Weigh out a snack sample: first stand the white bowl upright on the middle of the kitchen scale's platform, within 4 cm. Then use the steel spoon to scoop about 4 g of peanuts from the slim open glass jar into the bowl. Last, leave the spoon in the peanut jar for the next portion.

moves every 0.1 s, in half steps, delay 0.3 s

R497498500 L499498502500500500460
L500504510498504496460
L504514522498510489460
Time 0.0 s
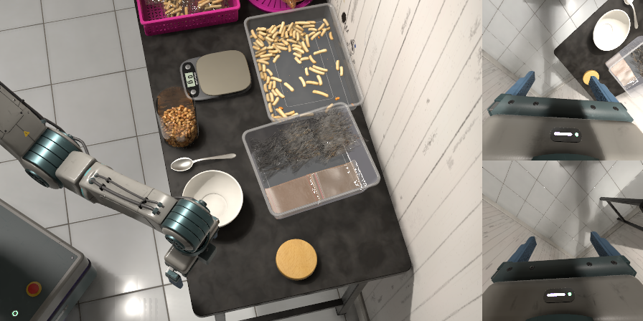C567 R414833238500600500555500584110e344812284 L480834339500600500555500584110e409812385

R499496502 L510530541496518482500
L514542556494526474460
L517550569495530469468
L519552573494534467500
L518554574494534467500
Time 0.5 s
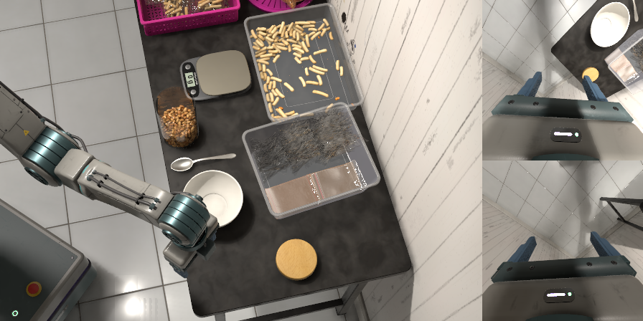C567 R414834238500600500555500584110e344812284 L481836341504600499558498581083e408815388

L517554576493536468500
L513558578495536469500
L509562580496538470500
L499568585503538475500
L485574587511540481500
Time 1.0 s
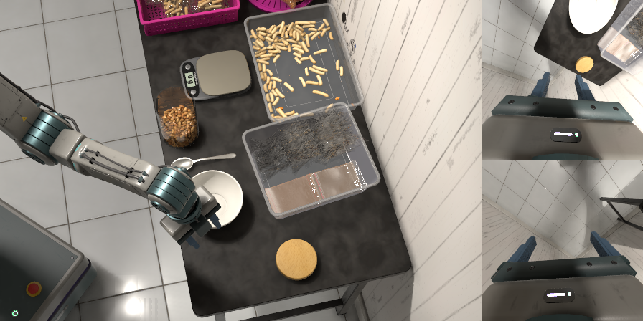C567 R414833238500600500555500584110e344812284 L485848357527596490575486565051e400829404

L469576588518540488500
L454576585522542493500
L442576582524542500500
L436576577525540503500
L431574576527540504500
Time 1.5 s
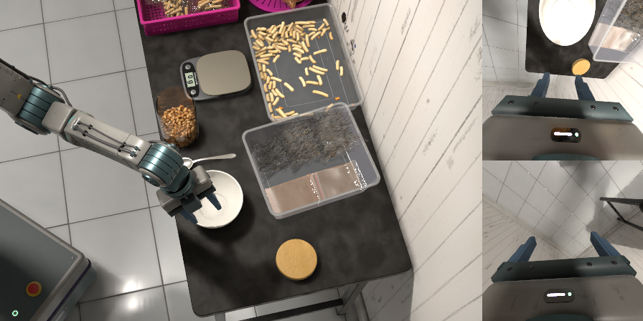C567 R415833238500600500555500584110e344812284 L483863374537592486587472541051e391838426

L429574572528538505500
L433566567525536506500
L441558559523532506500
R497498500 L457540543517522504500
hold
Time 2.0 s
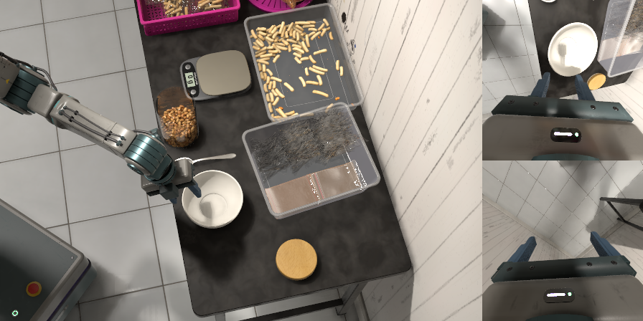C567 R415833238500600500555500584110e344812284 L471878389532595494595469509051e379842441

hold
hold
hold
hold
hold
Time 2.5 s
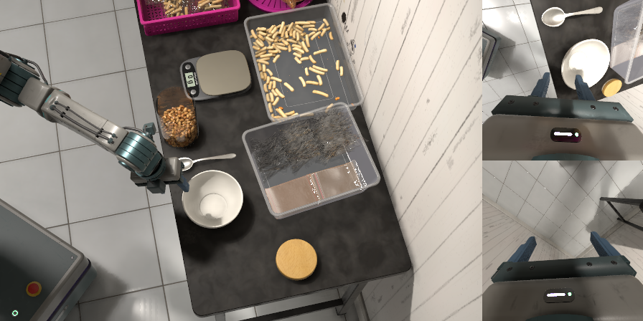C567 R415833238500600500555500584110e344812284 L464885396529596498596471495051e373843446

hold
L496496502
L494494501
hold
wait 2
L500500500
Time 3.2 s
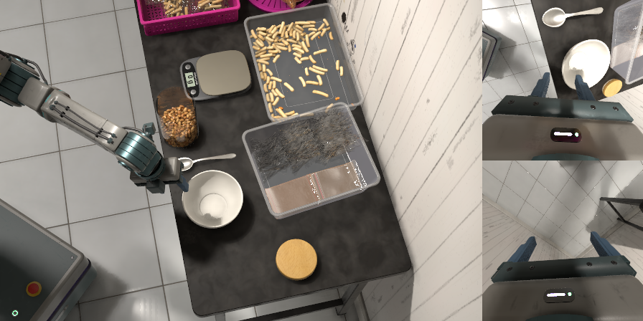C567 R415833238500600500555500584110e344812284 L464885396529596498596471495051e373843447

L506514499
L511532498501502498500
L516554499
L521566498500502497500
L521568498
L520564499
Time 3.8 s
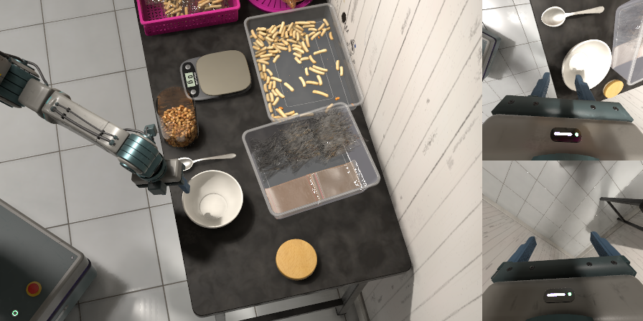C567 R415833238500600500555500584110e344812284 L465888396529596499596471495051e373843446

L514550500
L510536500
L503520500
L500508500
hold
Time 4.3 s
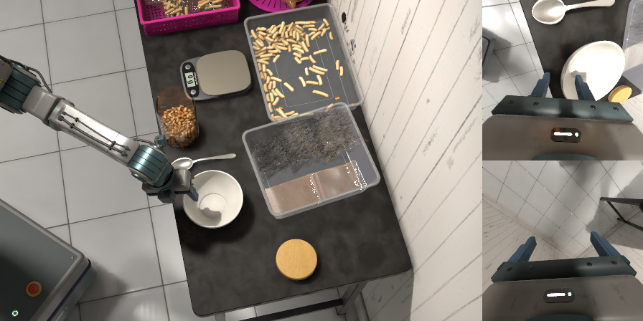C567 R415833238500600500555500584110e344812284 L469901395530595498595470494051e374844442

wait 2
L498498499500500500460
L498498499500500500460
L498498499500500500460
hold
L499496502500500500460
L499496502500500500475
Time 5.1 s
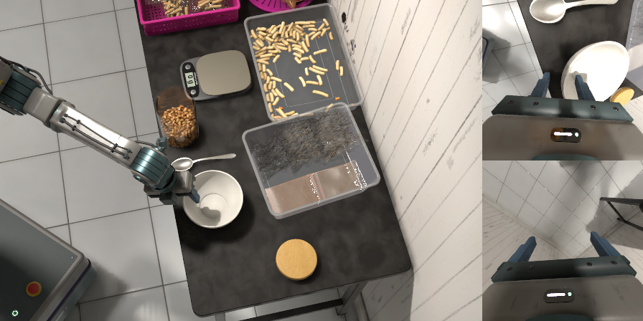C567 R415833238500600500555500584110e344812284 L470903395530595498595470494051e374844441

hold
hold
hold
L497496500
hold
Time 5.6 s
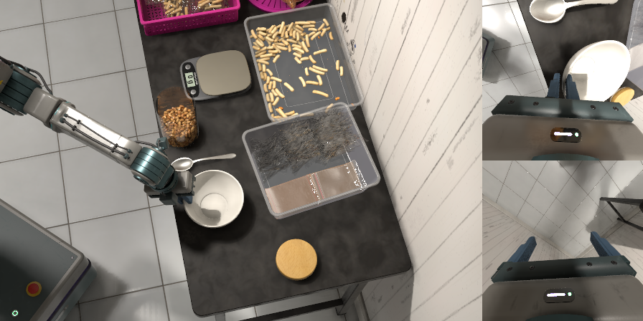C567 R415833238500600500555500584110e344812284 L470903395530596498595470494011e375844441

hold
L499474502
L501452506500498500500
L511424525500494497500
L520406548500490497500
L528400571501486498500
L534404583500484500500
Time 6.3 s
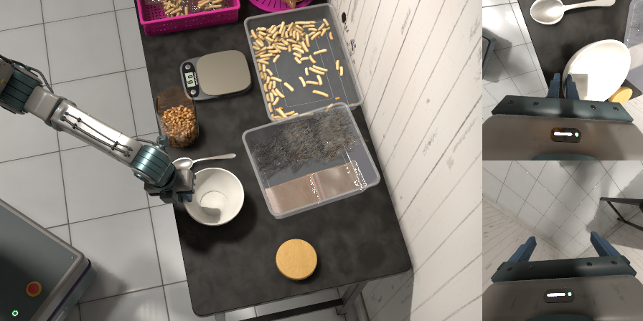C567 R415833238500600500555500584110e344812284 L470900396529596498596471495011e375843442

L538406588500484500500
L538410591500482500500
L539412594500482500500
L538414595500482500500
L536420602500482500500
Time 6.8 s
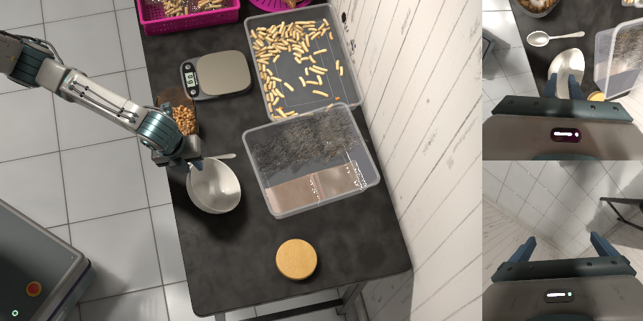C567 R414833238500600500555500584110e344812284 L475883409530596501595470503023e382838456

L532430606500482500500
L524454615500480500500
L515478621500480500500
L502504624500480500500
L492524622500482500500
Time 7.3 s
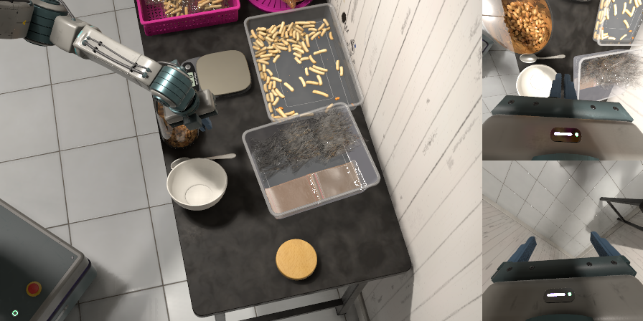C567 R415833238500600500555500584110e344812284 L483867428529596505594470515005e391824475

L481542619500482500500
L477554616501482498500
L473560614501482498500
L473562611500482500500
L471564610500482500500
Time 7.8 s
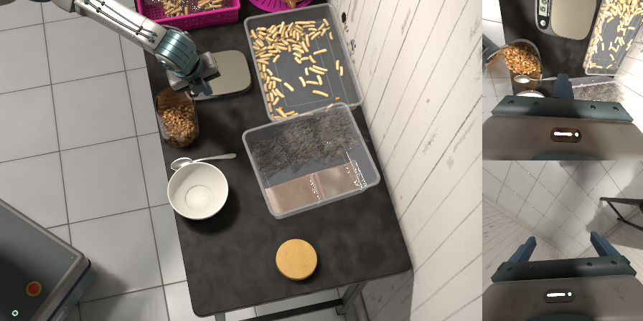C567 R415833239500600500555500584110e344812284 L484869455528596509591471529000e390810494

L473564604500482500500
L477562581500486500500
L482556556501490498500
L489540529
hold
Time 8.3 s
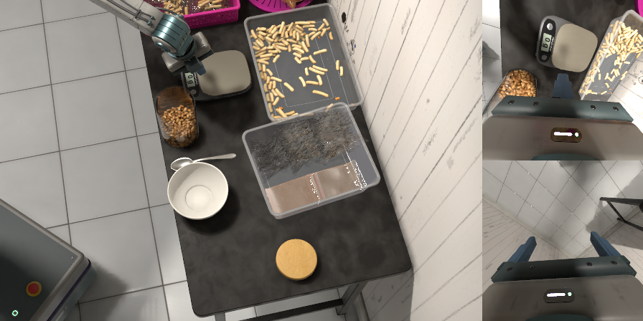C567 R415833239500600500555500584110e344812284 L479883477527596512587471540000e385802504

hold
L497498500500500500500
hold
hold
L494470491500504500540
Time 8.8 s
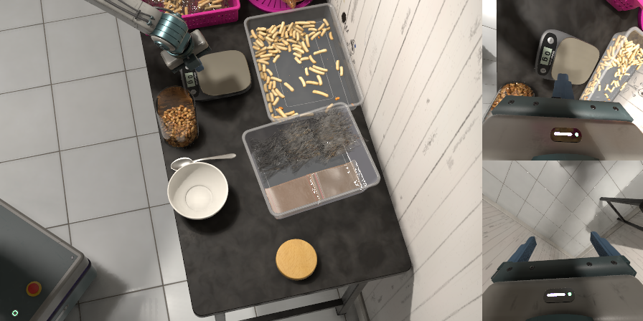C567 R415833238500600500555500584110e344812284 L477890482527595513585470543000e383804504

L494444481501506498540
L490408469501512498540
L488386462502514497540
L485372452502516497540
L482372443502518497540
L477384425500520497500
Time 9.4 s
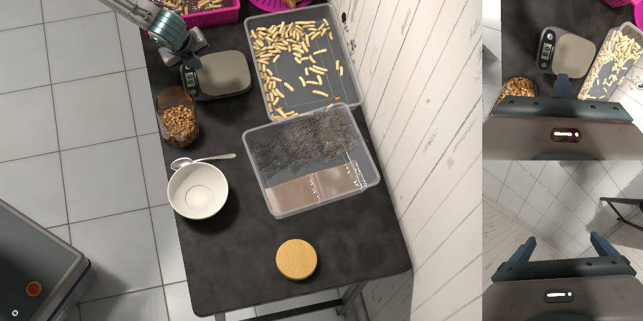C567 R415833239500600500555500584110e344812284 L477881479528595513587469539000e384798507

L471402406498520499500
L464432388498520499500
L460458376497520500500
L461480369497520500500
L460492366497518500500
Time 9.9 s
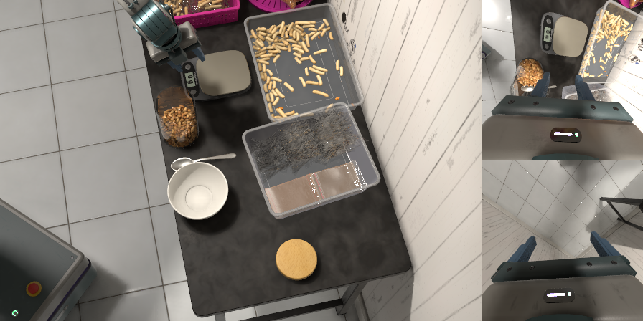C567 R415833238500600500555500584110e344812284 L473858465532594510590467528051e393770515

L460504363497518500500
L461516365499518502500
L463538369499518502500
L465558377500518503500
L467576388502518501500
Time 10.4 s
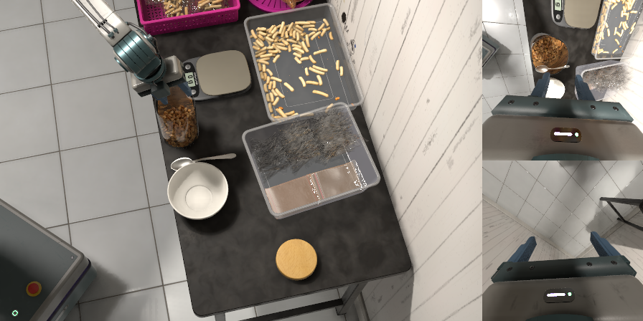C567 R415833239500600500555500584110e344812284 L467856442532595504593468517051e387797506

L467586398502518501500
L466594402502518501500
L468594406500516503500
L473584414500514503500
L477570429502512501500
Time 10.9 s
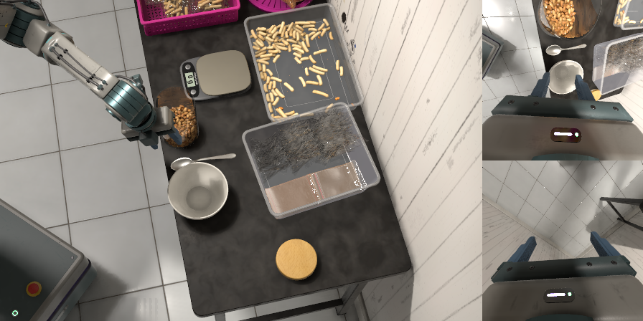C567 R415833238500600500555500584110e344812284 L461868418531595501595469505051e377830478

L484544454502508501500
hold
hold
hold
hold
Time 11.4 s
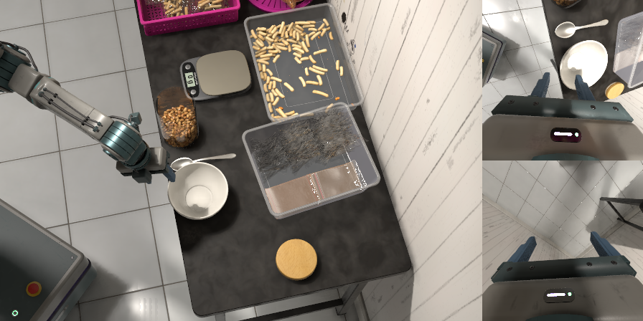C567 R415834238500600500555500584110e344812284 L456885401529596499596471495051e367843456

hold
L503516500
L507534500
L512556501
L514566500
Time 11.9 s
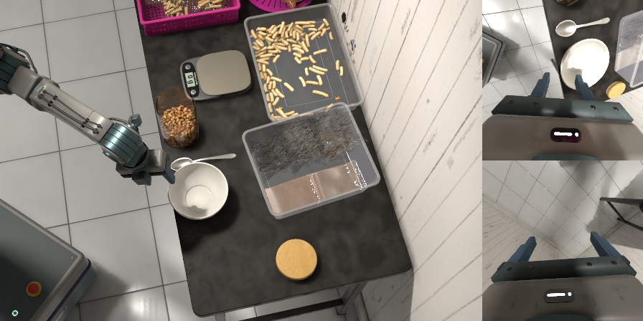C567 R415833238500600500555500584110e344812284 L456885401529596498596471495051e367843454

L516568502
L514562500
L513550499
L508536499
L506520499
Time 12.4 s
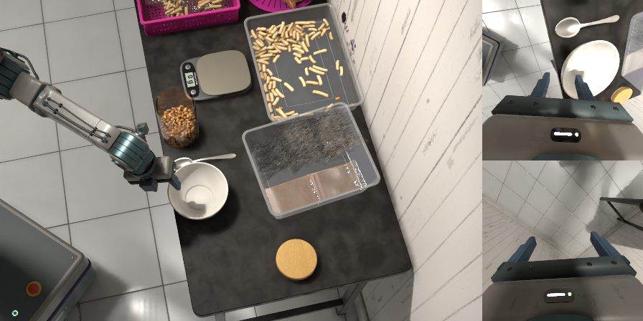C567 R415833238500600500555500584110e344812284 L459897401529596499596471495051e366844452

hold
hold
hold
hold
L497498500501500498460
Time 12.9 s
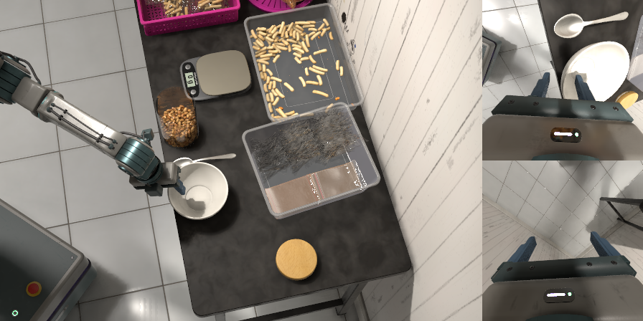C567 R415833238500600500555500584110e344812284 L461903401529596498596471495051e367844449

L497498500501500498460
L497498500500500500460
hold
L499496502500500500460
L499496502500500500473
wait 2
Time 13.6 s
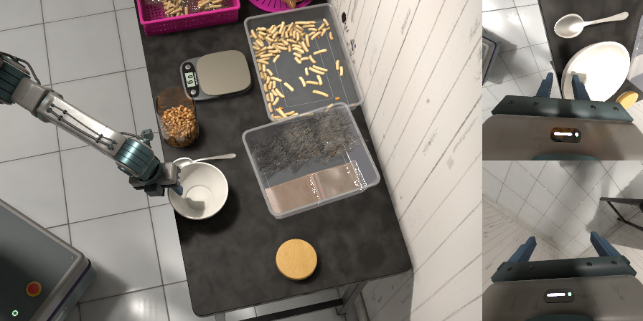C567 R415833238500600500555500584110e344812284 L460904401529596499596471495038e367844449

hold
hold
hold
hold
L498486499
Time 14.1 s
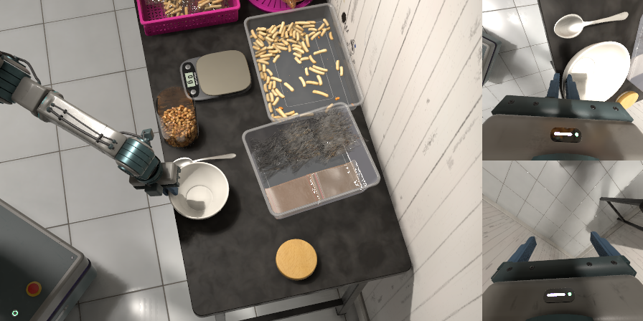C567 R415833238500600500555500584110e344812284 L460903401529596498596471495012e367844449

L498474499
L498458499
L500448500
L497446500
L497454500
L497468500
L497482500500500497500
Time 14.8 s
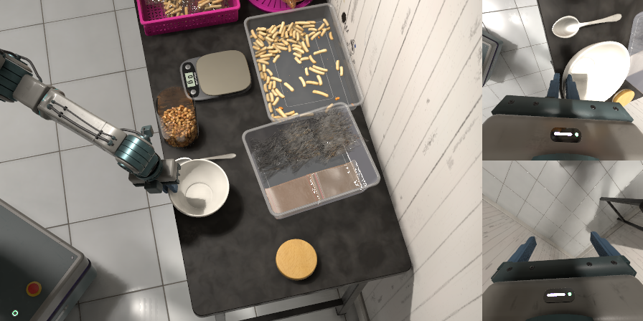C567 R415833238500600500555500584110e344812284 L461898401528596499596472495012e368844450

hold
hold
hold
L510476514500496497500
L521456532500494497500
L538430554500488497500
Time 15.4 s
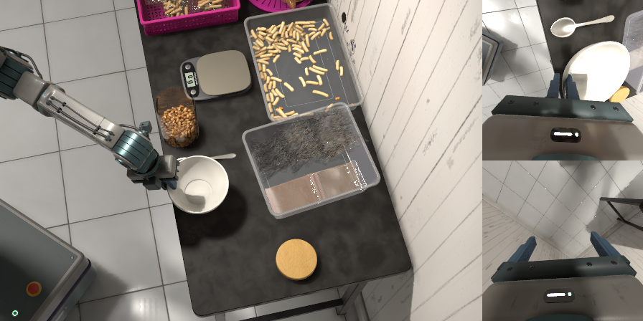C567 R415833238500600500555500584110e344812284 L460894401528596498596472495012e369843451

L546414570500486497500
L554402580500482497500
L556400584500482497500
L556400587500482497500
L556406591501482498500
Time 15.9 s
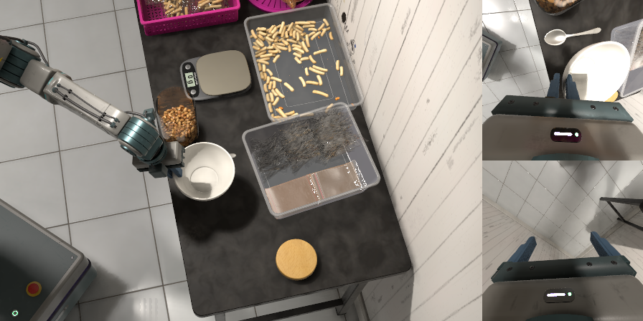C567 R415833238500600500555500584110e344812284 L465885408529596500596471500012e374840459

L551422600501480498500
L546440611501480498500
L538464623500480497500
L531478630501482496500
L527488635502482497500
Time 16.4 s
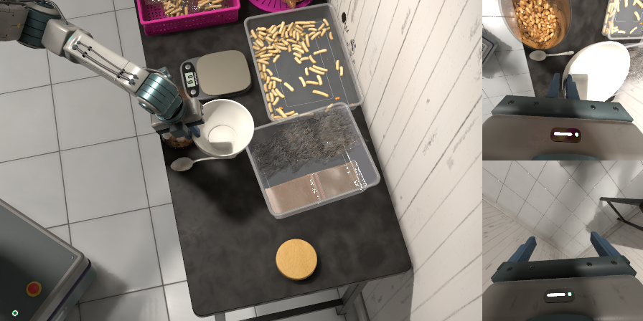C567 R415833238500600500555500584110e344812284 L477867426529596503595471512012e388825477

L524494635502482497500
L519506632501480498500
L510522627501480498500
L494548616501478498500
L479568605501480498500
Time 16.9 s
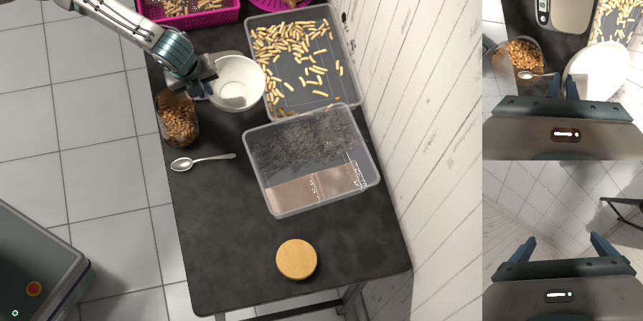C567 R415833239500600500555500584110e344812284 L484864452528596507592471524012e391807496

L465588591501480498500
L460594577501482498500
L463590555502486497500
L473576535502490497500
L484548518
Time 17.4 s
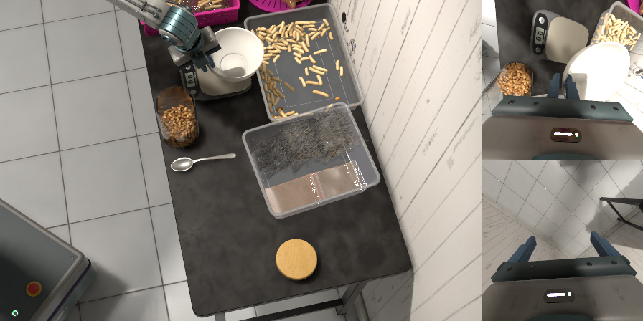C567 R415833239500600500555500584110e344812284 L483875475527596511588471537012e388798505

hold
hold
hold
hold
hold
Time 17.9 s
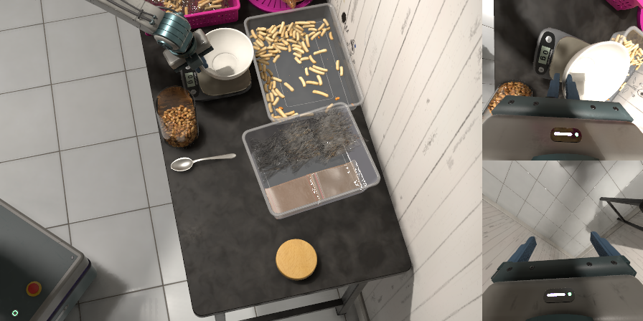C567 R415833239500600500555500584110e344812284 L479890482526596513585471543012e383805503

hold
L498492499
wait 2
L497502498
L494514498
L492528497
L492532497
L495526497
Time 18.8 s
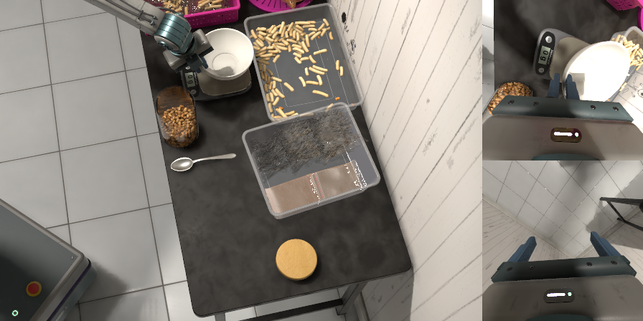C567 R415833239500600500555500584110e344812284 L479890482526596513585470543012e383805503

L497518498
hold
L496500499
hold
hold
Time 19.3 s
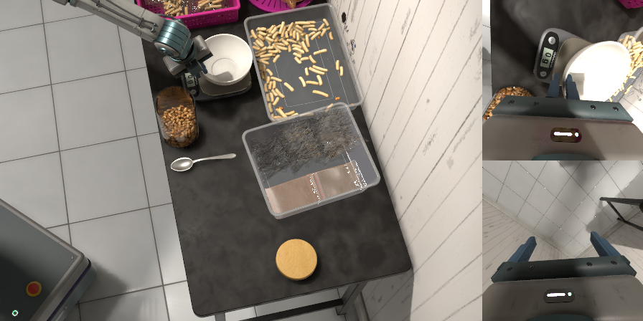C567 R415833238500600500555500584110e344812284 L478896482526596513585471543012e382810499

hold
L497496500500500500525
hold
hold
hold
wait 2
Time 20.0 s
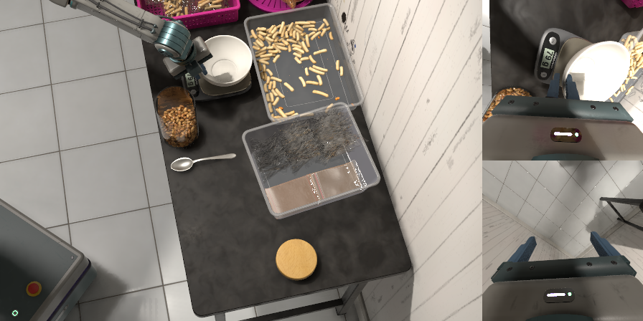C567 R415833239500600500555500584110e344812284 L478897482526596513585471543012e382811498

L498496499
hold
hold
hold
L492474497
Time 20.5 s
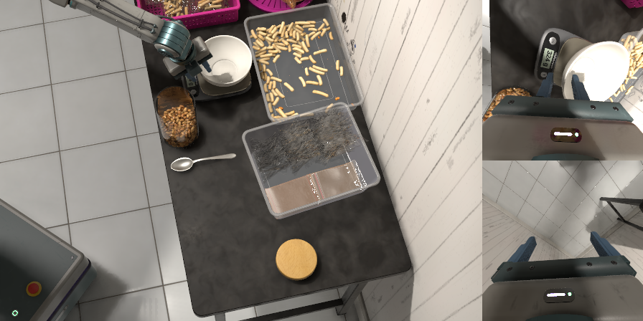C567 R415833238500600500555500584110e344812284 L478897482526596513585471543037e382811498

L487454491498498499500
L487436474496488499500
L491438454491476499500
L502452438487464498500
L513472430484456498500
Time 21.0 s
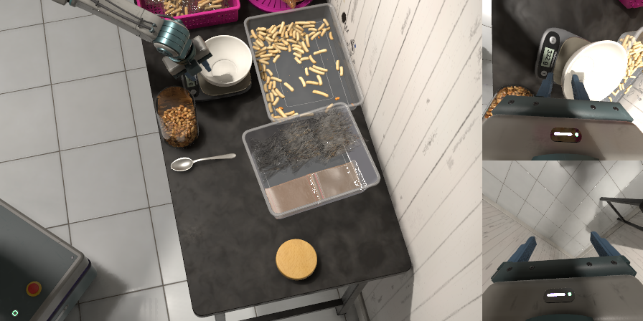C567 R415833238500600500555500584110e344812284 L477894482526596513585470543037e382808500

L519486428484452498500
L522494427481452499500
L522496427484452498500
L522496427484452498500
L520498426483452500500
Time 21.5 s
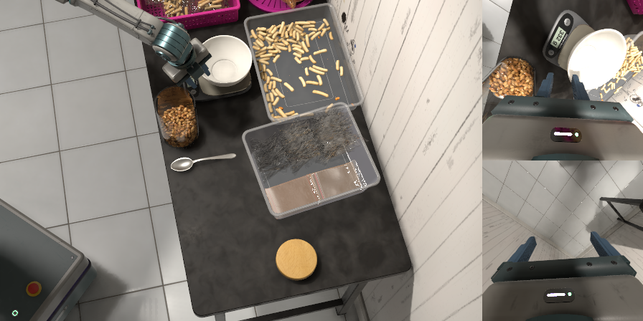C567 R414833238500600500555500584110e344812284 L478886472525596512574473561037e384809499

L520500426484452501500
L519504428485452504500
L518508430488452506500
L517512431489452509500
L516516433489452512500
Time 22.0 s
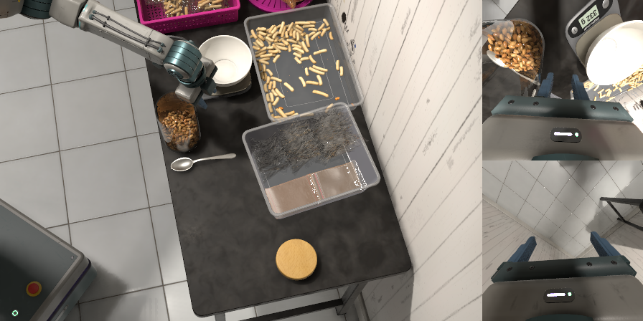C567 R415833239500600500555500584110e344812284 L484886456521597507546483587036e389818486

L515518434491452513500
L515520434490452515500
L515522434491452516500
L516522436491454516500
L513518443492458514500
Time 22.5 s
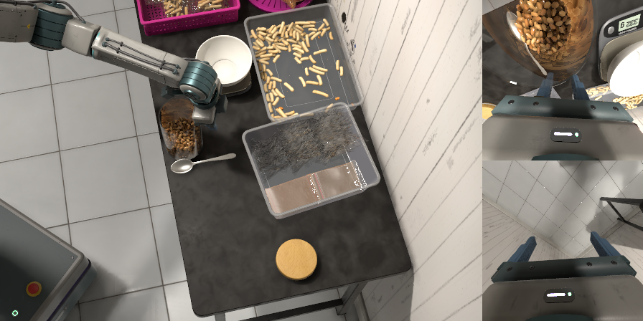C567 R415833238500600500555500584110e344812284 L488890443513599505515493599037e396825470

L509514453493466510500
L505506469495478507500
hold
hold
hold
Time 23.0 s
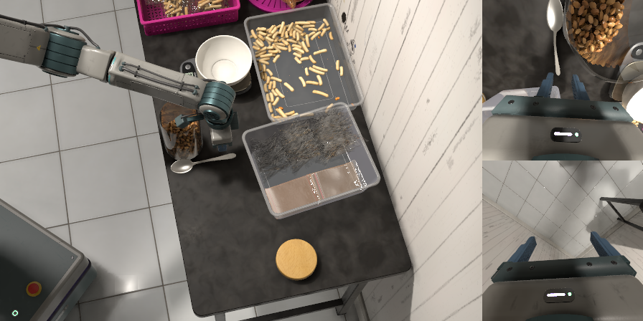C567 R415833238500600500555500584110e344812284 L492894431501600501485499599037e404825454

hold
hold
L497504498499492502500
L496514495499484504500
L495528494498474506500
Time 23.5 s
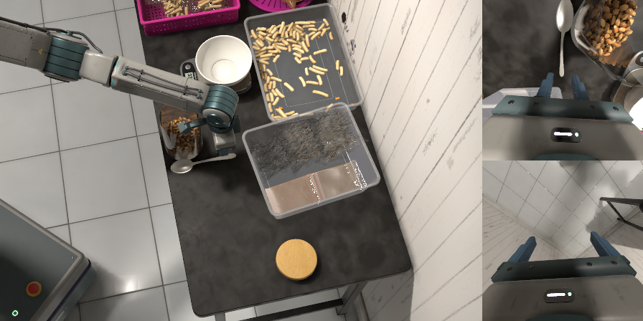C567 R415833239500600500555500584110e344812284 L492895429500600500480500598037e405825452

L493540493497470508500
L495552494498476506500
L495562497
L496564499
L496560499
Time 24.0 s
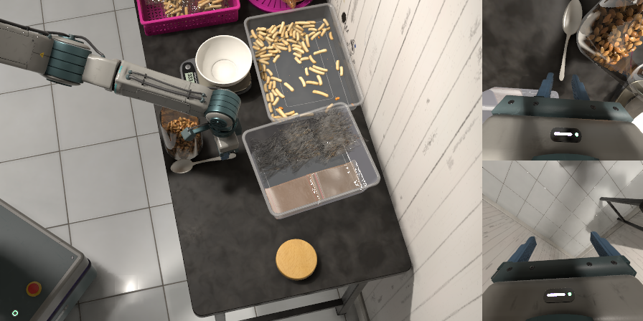C567 R415833238500600500555500584110e344812284 L491900428496600498467500594037e407825449

L496544499
L498528499
L497512500
hold
hold
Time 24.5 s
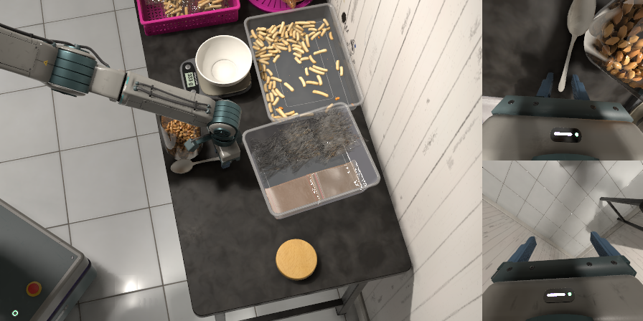C567 R415833238500600500555500584110e344812284 L491912427495600498463500593037e410823441

hold
hold
hold
L496498499500500500480
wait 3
L498498499
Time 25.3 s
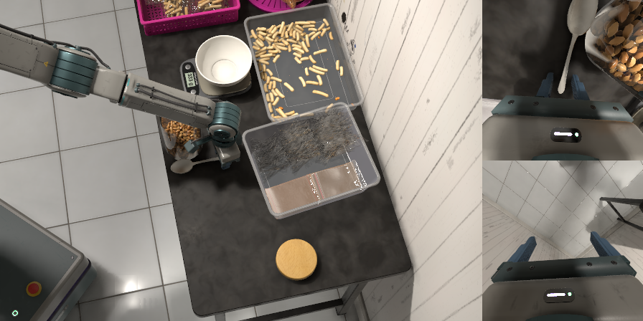C567 R415833238500600500555500584110e344812284 L491914427495600498463500593037e411823440

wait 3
L499498494
L501498488
L503498482
L502498480
L499498484500506500500
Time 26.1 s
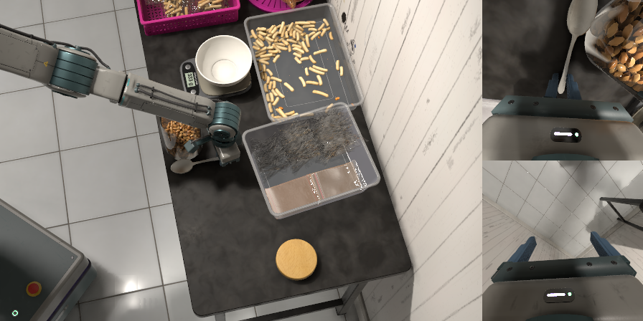C567 R414833238500600500555500584110e344812284 L491914427495600498463500593016e411823440

L498498489500514500500
hold
hold
hold
hold
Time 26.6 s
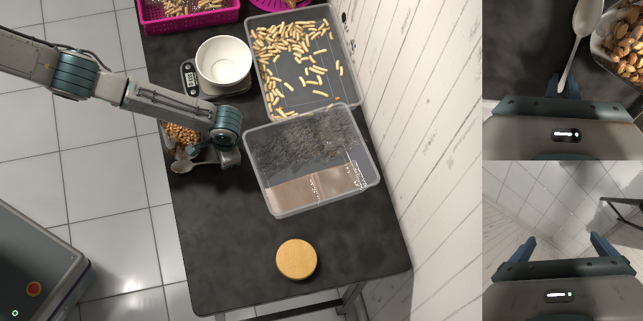C567 R415833239500600500555500584110e344812284 L492914425495600498466500594016e412822438

hold
L497498498500502500497
hold
hold
hold
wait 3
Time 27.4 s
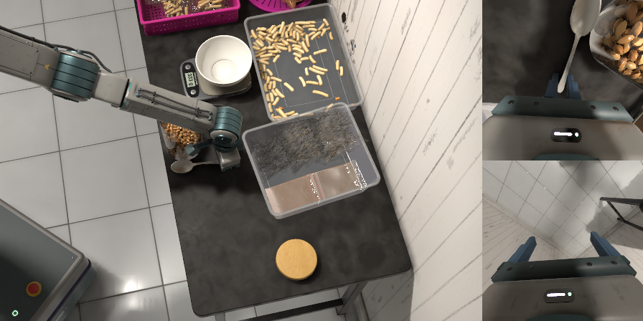C567 R414833238500600500555500584110e344812284 L492914424495600499470500595015e412822437

L497498500500510500500
L497498500500518500500
hold
L497498500500510500500
hold
hold
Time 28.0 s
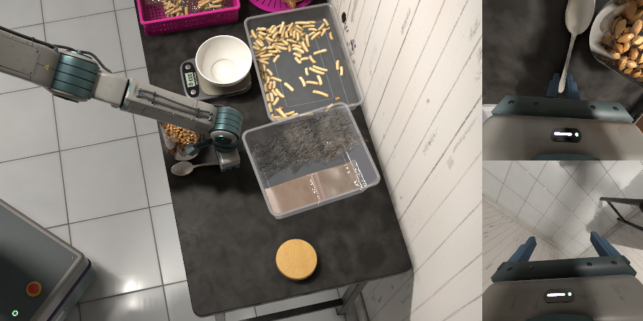C567 R415833238500600500555500584110e344812284 L492914424495600499473500596013e412822437

hold
L496498499500500500487
hold
hold
hold
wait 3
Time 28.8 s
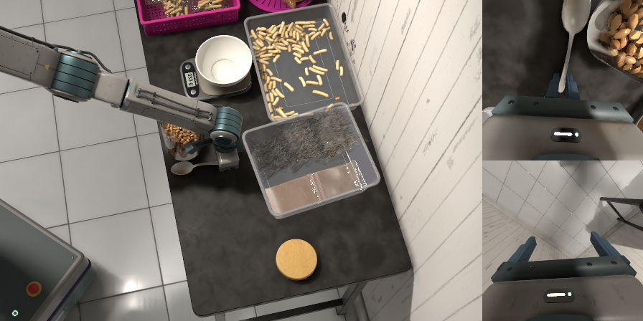C567 R415833239500600500555500584110e344812284 L492914424495600499478500597013e412822437

hold
L498480496
L498458489
L503420482500504497500
L501390478498506496500
L500364476497512493500
L497352473497516490500
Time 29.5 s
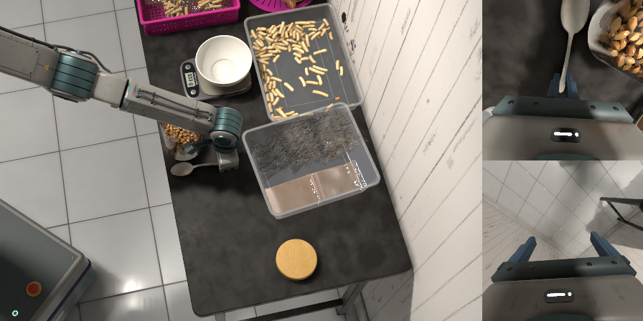C567 R415833238500600500555500584110e344812284 L492913424495600499478500597011e411823438

L498348472496522485500
L495346472496528482500
L492350480493534478500
L491358499493538475500
L487384532491540474500
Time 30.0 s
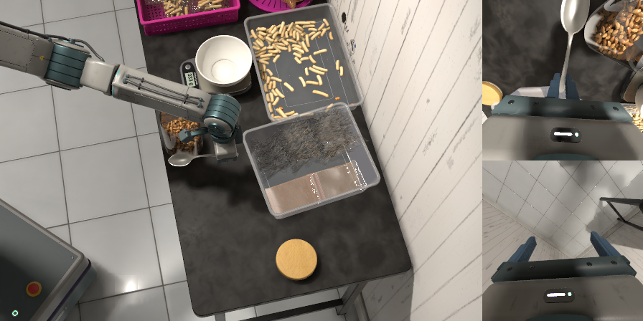C567 R415833239500600500555500584110e344812284 L493890419500600498484502599011e406825448

L484412564493540475500
L483440579495536477500
L485458573494530481500
L490474549496520488500
hold
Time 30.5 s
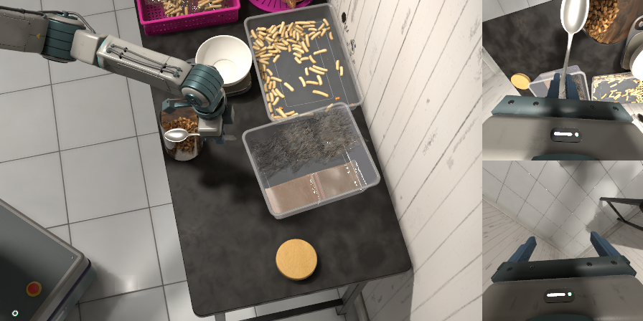C567 R415833238500600500555500584110e344812284 L492863419515599492509506599011e402822466

hold
hold
hold
hold
hold
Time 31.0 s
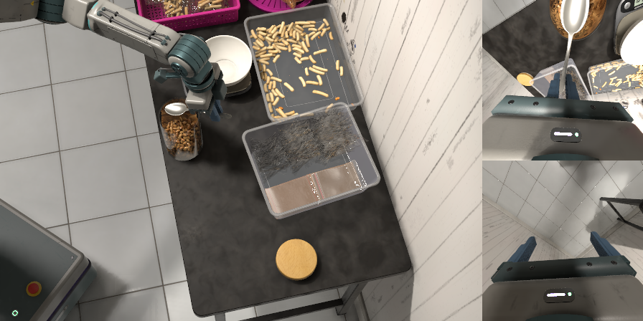C567 R414833239500600500555500584110e344812284 L490857430523596487526507596011e399814482

hold
L494496501
L494498501
hold
hold
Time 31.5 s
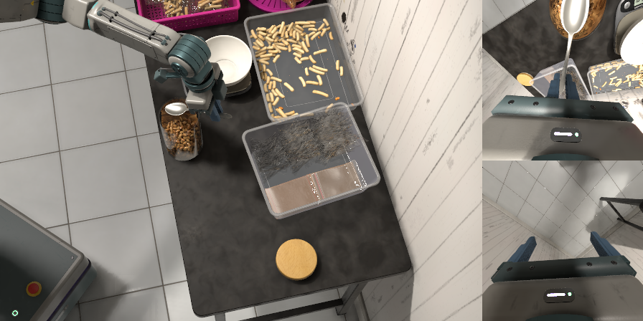C567 R415833239500600500555500584110e344812284 L490857430523596487526507596011e399814482

hold
L497492500497500490500
L497490500492500480500
L496486502489502467500
L490482503486502458500
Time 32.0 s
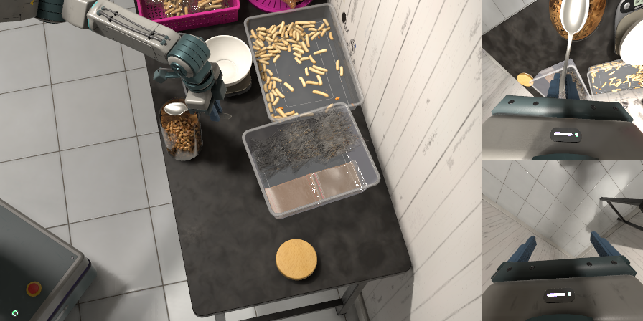C567 R415833238500600500555500584110e344812284 L490857430523596487526507596011e398814483

L488482504485502452500
L483482503483502451500
L480486503483502451500
L478488504483502451500
L474496506483502451500
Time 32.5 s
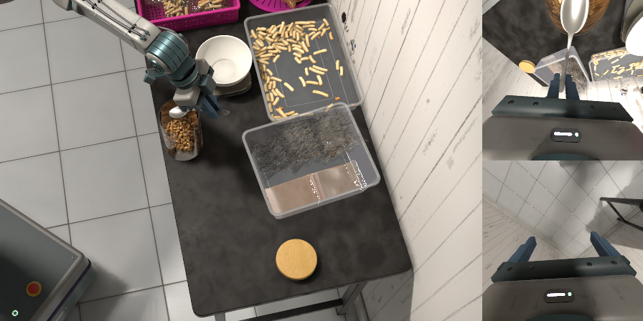C567 R415833238500600500555500584110e344812284 L489855431543588481528508596011e392808495

L471504506483502451500
L465520507483504451500
L464536509483502451500
L461550509486502458500
L464556509488502465500
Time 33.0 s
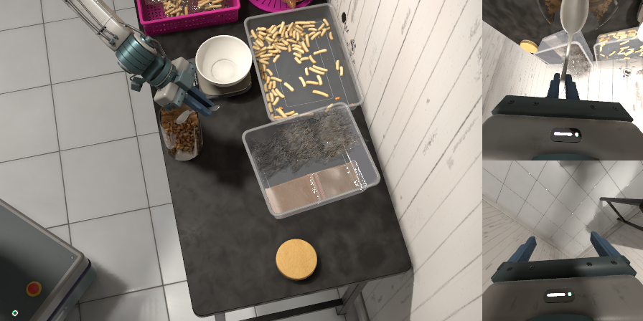C567 R415833238500600500555500584110e344812284 L485854432572563471531508595011e382799508

L469554505
L474548506
L474540506
L474534509
L476530510503500507500
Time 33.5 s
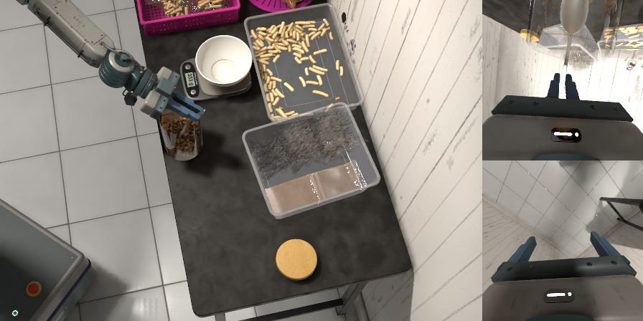C567 R415833239500600500555500584110e344812284 L479865434585541466534508594011e366810506

L480526508505500513500
L484516506508500523500
L490506503510500527500
L496496499511502533500
L500490497513502534500
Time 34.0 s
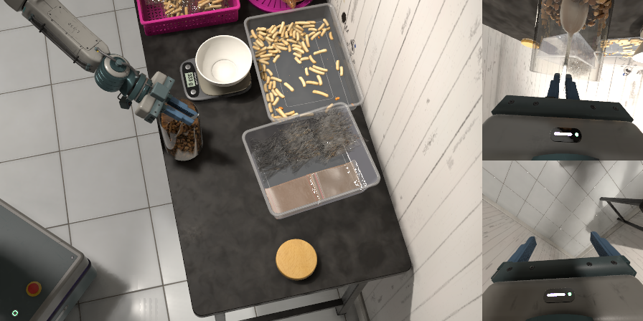C567 R415833239500600500555500584110e344812284 L475872435583544466534508594011e362814504

L502488497513502536500
L503488495513502536500
L505488496512502538500
L506488495512502538500
L512488494512502538500
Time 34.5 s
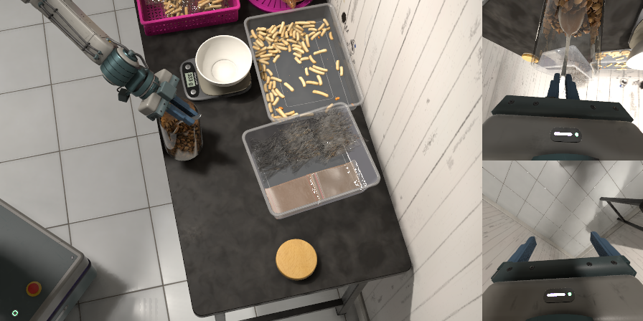C567 R415833238500600500555500584110e344812284 L476872435571563470533507594011e368809506

L519490491514500539500
L524490490514500542500
L526490487515500545500
L529490486515500548500
L529492486517500549500
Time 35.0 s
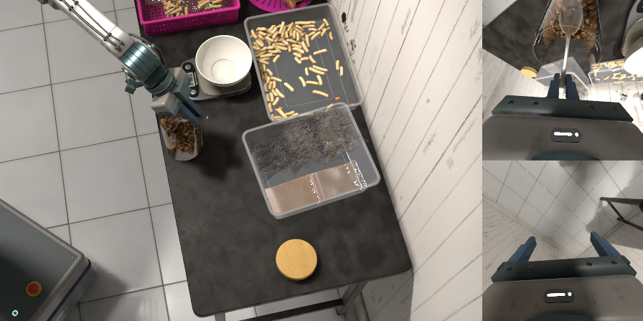C567 R415833238500600500555500584110e344812284 L479871435552582476531508595011e378808503

L526494487516500550500
L524496487517502549500
L521492488515502545500
L517484490514500539500
L513476492512500531500
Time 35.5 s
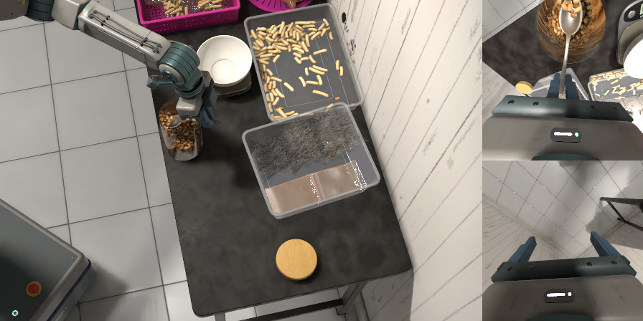C567 R415833238500600500555500584110e344812284 L485870432522597485529508595011e392816486

L508472496509500521500
L502478497
L500484500
L498492499500500503500
hold
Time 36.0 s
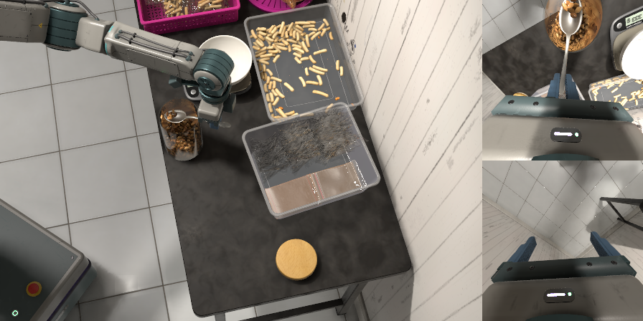C567 R415833238500600500555500584110e344812284 L489867431498600493528507596011e404819468

hold
hold
L500480503
L505466506502502501500
L519462518502514501500
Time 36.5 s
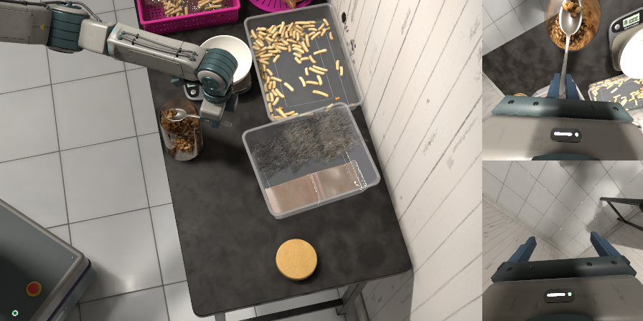C567 R415833238500600500555500584110e344812284 L489866431496600494528507596011e406818466

L531470529502528501500
L540480541500538500500
L542488547498542499500
L541498556498538496500
L539508562497534493500
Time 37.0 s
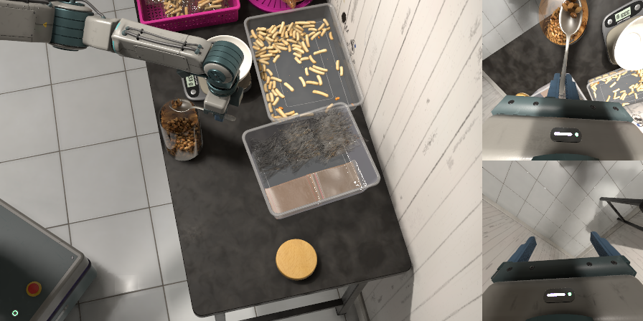C567 R415833238500600500555500584110e344812284 L493862434495600495536507593011e409816466

L536518570494528491500
L537522573493524490500
L536526574491522489500
L536526577491520489500
L533526578491520489500
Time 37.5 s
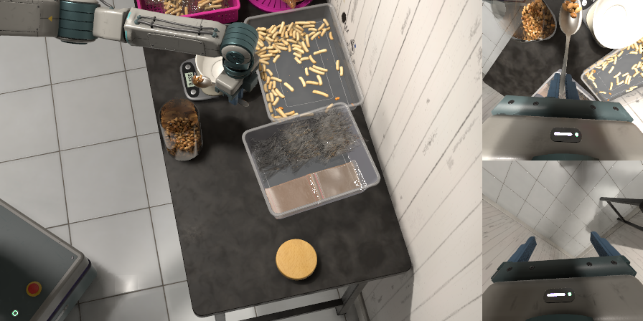C567 R415833238500600500555500584110e344812284 L501863446496600493558508581011e414811466

L532526576492520487500
L526522570486518482500
L516518563479514475500
L505510552472510470500
L493504541467506467500
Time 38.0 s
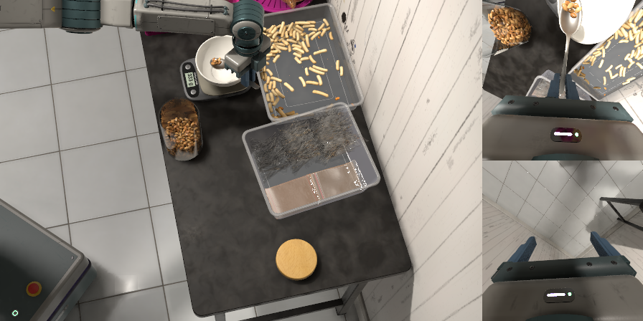C567 R415833238500600500555500584110e344812284 L509869461502599486570508571011e416806469

L482498532464502467500
L477496525463500466500
L475490524461500465500
L473486525460500467500
L471480526460500467500
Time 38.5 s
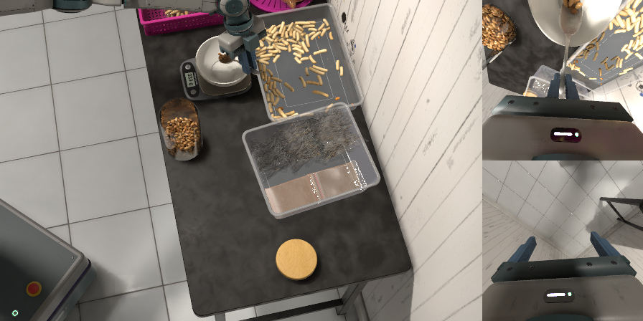C567 R415833239500600500555500584110e344812284 L509872470521592466575507565011e410803482

L469478530460500467500
L468476531463498466500
L470470528468496470500
L480446501483488486500
L490420466500480503500
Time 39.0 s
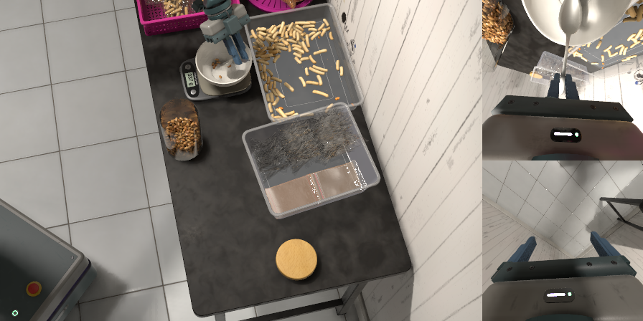C567 R415833238500600500555500584110e344812284 L504870476540572444577506563011e398800497

L494402432513474516500
L491400413518472520500
L485410401518472523500
L479422394517474524500
L474434395517472524500
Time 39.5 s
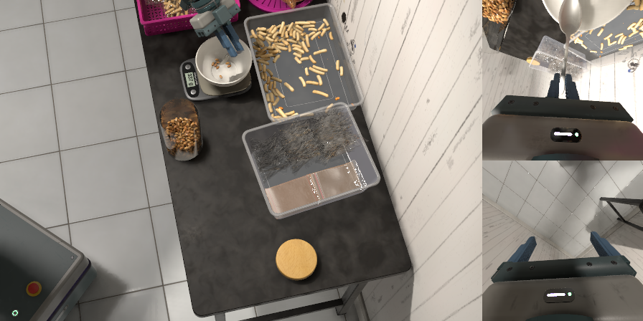C567 R415833239500600500555500584110e344812284 L502858472550568446570506572011e391787509

L469442402516470526500
L453460418518468527500
L436482435518470530500
L416504455518472533500
L405520472517474534500
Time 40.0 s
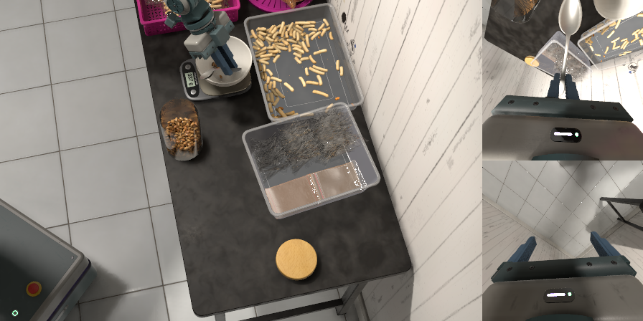C567 R415833238500600500555500584110e344812284 L498844451545582464554508584011e396773512

L407526483516478533500
L418526491512482528500
L445518495508488520500
hold
hold
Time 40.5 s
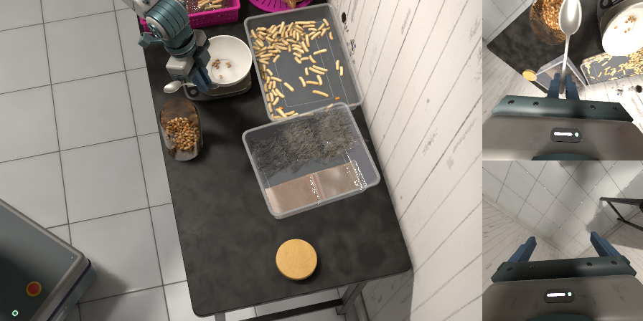C567 R415833238500600500555500584110e344812284 L482847443530594481536507593011e395781510

hold
hold
hold
hold
hold
L496496499
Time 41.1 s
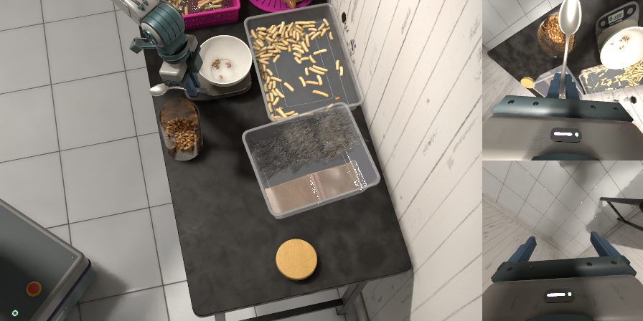C567 R415833238500600500555500584110e344812284 L477849443524596485532507595011e394785509

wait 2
L512488484499500492500
L528480468496500485500
L547472448493500475500
L556470439489500467500
L543482447488500462500
L520498465487500456500
L489518487485500455500
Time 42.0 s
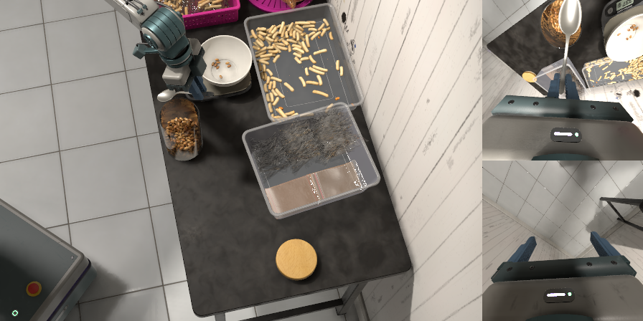C567 R415833239500600500555500584110e344812284 L482846438532593482532507594011e395790506

L466534503484500454500
L453552511484500457500
L447566512485502460500
L450576511487502464500
L456578510489502470500
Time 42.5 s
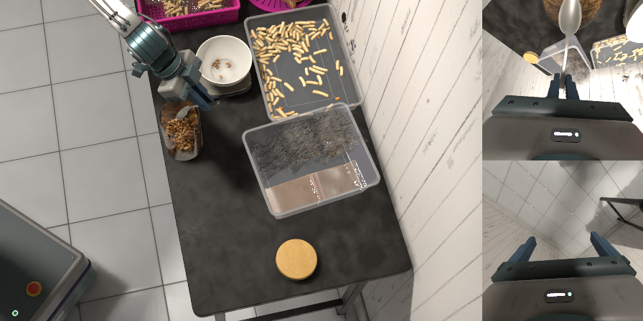C567 R415833238500600500555500584110e344812284 L485848432555580476533505594011e389792508

L467570508493500478500
L477558505496500488500
L485544504
L490532503
hold
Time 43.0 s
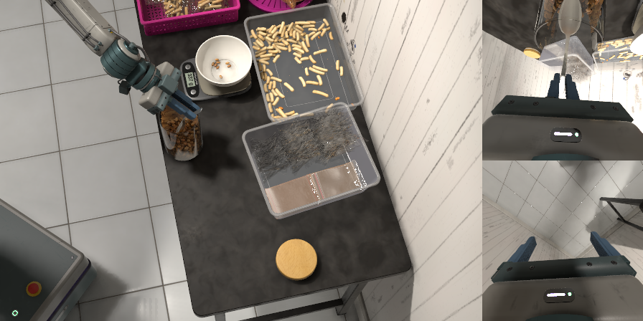C567 R415833238500600500555500584110e344812284 L477864435573561469535505593011e374800510

hold
hold
hold
hold
L497498498500500500521
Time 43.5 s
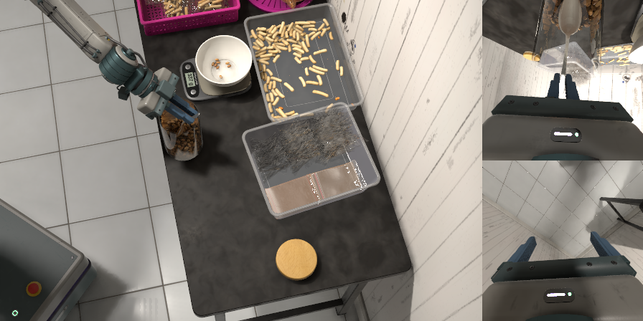C567 R415833238500600500555500584110e344812284 L475870435574560469535505593011e369807507

hold
hold
L497496500
hold
hold
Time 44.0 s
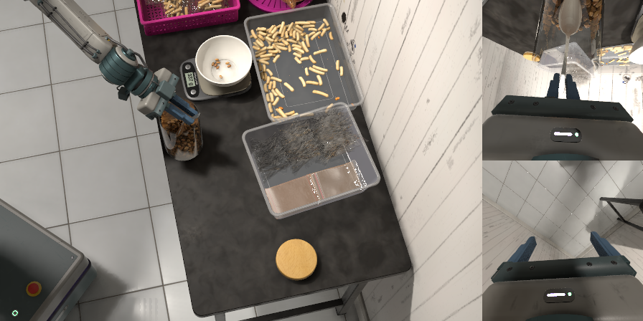C567 R415833239500600500555500584110e344812284 L475870435574560469535505593024e369807507

hold
hold
L482488504
L467480511
L451468524503500500500
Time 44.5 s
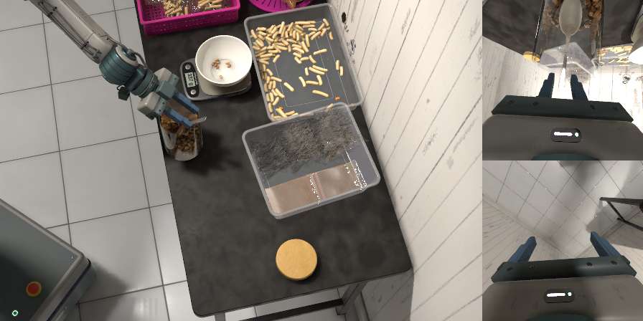C567 R415833238500600500555500584110e344812284 L475870435574560469535505593032e369807507

L446462538506500502500
L473464559517502510500
L508470579526504519500
L542478593534504524500
L559484601539504525500
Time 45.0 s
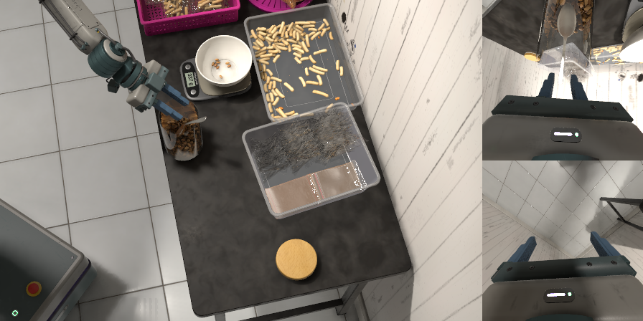C567 R415833238500600500555500584110e344812284 L470866438574560470535504594032e370797514

L562490603540502526500
L562496606541502525500
L560504606541502525500
L558514608539504525500
L555526605538504527500
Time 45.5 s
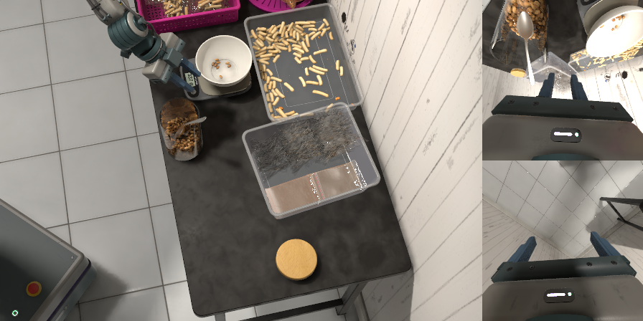C567 R415834238500600500555500584110e344812284 L477863458561577485538487592032e389768518

L556534601538504527500
L549534586534504524500
L540530568528504520500
L524518542521502512500
hold
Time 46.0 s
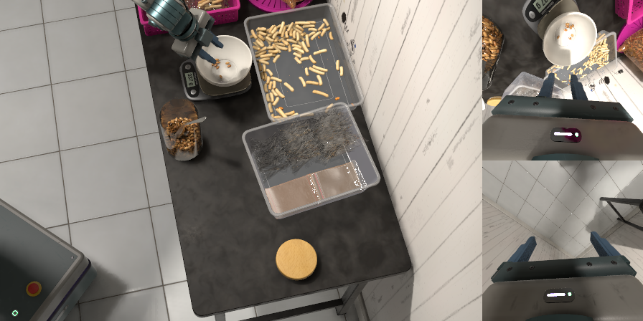C567 R414833239500600500555500584110e344812284 L489866478548587505543472586032e389781514

hold
hold
L496496502
L497496500500500500500
hold
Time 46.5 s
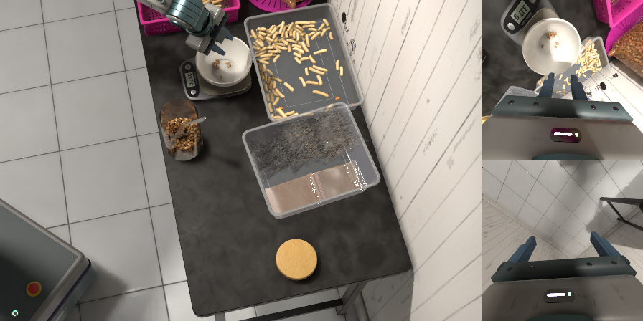C567 R415833238500600500555500584110e344812284 L495871487540590516548465581032e390794507

hold
L497496500
hold
hold
hold
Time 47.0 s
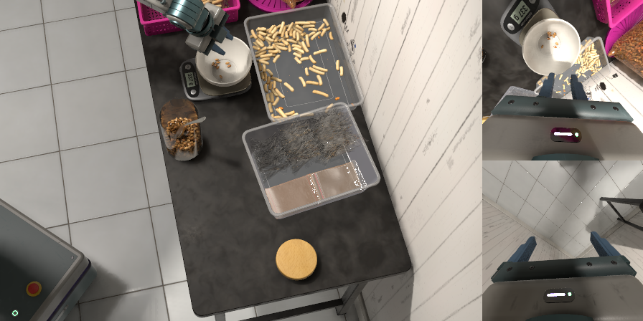C567 R415833238500600500555500584110e344812284 L495871487540590516548465581032e390794506

hold
hold
hold
hold
hold
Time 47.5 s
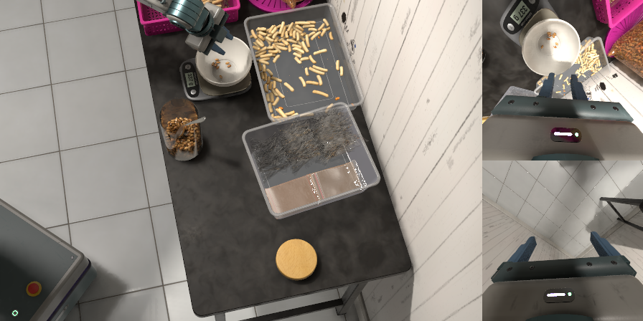C567 R415833238500600500555500584110e344812284 L495871487540590516548465581032e390794506

hold
hold
hold
hold
hold
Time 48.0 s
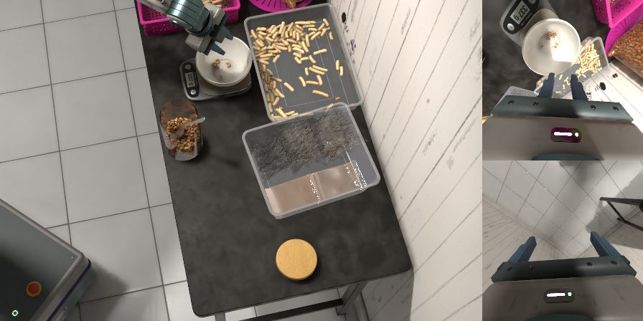C567 R415833238500600500555500584110e344812284 L495871487540590516548465581032e390794506

hold
hold
hold
hold
hold
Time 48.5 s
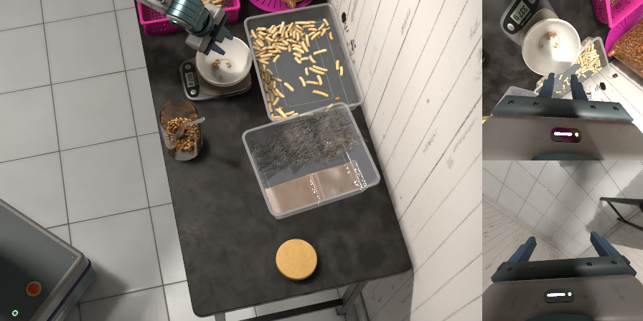C567 R415833238500600500555500584110e344812284 L495871487540590516548465581032e390794506

hold
hold
L482484477494498501540
L466472454490494500540
L446456425483490500540
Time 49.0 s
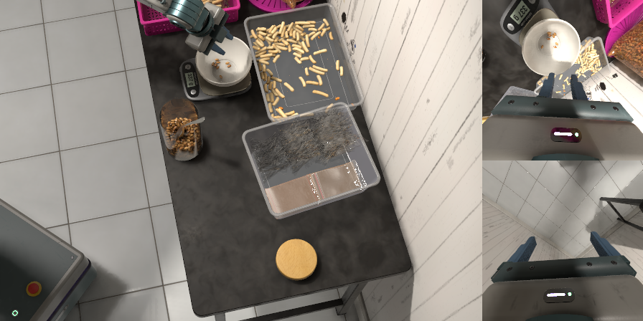C567 R415833238500600500555500584110e344812284 L495871487540590516548465581032e390794506

L431446407479488502540
L422440393475488504540
L416442387472488505540
L414452380472486505538
L412470379472486505500
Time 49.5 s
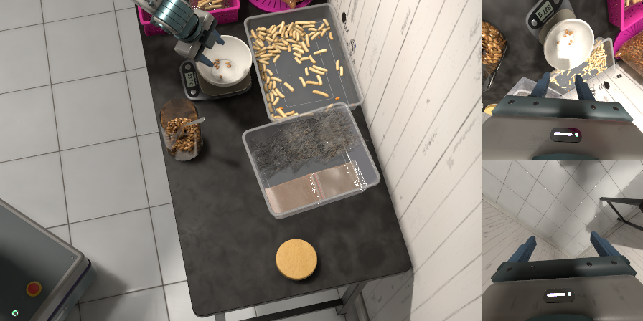C567 R415833239500600500555500584110e344812284 L487865476539592510543473586062e390786511

L414502383472486505500
L419530389473488503500
L431550407476490503500
L446552425482492502500
L466536451
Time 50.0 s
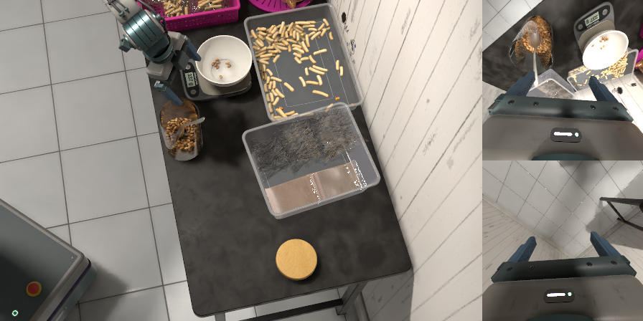C567 R415833238500600500555500584110e344812284 L471859452537593496535490593110e392774515

L481518474
L493504490
hold
hold
hold
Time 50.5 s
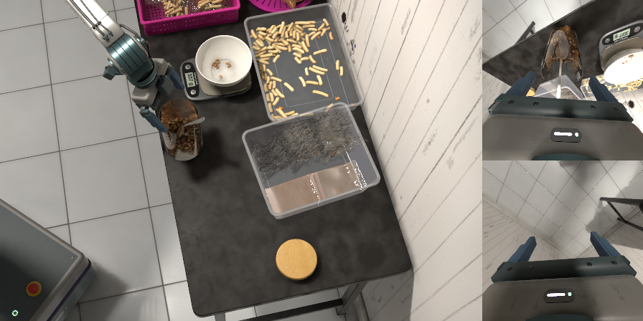C567 R415833238500600500555500584110e344812284 L463867440536593489531500595110e381796510

hold
hold
L501510498
L507524497499500502500
L512540496
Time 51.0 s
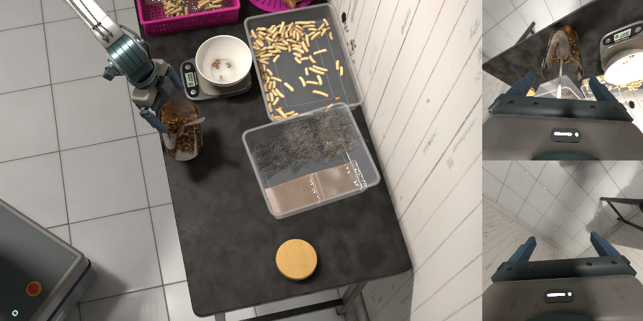C567 R415833239500600500555500584110e344812284 L463867440536593489531500595110e381796510

L516546494
L517550493
L516550492
L515544493
L512536494
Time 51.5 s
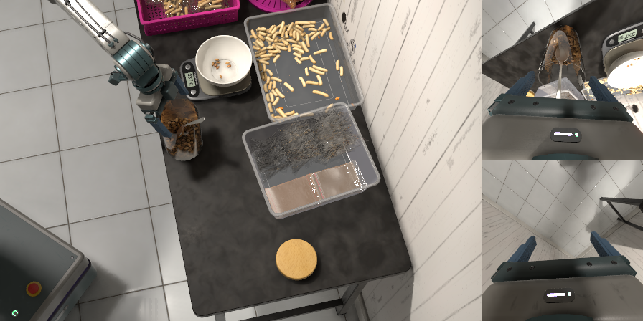C567 R415833238500600500555500584110e344812284 L465874440535593488531500595110e379804505

L505522496
L501510498
hold
hold
hold
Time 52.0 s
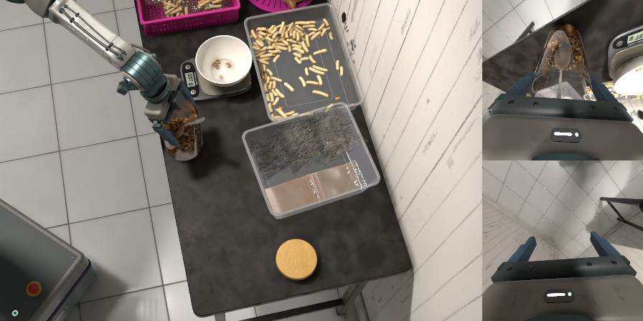C567 R415833238500600500555500584110e344812284 L468882438535593488531501595110e376815498

hold
L498498499500500500493
hold
L497496500500500500493
L497496500501500498493
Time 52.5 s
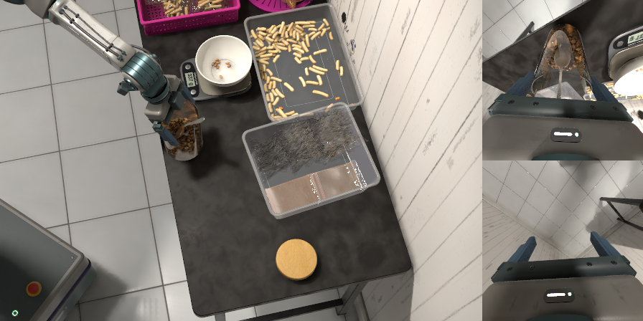C567 R415833238500600500555500584110e344812284 L468883438535593488531500595110e376815497

hold
hold
hold
L498496499498500499493
hold
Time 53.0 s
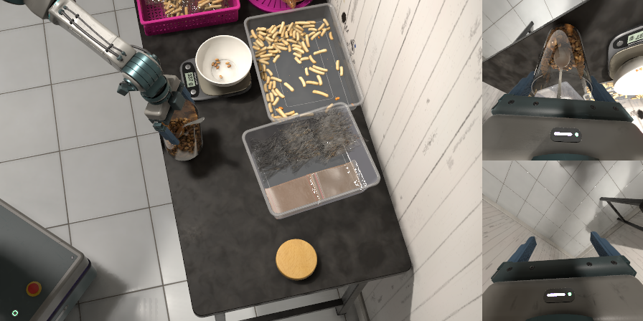C567 R415833238500600500555500584110e344812284 L468883438536593488531500595100e376815497

hold
hold
hold
hold
hold
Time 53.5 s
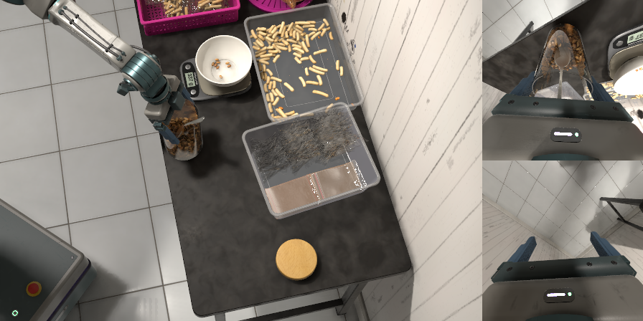C567 R415833238500600500555500584110e344812284 L468883438536593488531500595100e376815497

L500496497
hold
hold
L500496497498498499500
L498490499498494499500
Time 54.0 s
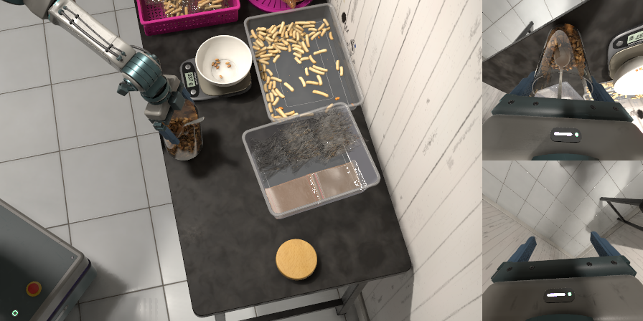C567 R415833239500600500555500584110e344812284 L468883438536593489531500595100e376815497

L498486503498488499500
L497484510498478499500
L494484518500468500500
L493486524500462500500
L491488526500458500500
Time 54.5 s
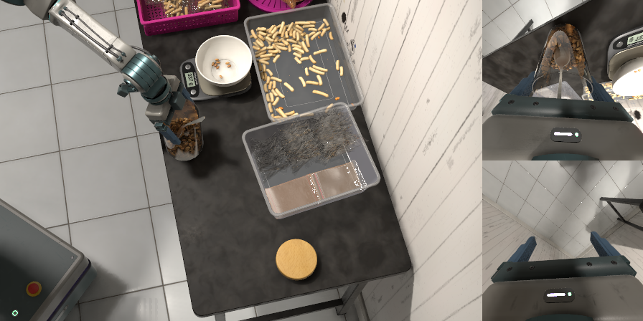C567 R415833238500600500555500584110e344812284 L469882438536593489527501596100e376816497

L492486529500458500500
L492488529500456500500
L492488529501456498500
L492490529501458498500
L491494526501458498500
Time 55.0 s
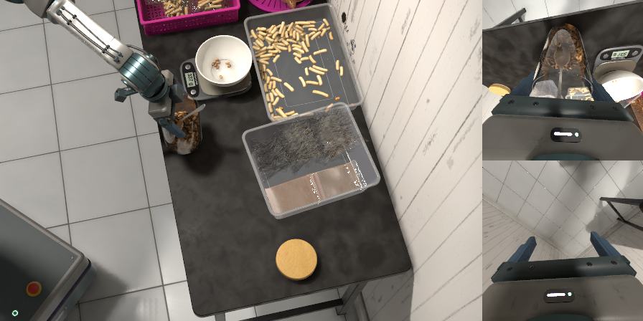C567 R415833239500600500555500584110e344812284 L468881444537593499500501600100e376815498

L492496521500462500500
L494500515500470500500
L494500508498482499500
hold
hold
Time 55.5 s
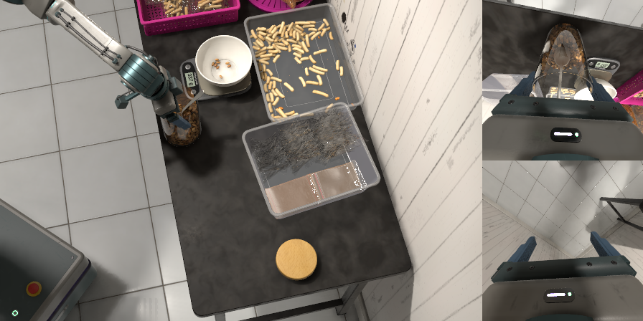C567 R415833239500600500555500584110e344812284 L467882449536593511471500596100e376815497

hold
hold
hold
hold
L497498498500498500514
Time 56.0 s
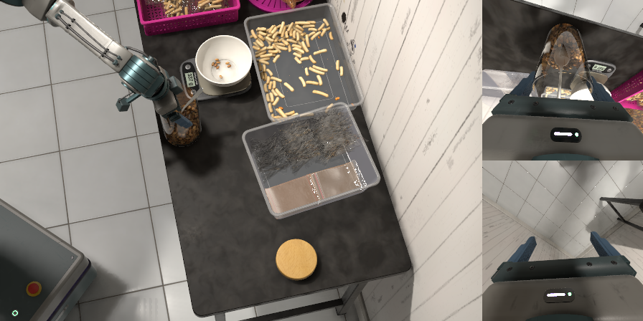C567 R415833239500600500555500584110e344812284 L467882450536593512466501594100e375816497

hold
hold
L496496499500500500500
hold
hold
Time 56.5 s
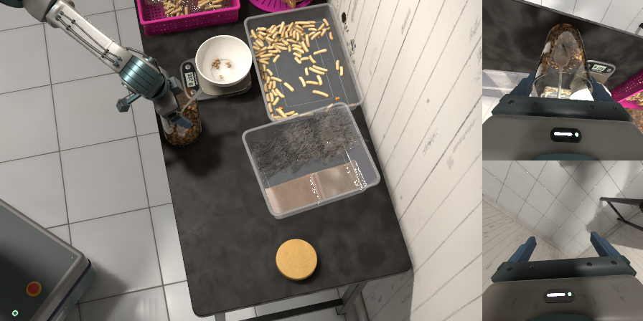C567 R415833238500600500555500584110e344812284 L467883450535593513466500594100e375817496

hold
hold
L494484498
L488470496
L480454493
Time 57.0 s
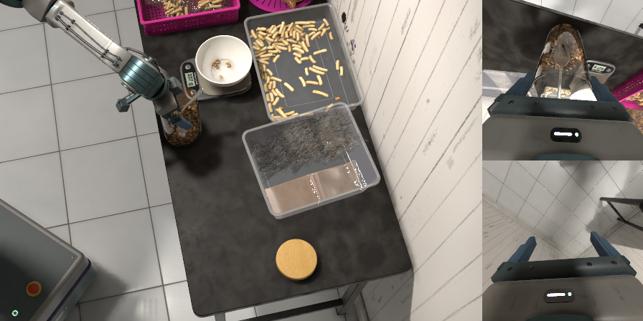C567 R415833239500600500555500584110e344812284 L467882450535593513466500594110e375817496

L476442493
L471428492
L468418490
L464408489
L460402487
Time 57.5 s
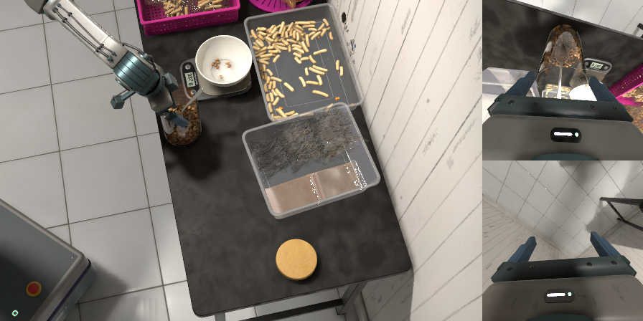C567 R415833238500600500555500584110e344812284 L464876449535593513466500594110e376813500

L462408488
L468422490
L479450492
L488472496
hold
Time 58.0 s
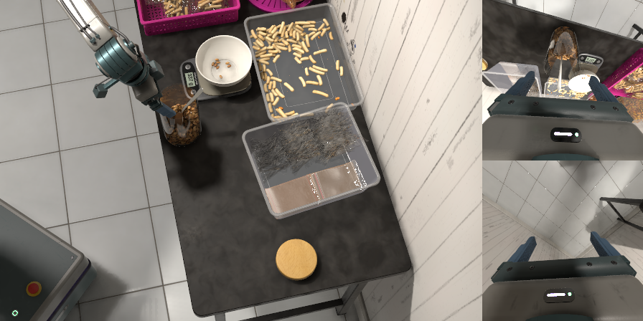C567 R415833238500600500555500584110e344812284 L458858446536593513466500594110e383795510

hold
hold
hold
hold
hold
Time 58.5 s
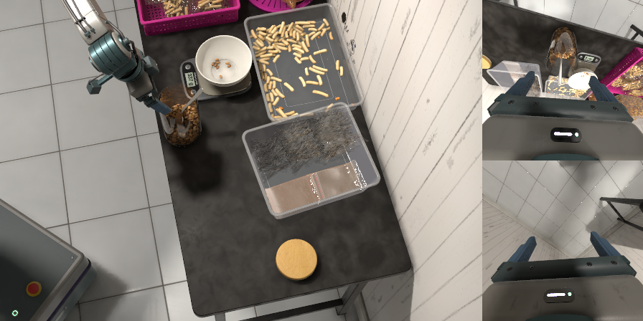C567 R415833238500600500555500584110e344812284 L456854446535593513466500594110e386786513

L494496501
hold
hold
hold
hold
hold
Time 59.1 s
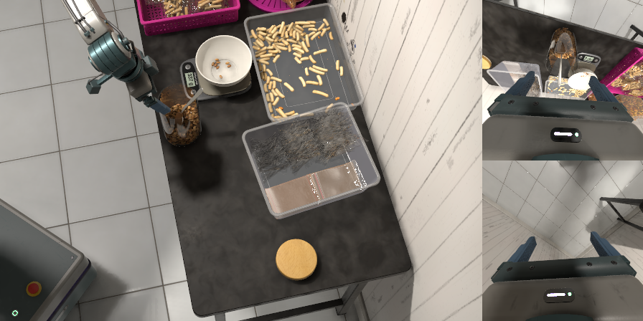C567 R415833238500600500555500584110e344812284 L456854446535593513466500594110e386786513

hold
hold
hold
hold
hold
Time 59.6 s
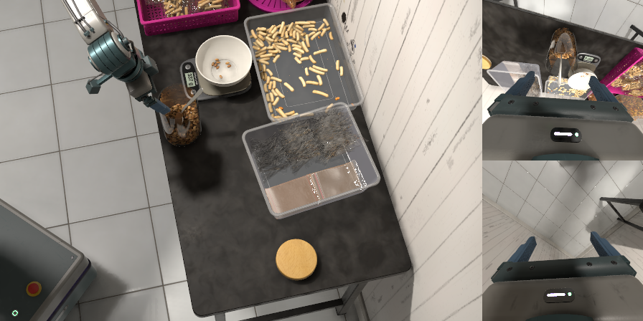C567 R415833238500600500555500584110e344812284 L456854446535593513466500594110e386785513

hold
hold
hold
hold
hold
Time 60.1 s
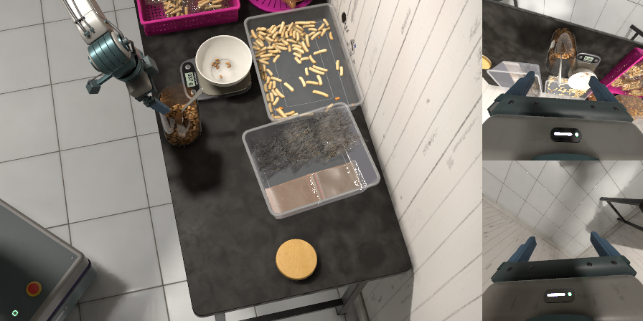C567 R415833238500600500555500584110e344812284 L456854446535593513466500594110e386785513

done
